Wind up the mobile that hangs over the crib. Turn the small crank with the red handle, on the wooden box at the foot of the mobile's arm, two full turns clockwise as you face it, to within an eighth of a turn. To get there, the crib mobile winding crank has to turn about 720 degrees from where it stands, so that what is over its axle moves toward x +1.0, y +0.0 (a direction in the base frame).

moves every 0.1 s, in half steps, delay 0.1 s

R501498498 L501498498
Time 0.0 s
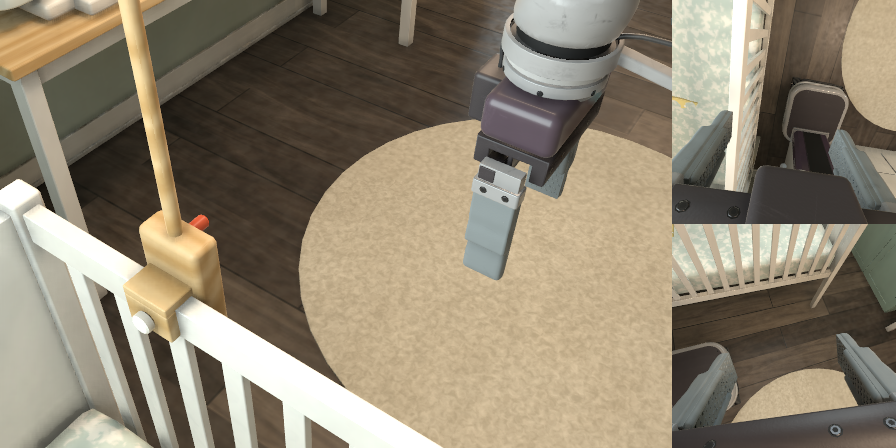C545 R612610426440573469433474569094e667511411 L539599345500600500558500582094e596508323

L497500508498504503500
L490504520493510507500
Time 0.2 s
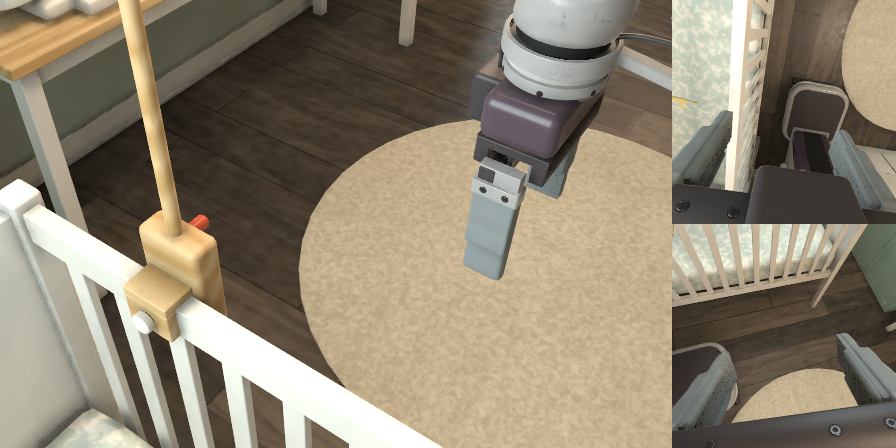C545 R612610426440573469433474569094e667511411 L538599346499600500559501581094e596508323

L482508532487518511500
L474512543485524514500
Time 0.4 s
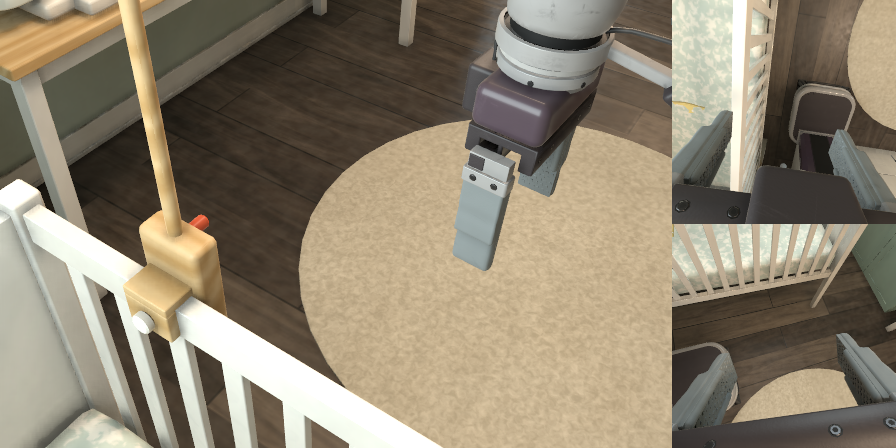C545 R612610426440573469433474569094e667511411 L537600348496600497562505578094e595509324

L468514548482526514500
L465516549481528516500
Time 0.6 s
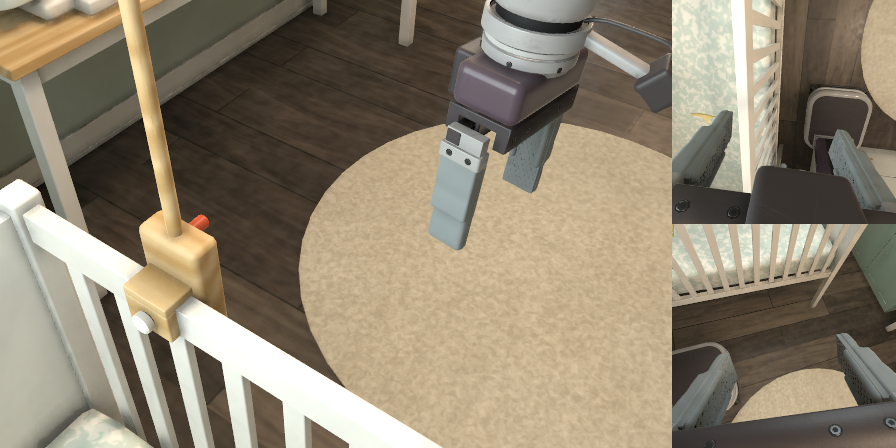C545 R612610426440573469433474569094e667511411 L533602355489599489570515569094e592512331

L463518545483528517500
L463518545483528517500
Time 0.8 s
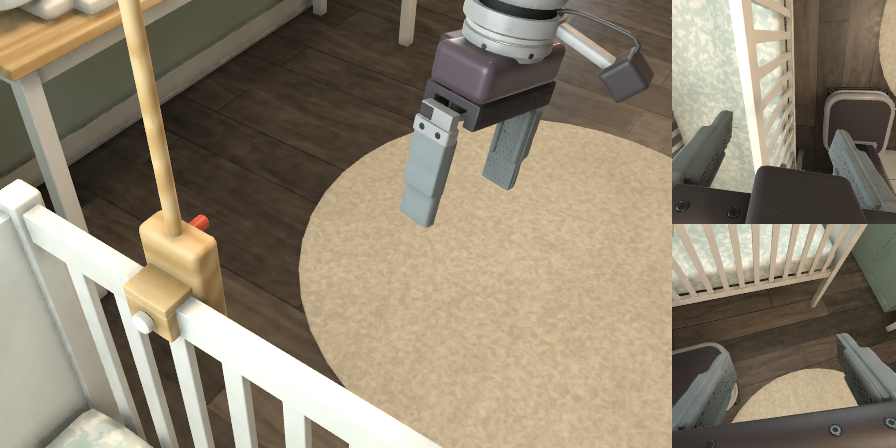C545 R612610426440573469433474569094e667511411 L528604360482597484576524560094e590514335

L461518544483528517500
L460520542483528517500
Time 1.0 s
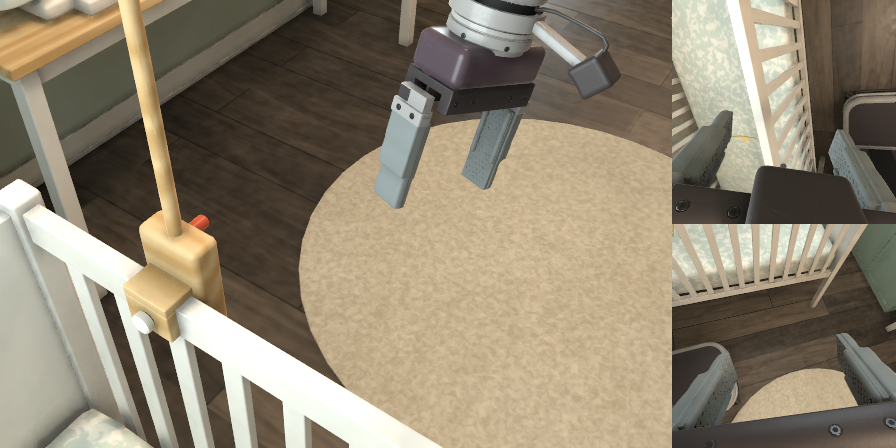C545 R612610426440573469433474569094e668511411 L524606365474594480580533550094e587517340

L458522538481528516500
L456524537480528518500
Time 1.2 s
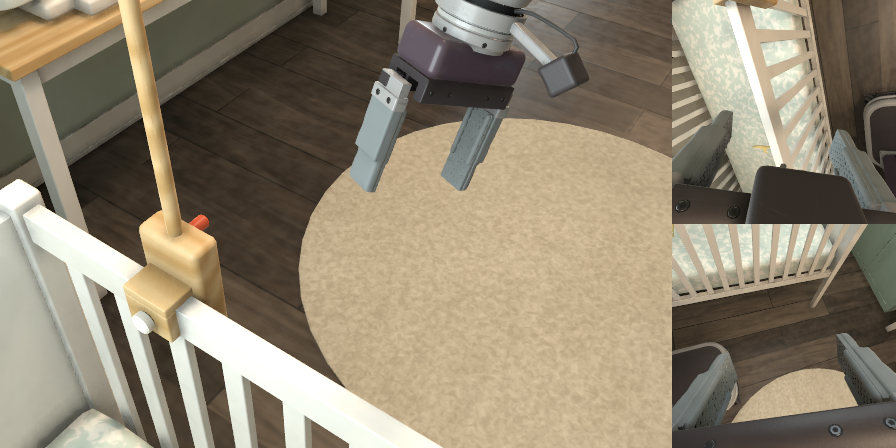C545 R612610426440573469433474569094e668511411 L521608369469592477583539541094e586519343

L456524537482528519500
L454524536483528517500
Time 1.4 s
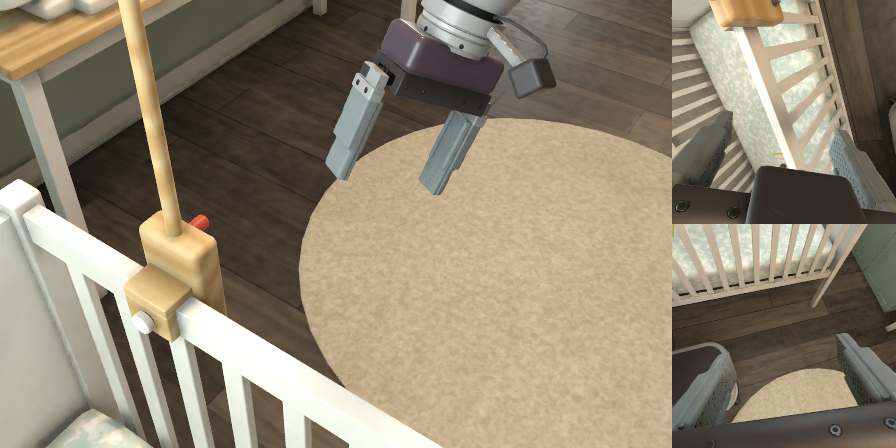C545 R612610426440573469433474569094e668511411 L516611373461588474584546529094e584523347

L453526535483530517500
L451528534483530517500
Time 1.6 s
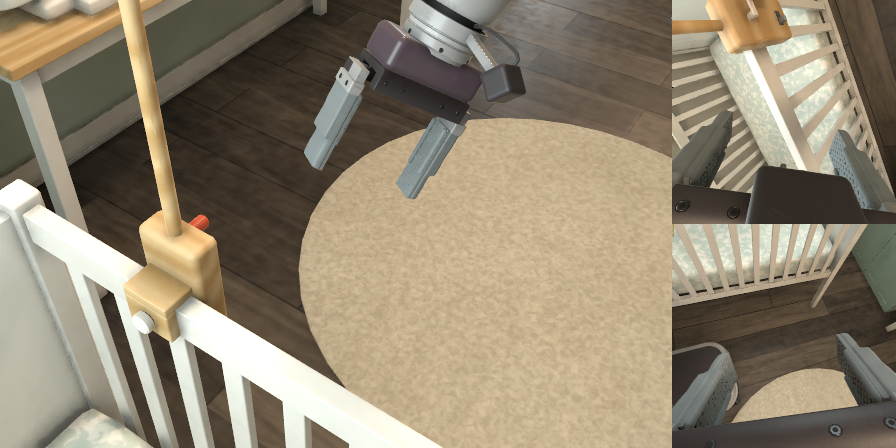C545 R612610426440573469433474569094e668511410 L509615378451582472583554514094e581530353

L451528531483528517500
L449528530482528519500
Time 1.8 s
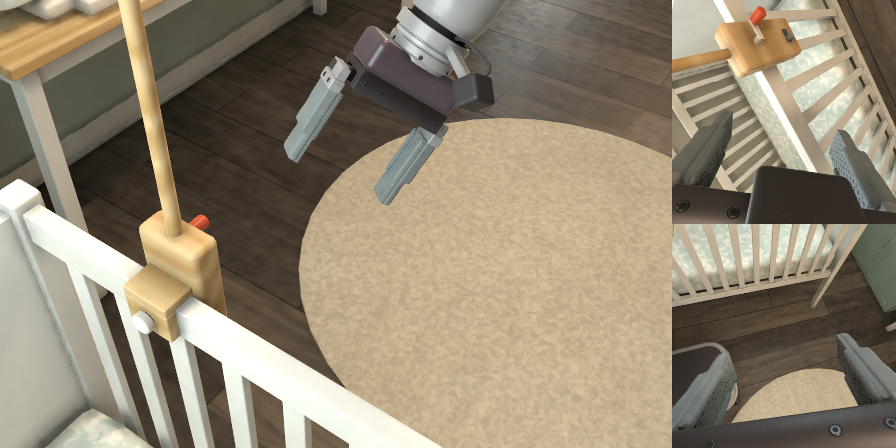C545 R612610426440573469433474569094e668511410 L504618382443577472580559501094e579535357

L447530529482530519500
L446532528481530516500
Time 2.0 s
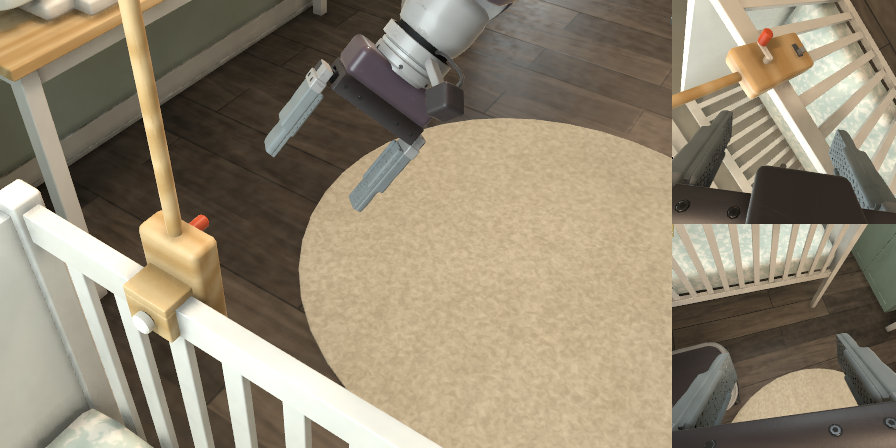C545 R612610426440573469433474569094e668511410 L498622385435572474576564488094e577541360

L445532525483528517500
L445534525482528519500
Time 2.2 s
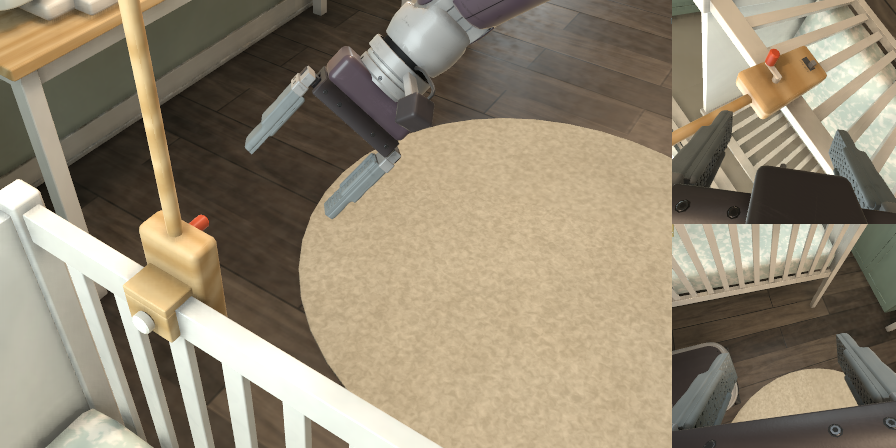C545 R612610426440573469433474569094e668511410 L492626388429566476570567476094e574547362

L452532519484526516500
L461524514488522513500
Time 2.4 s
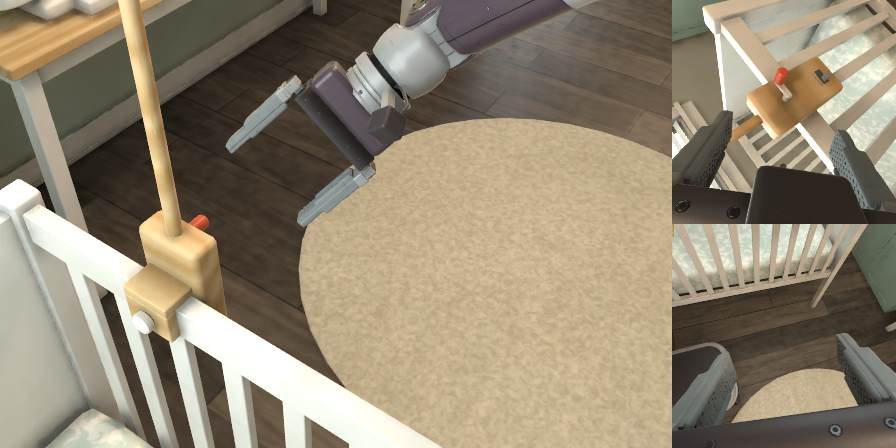C545 R612610426440573469433474569094e668511410 L487630391423561479564569465094e572554363

L475514507491514509500
L492504501
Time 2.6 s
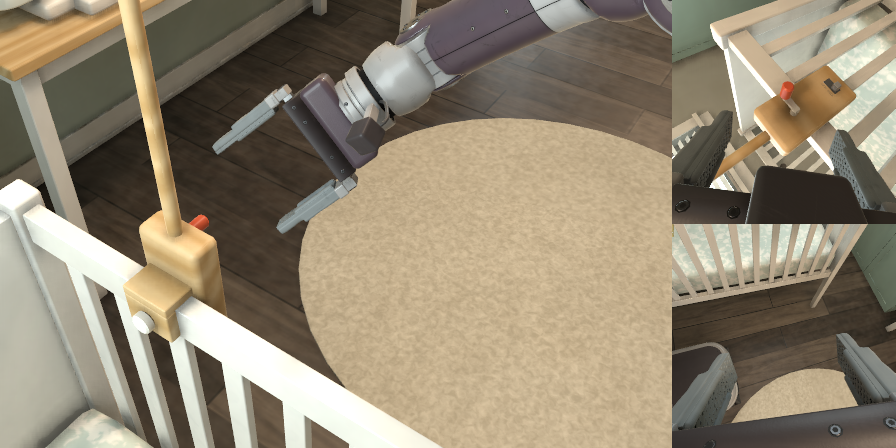C545 R612610426440573469433474569094e668511410 L484632392420557481559569459094e571557364

hold
hold
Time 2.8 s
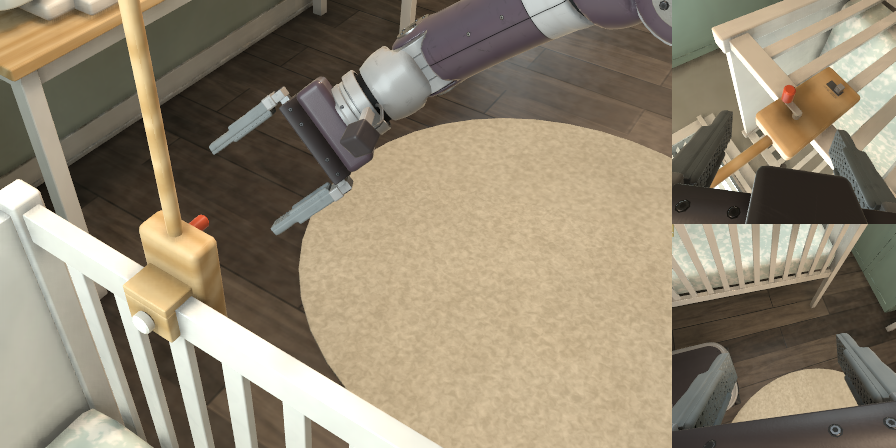C545 R612610426440573469433474569094e668511410 L483632392420557481559569458094e570557364

hold
L500498497
L497502498502500501460
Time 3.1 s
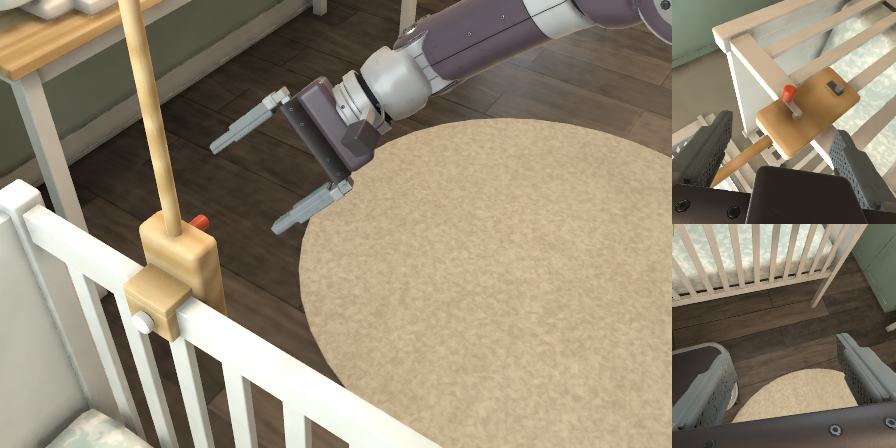C545 R612610426440573468433474569094e668511410 L483632392420557481559569458094e570558364

L484516501502500501460
L472534505500500500462
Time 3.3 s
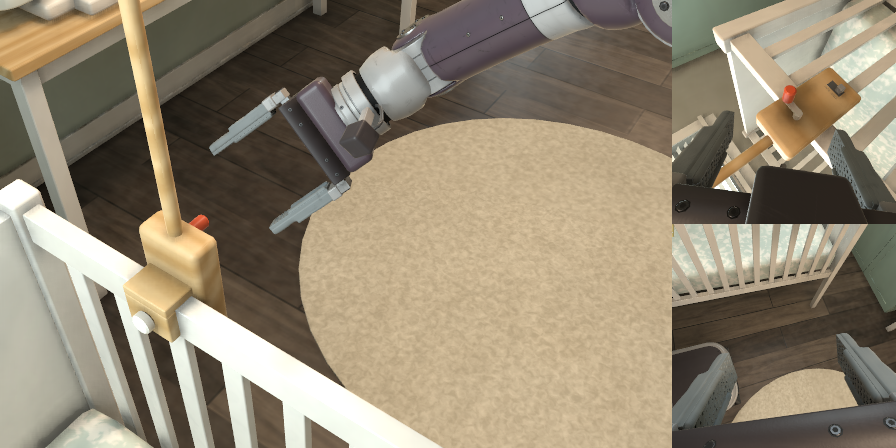C545 R612610426440573468433474569094e668511410 L483632392420557482559570459076e570558364

L462544505
L459546505
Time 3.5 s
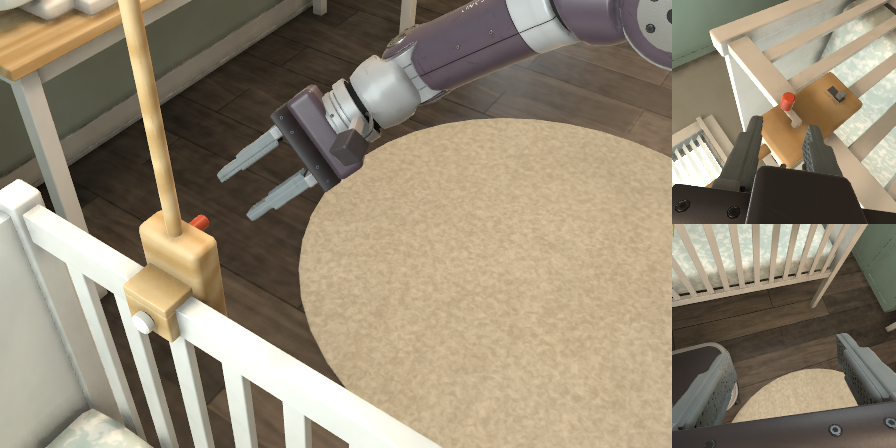C545 R612610426440573469433474569094e668511410 L479637393420557481559569459038e567568364

L460540501
L463528493
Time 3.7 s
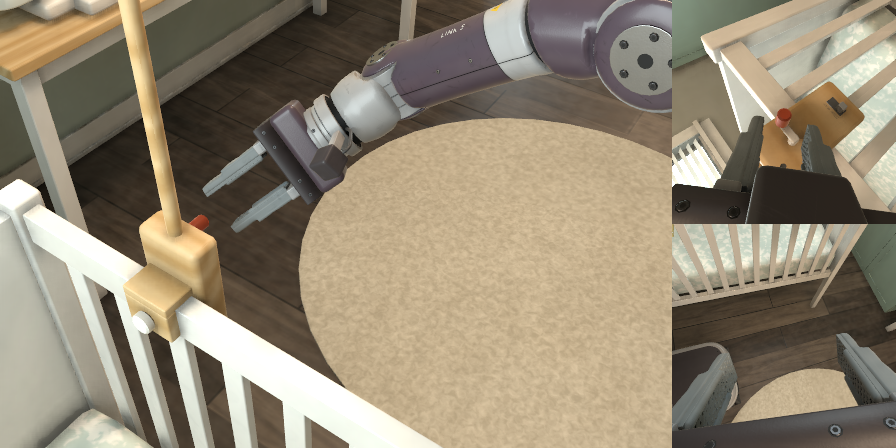C545 R612610426440573469433474569094e668511410 L474642394420557481559569459038e565577364

L471518492
L482512494
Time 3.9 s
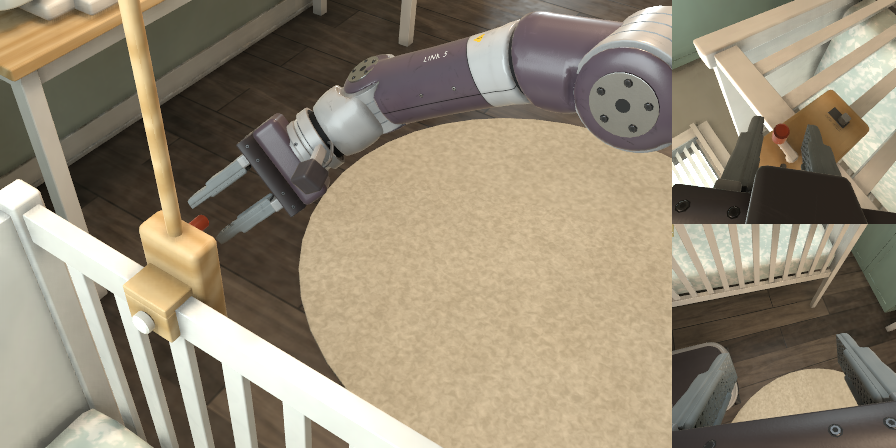C545 R612610426440573469433474569094e668511410 L470645393420557481559569459038e564583363

hold
hold
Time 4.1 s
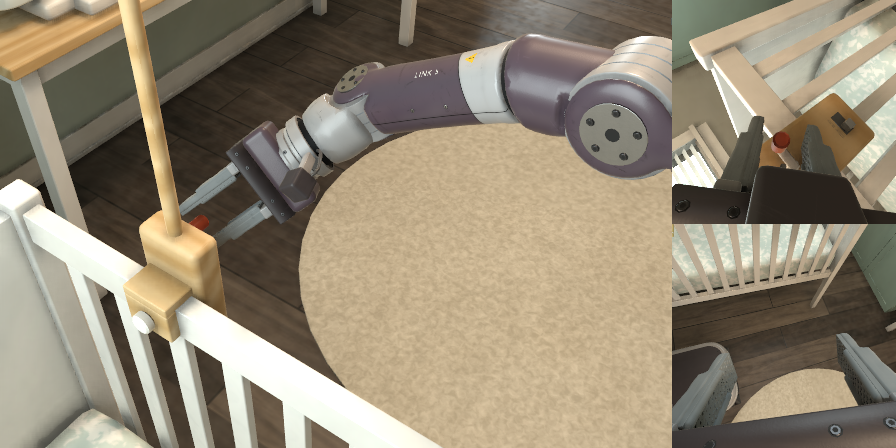C545 R612610426440573469433474569094e668511410 L468646393420557481559569459038e564586362

hold
hold
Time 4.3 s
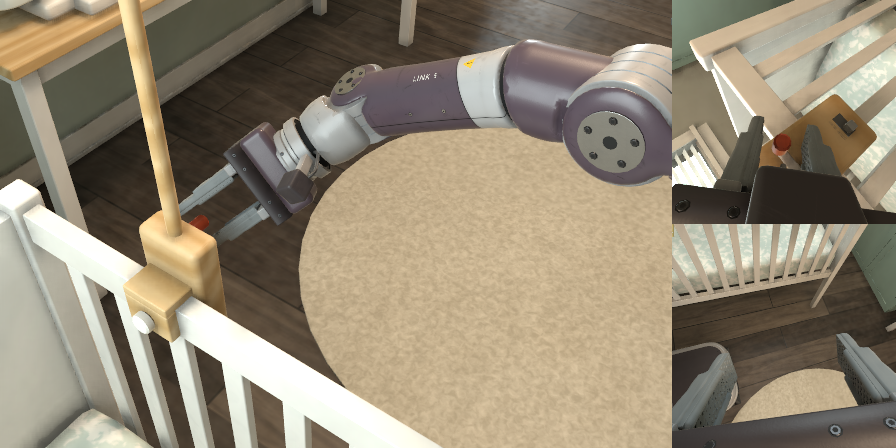C545 R612610426440573469433474569094e668511410 L468646393420557482559570459038e564586362

hold
L502498497
L504496495
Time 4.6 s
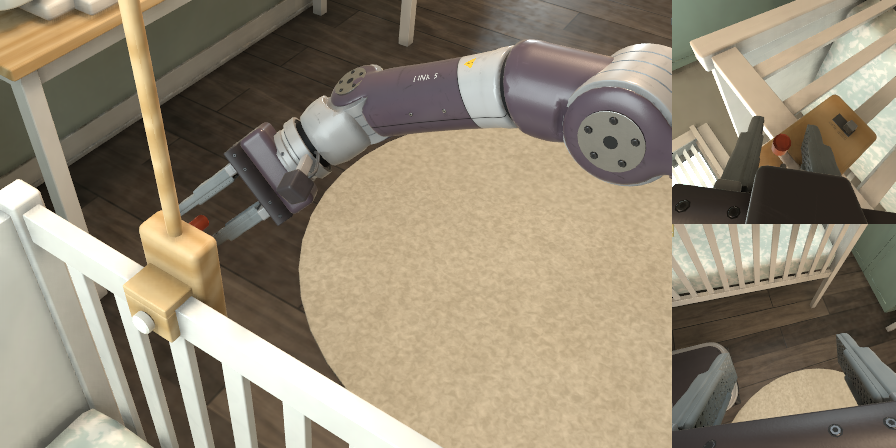C545 R612610426440573468433474569094e668511410 L468646393420557482559570459038e564586362

hold
hold
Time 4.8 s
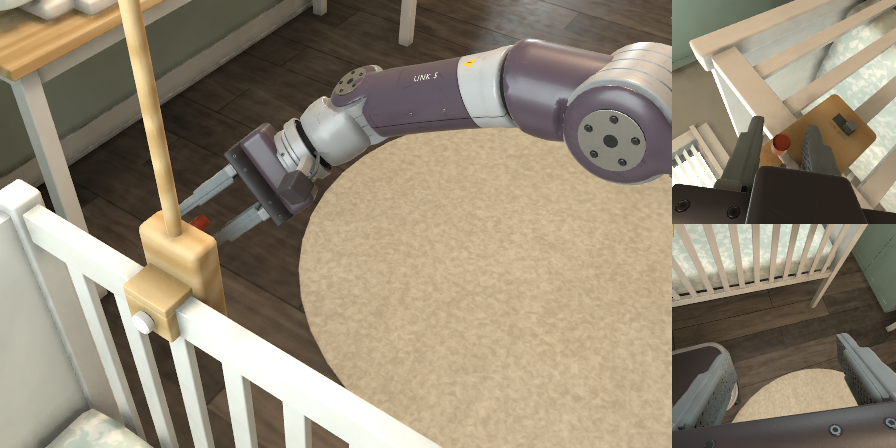C545 R612610426440573468433474569094e668511410 L468646392420557482559570459038e564585362

hold
L504496498500500500476
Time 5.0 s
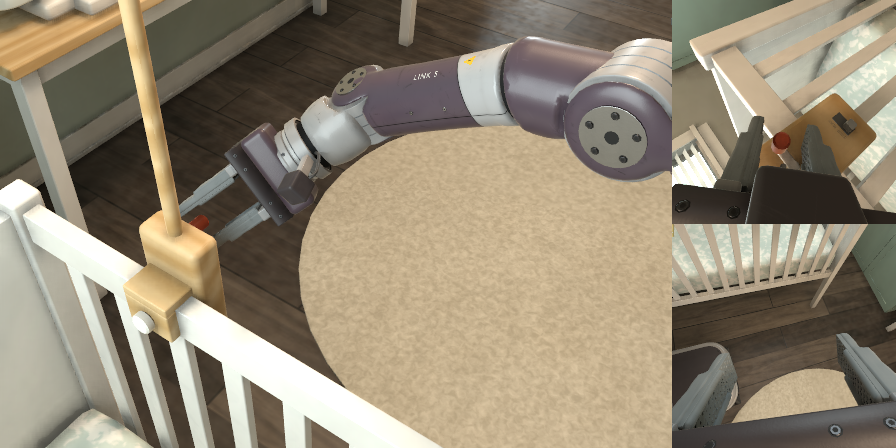C545 R612610426440573468433474569094e668511410 L468646392420557482559570459038e564585362

hold
L502498497
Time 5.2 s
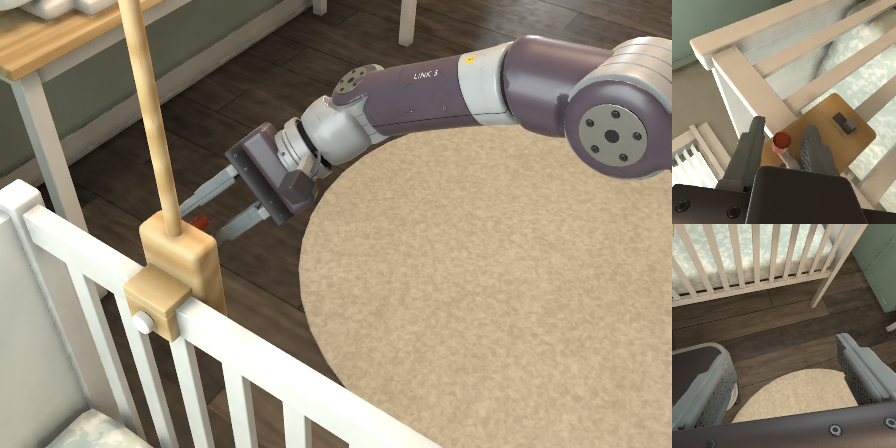C545 R612610426440573468433474569094e668511410 L468646392420557482558570459015e564584362

hold
L502502497
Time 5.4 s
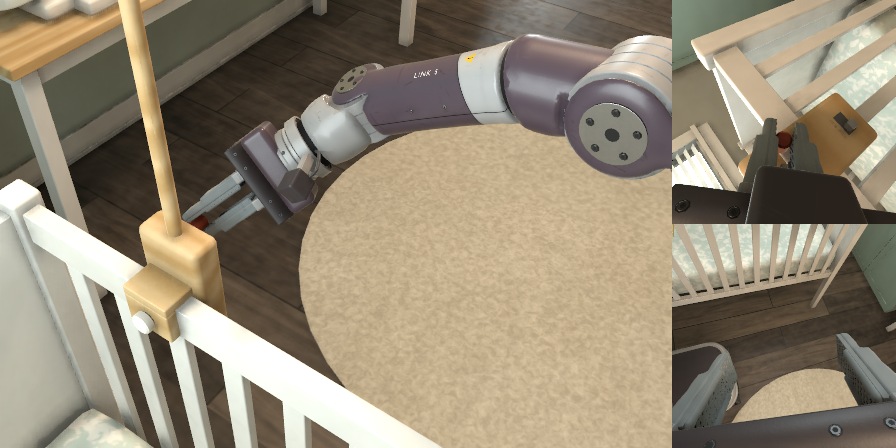C545 R612610426440573468433474569094e668511410 L468646392420557482558570459015e564584362

L502510497
L502520497
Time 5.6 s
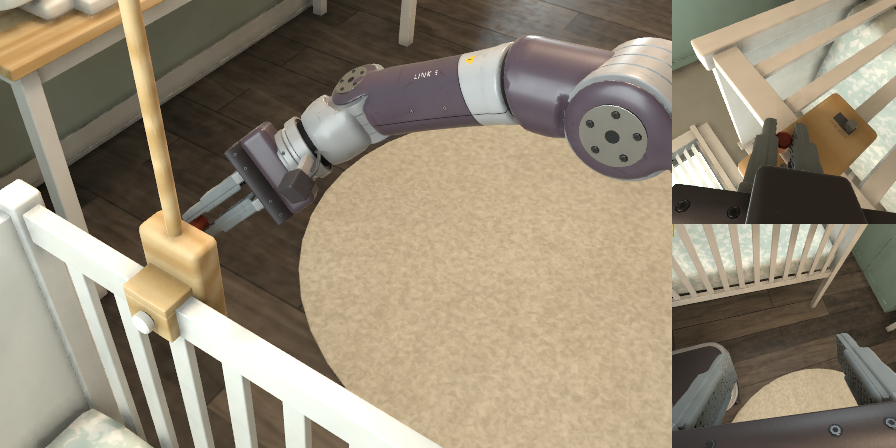C545 R612610426440573468433474569094e668511410 L468646392420556482558570459016e564585362

L510528490
L520530482
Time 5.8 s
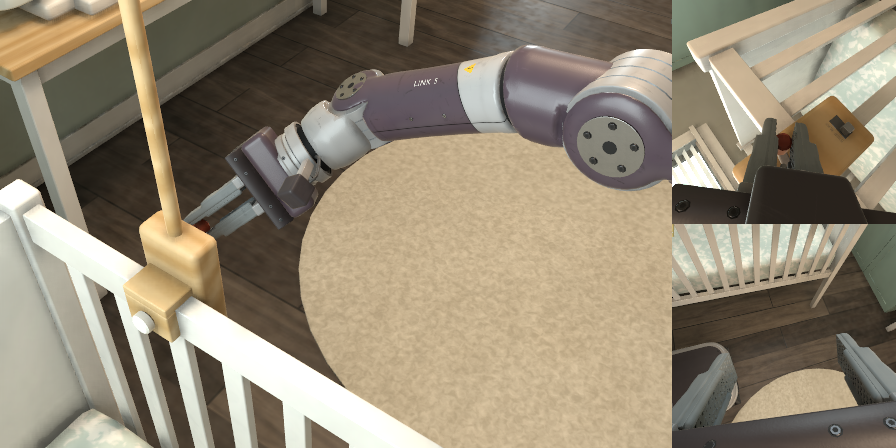C545 R612610426440573468433474569094e668511410 L469649392420556482558570458016e564587362

L530518475
L537506472
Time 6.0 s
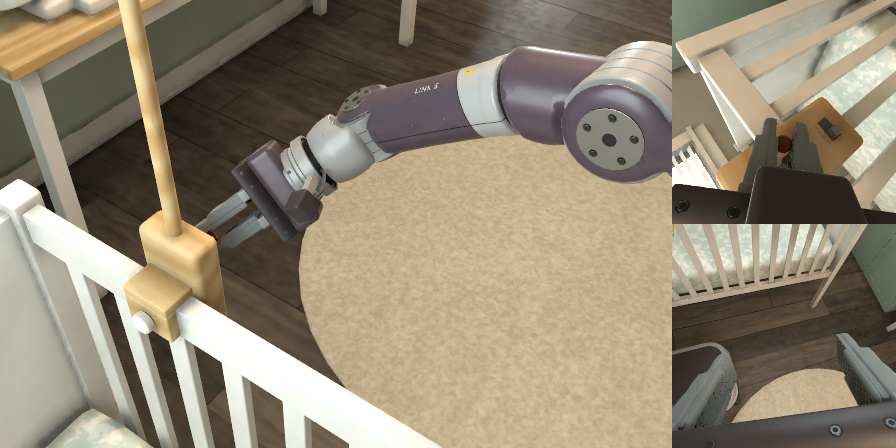C545 R611610427440573468432474569094e668511410 L471652390420557482558570458016e564583362

L537492472
L535480476
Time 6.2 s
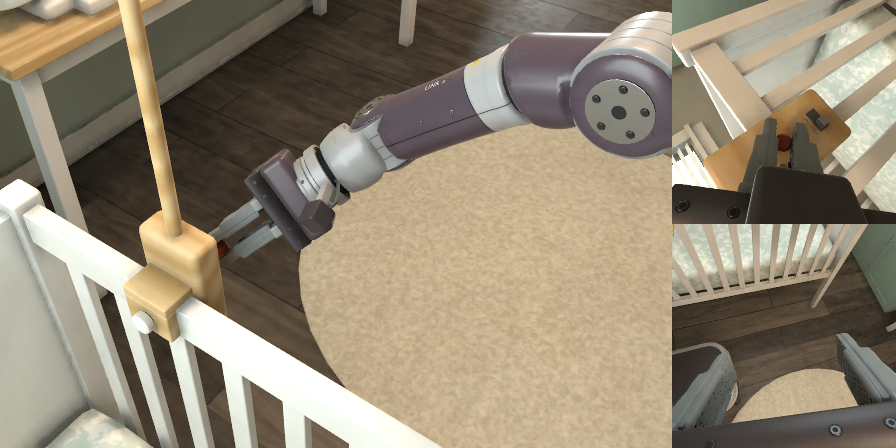C545 R612610426440573468432474569094e668511410 L475651387419556482558570459016e564576362

L526470481
L517464487
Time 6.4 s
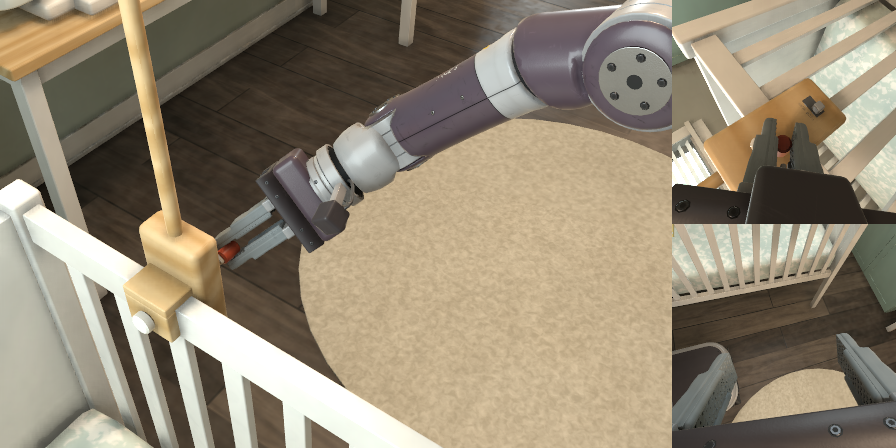C545 R612610426440573468432474569094e668511410 L477648386420557482558570459015e565570362

L508460496
L499456502
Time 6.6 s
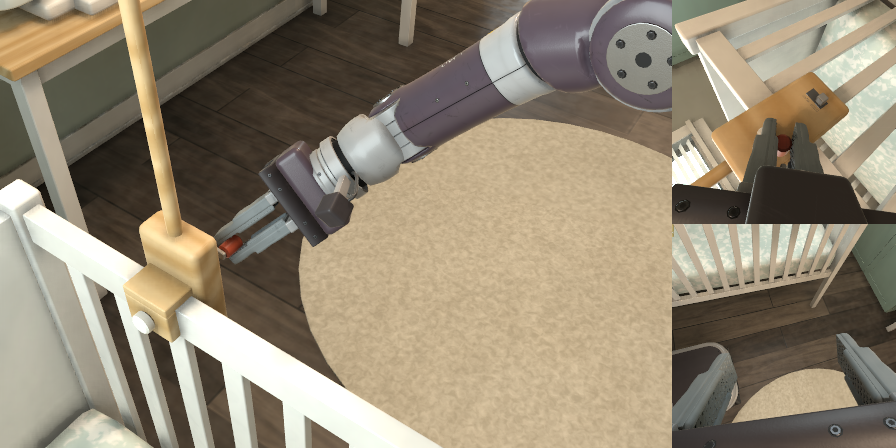C545 R611610427440573468432474569094e668511410 L478645385420557482559569459016e565566361

L485458511
L472472519
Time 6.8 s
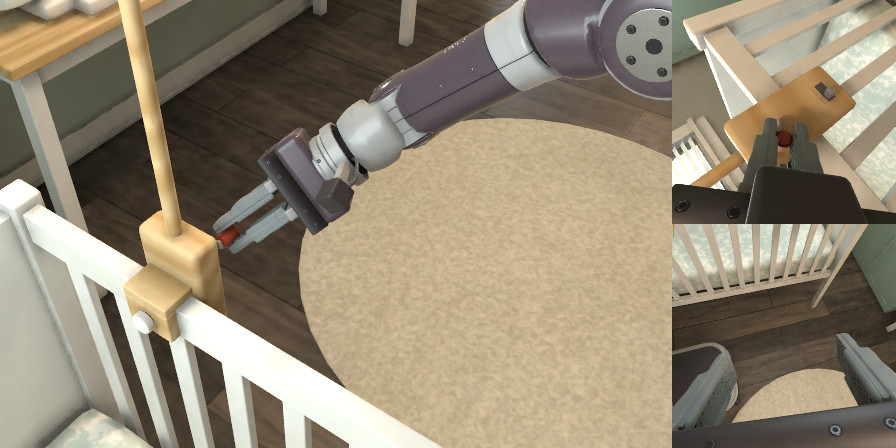C545 R612610426439573469433474569094e668511410 L477641386420557481559569459016e566565361

L464490526
L462506525
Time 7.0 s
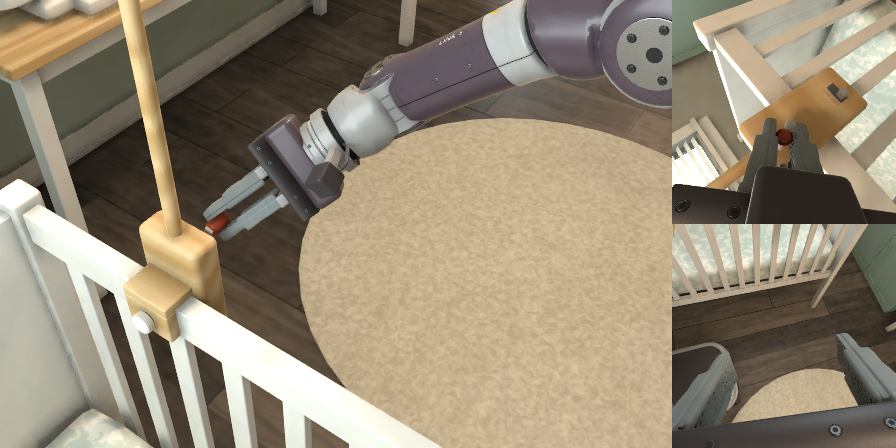C545 R612610426439573469433474569094e668511411 L473639389420557481559569459015e565570362

L470520521
L477528515
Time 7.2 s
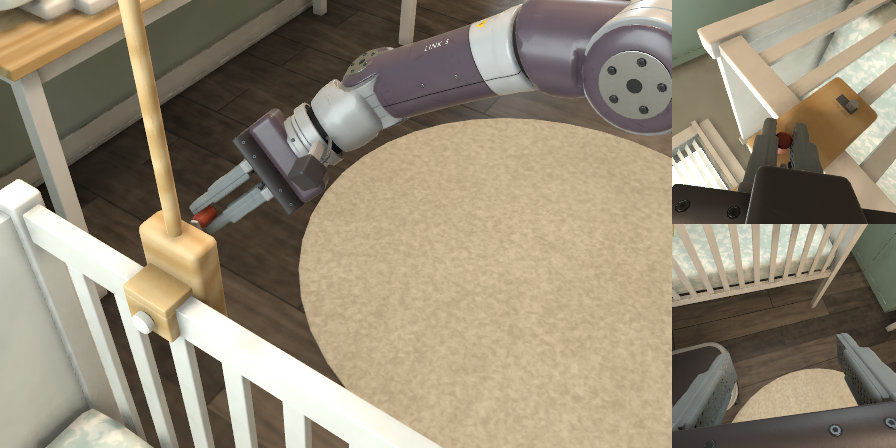C545 R612610427440573468433474569094e667511411 L470641391420557481559569459016e564577362

L488538506
L501542498
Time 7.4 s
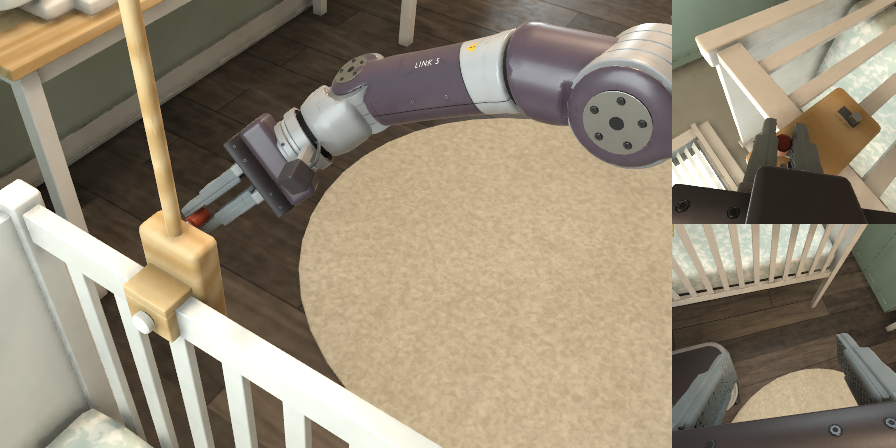C545 R612610426440573469433474569094e668511411 L468644392420557481559569458016e564582362

L515542489
L530538479
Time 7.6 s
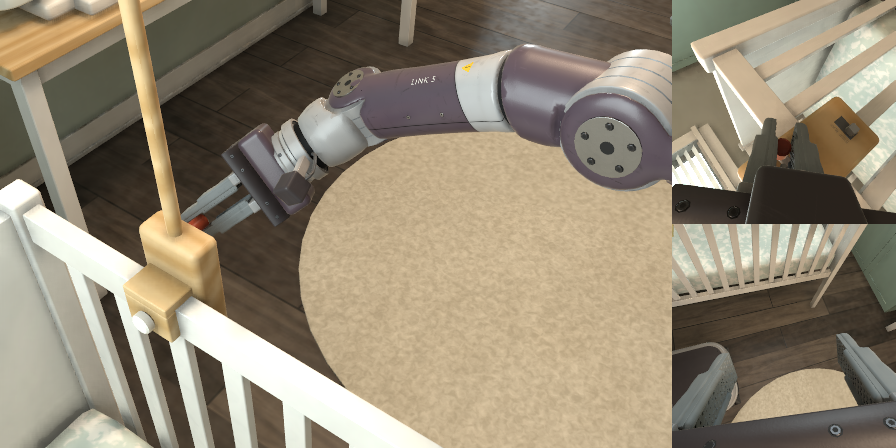C545 R611610427440573468433474569094e668511410 L467648393419556482558570458017e564587362

L539520474
L541500473
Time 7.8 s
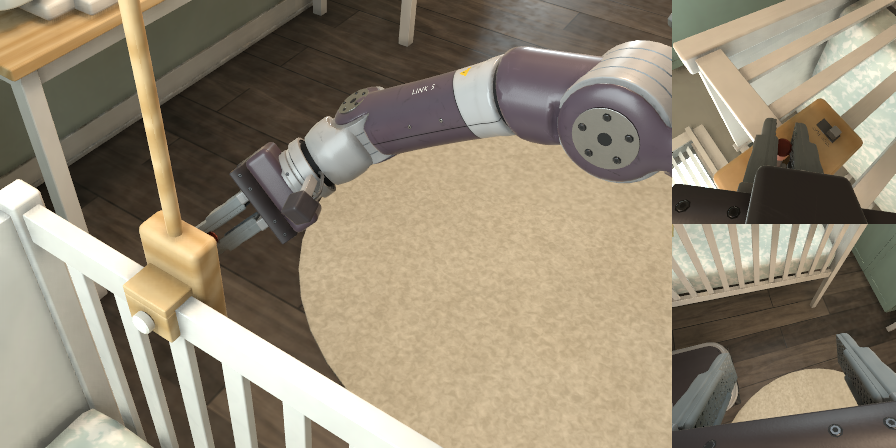C545 R611610426440573468432474569094e668511410 L471652390420557482559570458016e564582362

L538488475
L532478479
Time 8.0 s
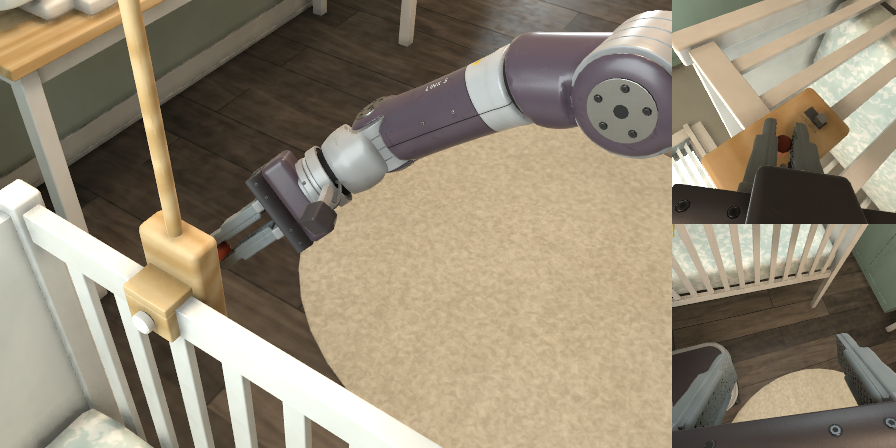C545 R612610426440573468433474569094e668511410 L475651387420557482558570459016e564576362

L523470485
L515464489
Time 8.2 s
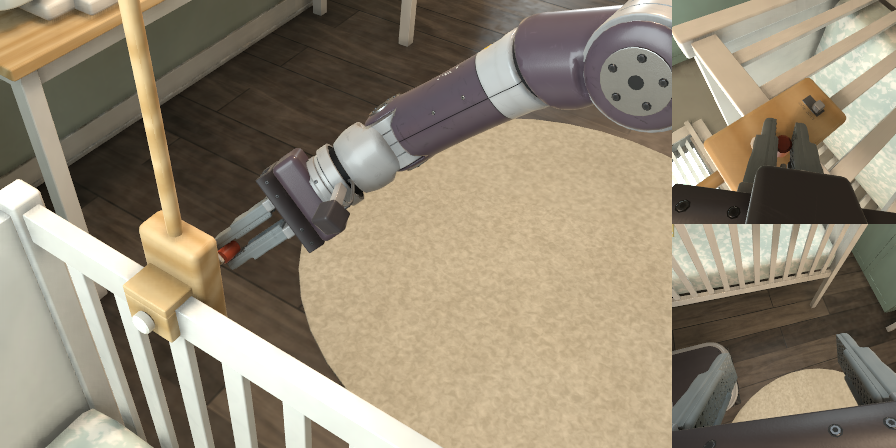C545 R611610426440573468432474569094e668511410 L477648386420557482559570459015e565570362

L506460495
L498454503
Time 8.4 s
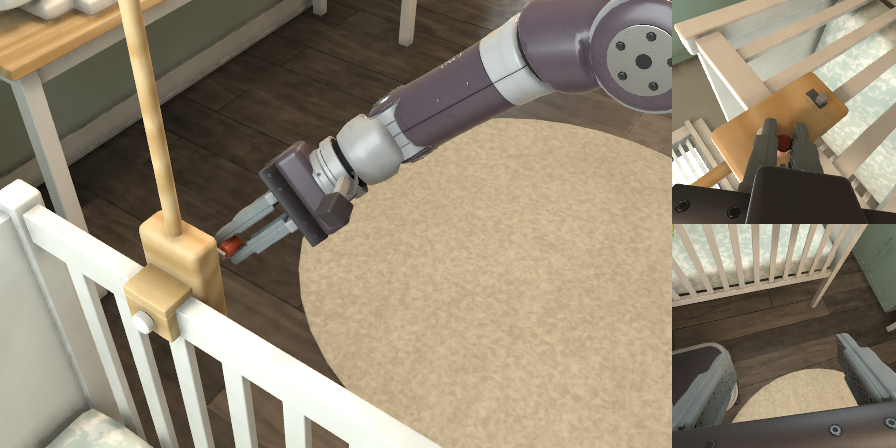C545 R611610427440573468432474569094e668511410 L478645385420557482559569459016e566566361

L483462513
L470474521
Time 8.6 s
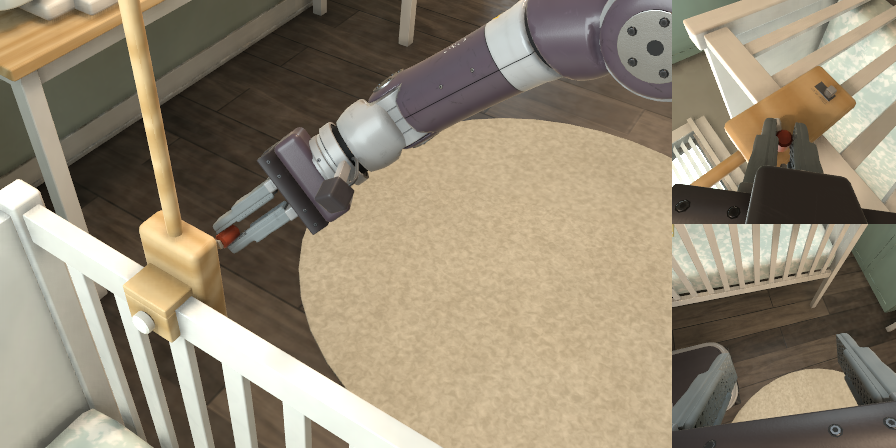C545 R612610426439573469433474569094e668511410 L477641386420557481559569459016e566566361

L462490525
L462506525
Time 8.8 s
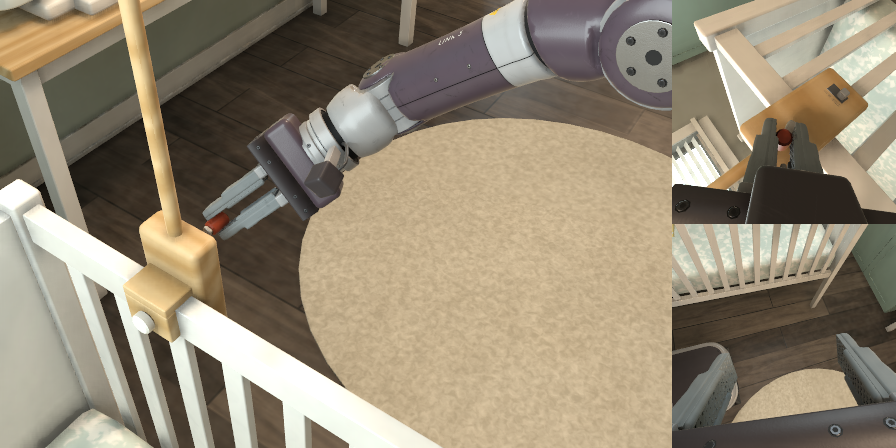C545 R612610426439573469433474569094e668511411 L473639389420557481559569459015e565570362

L470520521
L478528514
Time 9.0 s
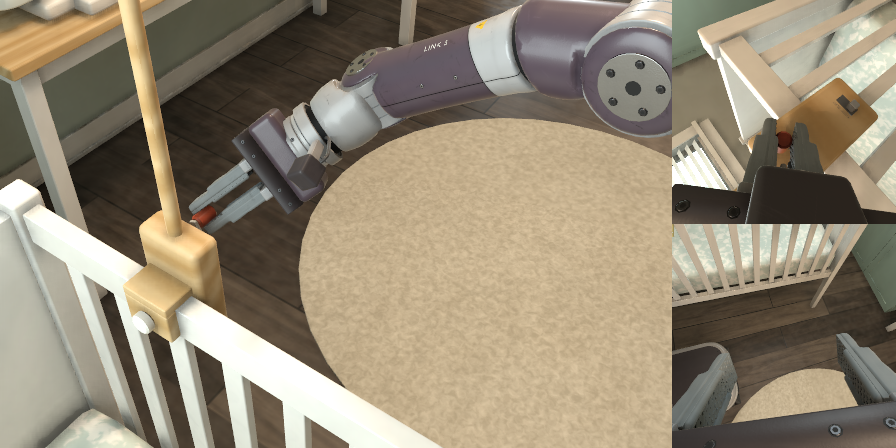C545 R612610427440573468433474569094e668511411 L470641391420557481559569458016e564578362

L491528506
L500522500
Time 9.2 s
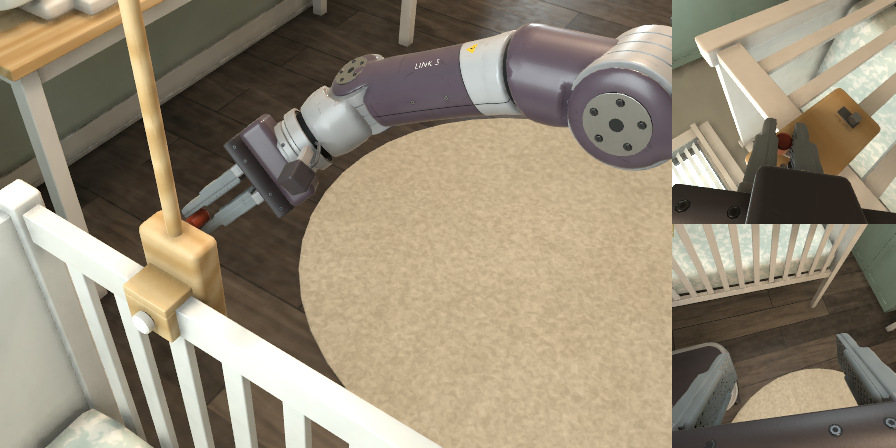C545 R612610426440573469433474569094e668511411 L468644392420557481559569458016e564582362

hold
hold
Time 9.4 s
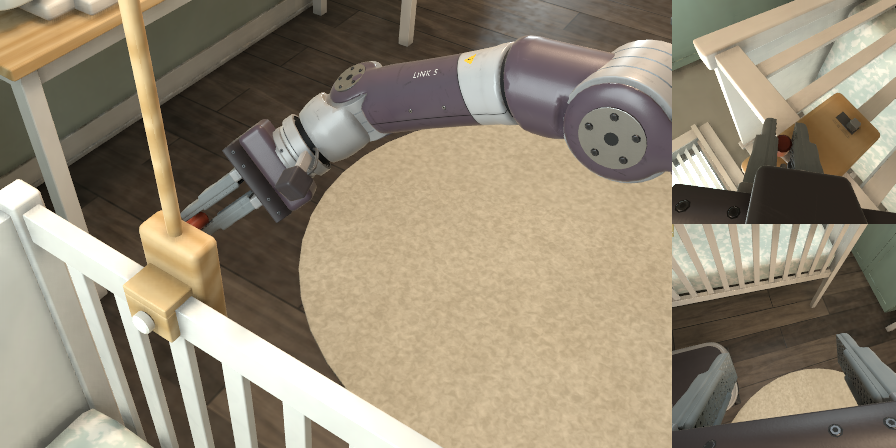C545 R612610426440573468433474569094e668511411 L468646393419556482558570458016e564586362

L506504495
R504498498
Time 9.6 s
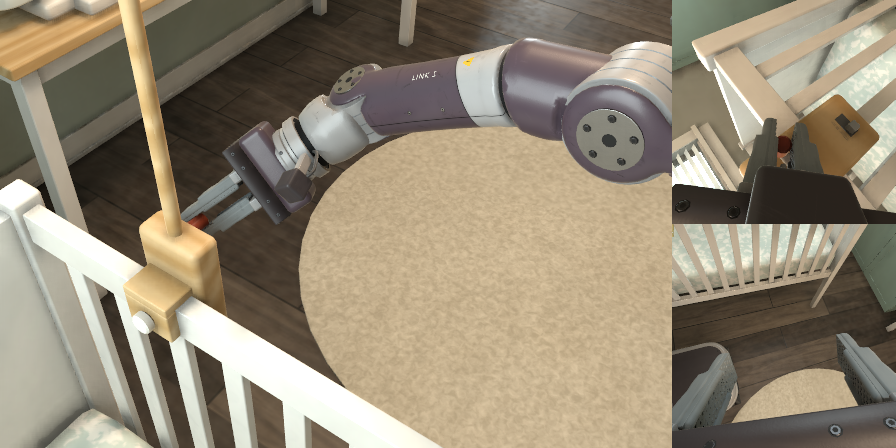C545 R612610426440573468433474569094e668511410 L468646393419556482558570459016e564586362

L506502495501500498540
L508502499501500498540
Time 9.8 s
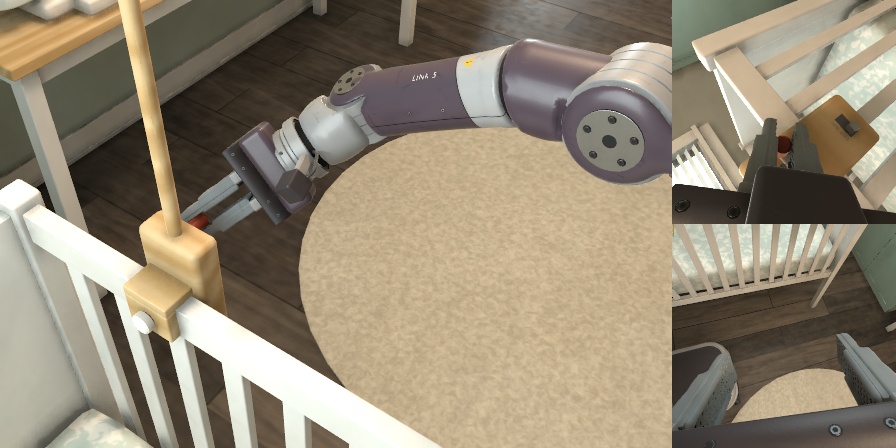C545 R612610427440573468433474569094e668511410 L468646392420557482559570459033e564585362

L511496505500500500540
L521494512500500500538
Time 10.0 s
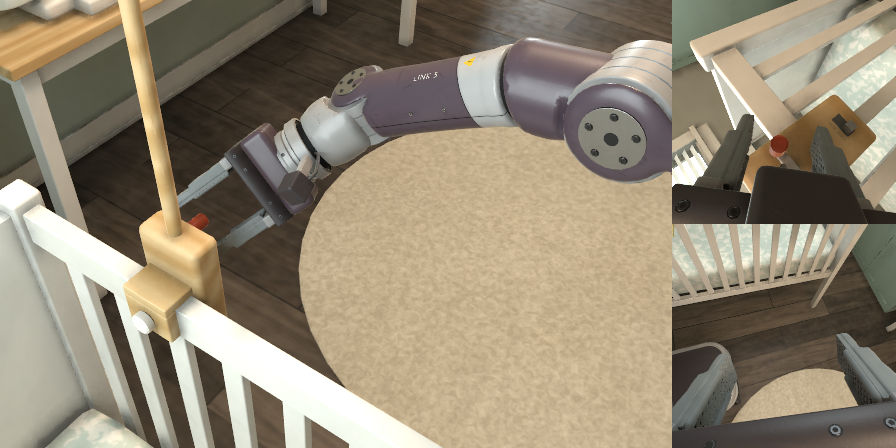C545 R612610426440573468433474569094e668511410 L469646393420557482559570459056e564585363

L528484515
L543466506
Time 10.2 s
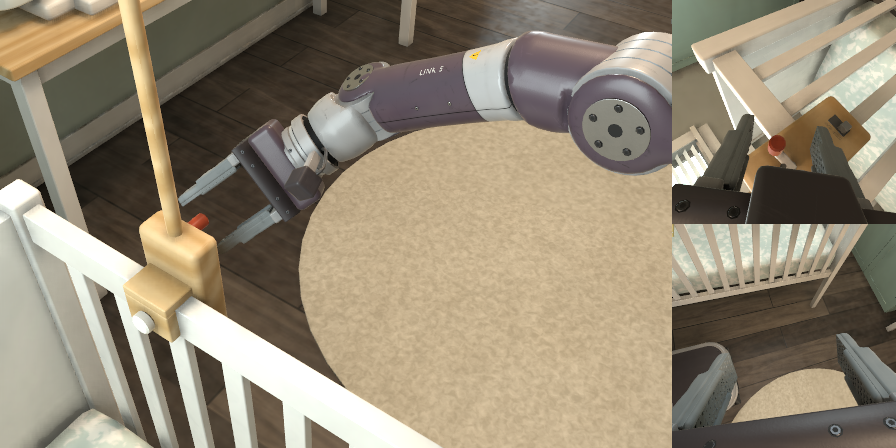C545 R612610426440573468433474569094e668511411 L471646395420557482558570459056e565584363

L556448494
L566434483
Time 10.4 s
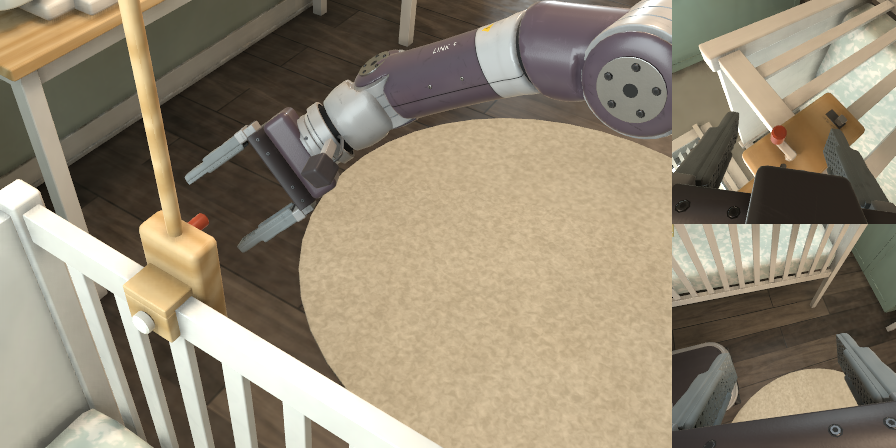C545 R612610427440573468432474569094e668511411 L477640395419556482558570459094e568570365

L566434483
L555446485
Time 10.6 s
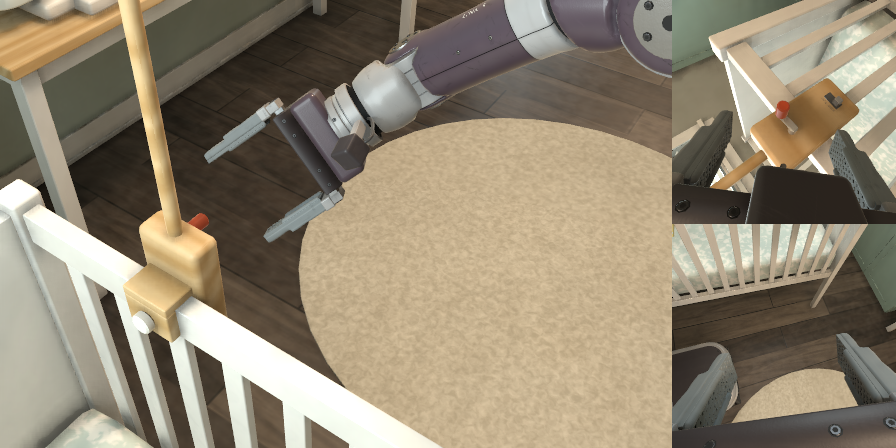C545 R612610426440573468432474569094e668511411 L485633393419556483558570459094e571558364

L540462489498498499500
L519480494
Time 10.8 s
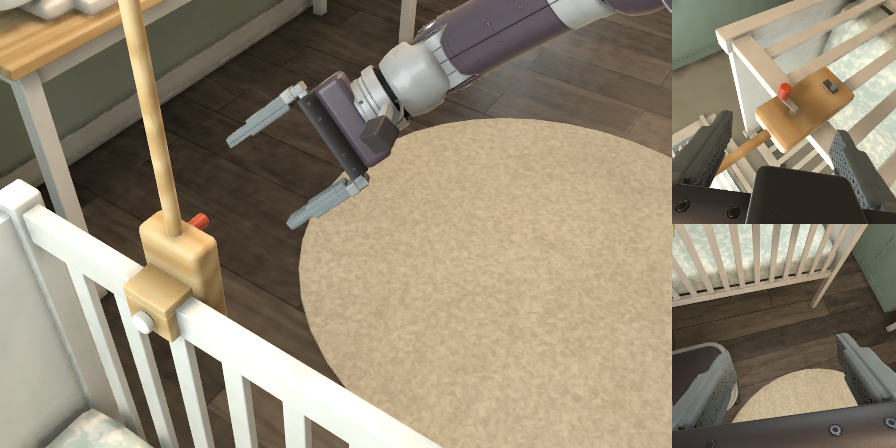C545 R612610426440573468433474569094e668511411 L489628393419556483558570458094e574552364

L505494496
hold
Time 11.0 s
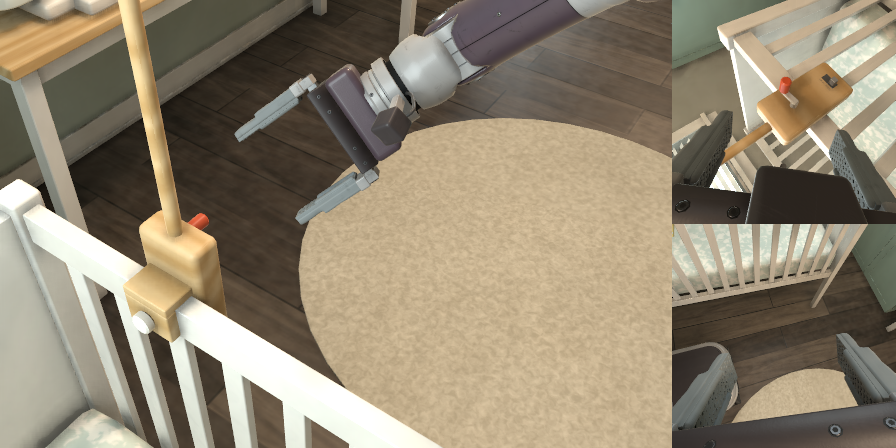C545 R612610427440573468433474569094e668511411 L490628392420557482558570458094e574551364

hold
R502498497
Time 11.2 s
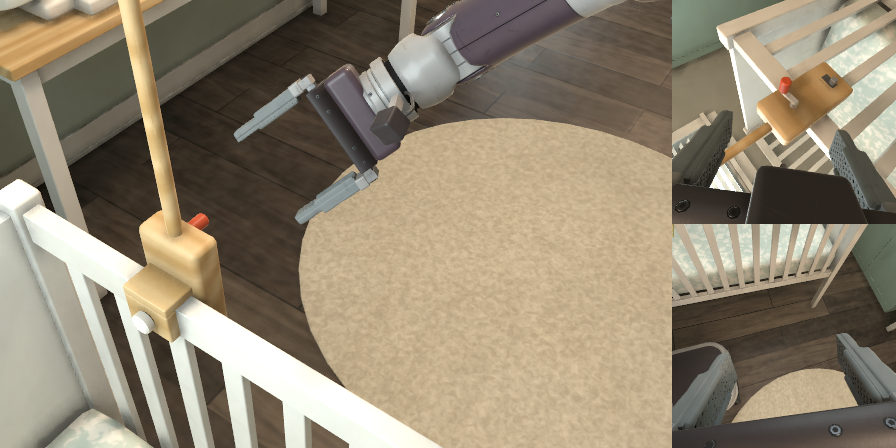C545 R612610427440573468433474569094e668511411 L490628392420557482559570459094e574551364

hold
hold
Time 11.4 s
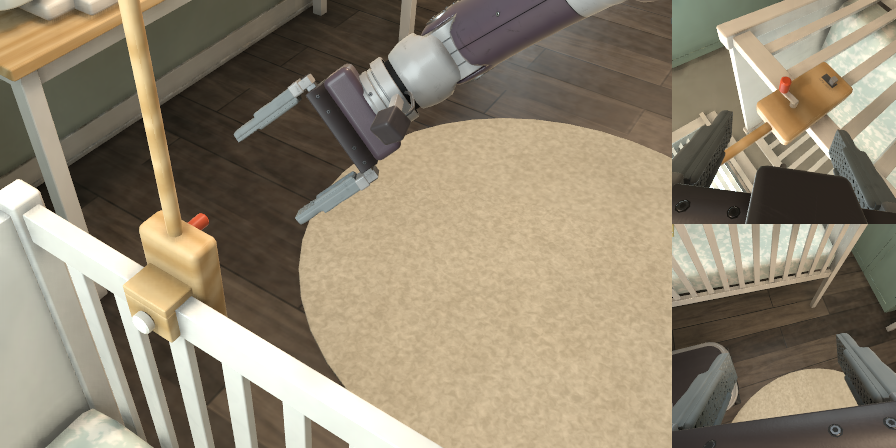C545 R612610426440573468433474569094e668511411 L490628392420557482559570459094e574551364

hold
hold
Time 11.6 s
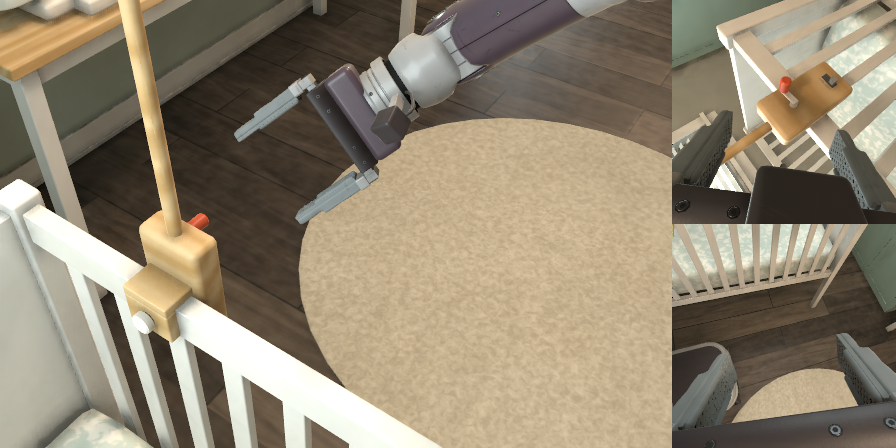C545 R612610426440573468433474569094e668511411 L490628392420557482559570459094e574551364

hold
hold
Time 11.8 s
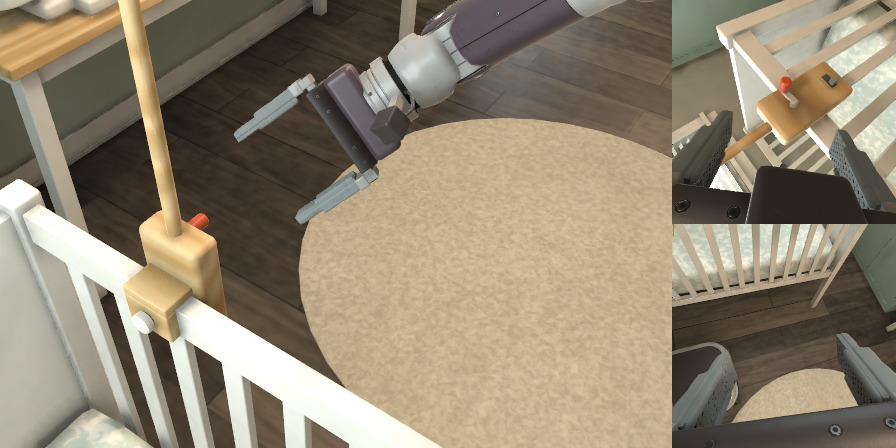C545 R612610426440573468433474569094e668511411 L490628392420557482559570459094e574551364

hold
hold
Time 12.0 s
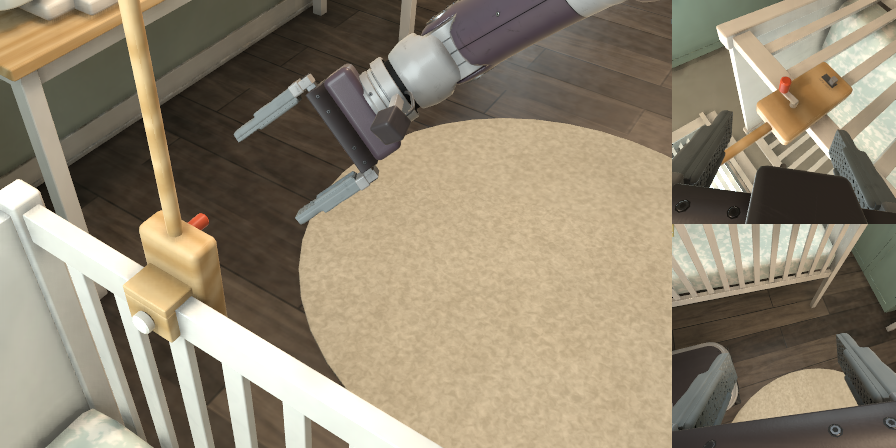C545 R612610426440573468433474569094e668511411 L490628392420557482559570459094e574551364

hold
hold
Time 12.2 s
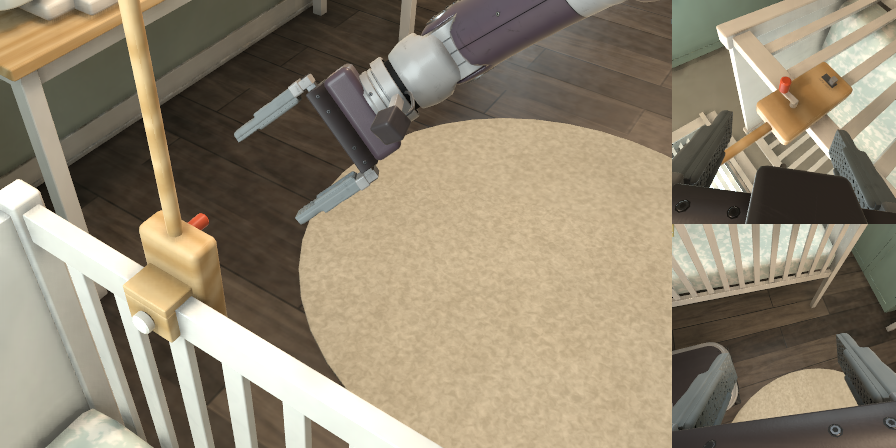C545 R612610426440573468433474569094e668511411 L490628392420557482559570459094e574551364

done
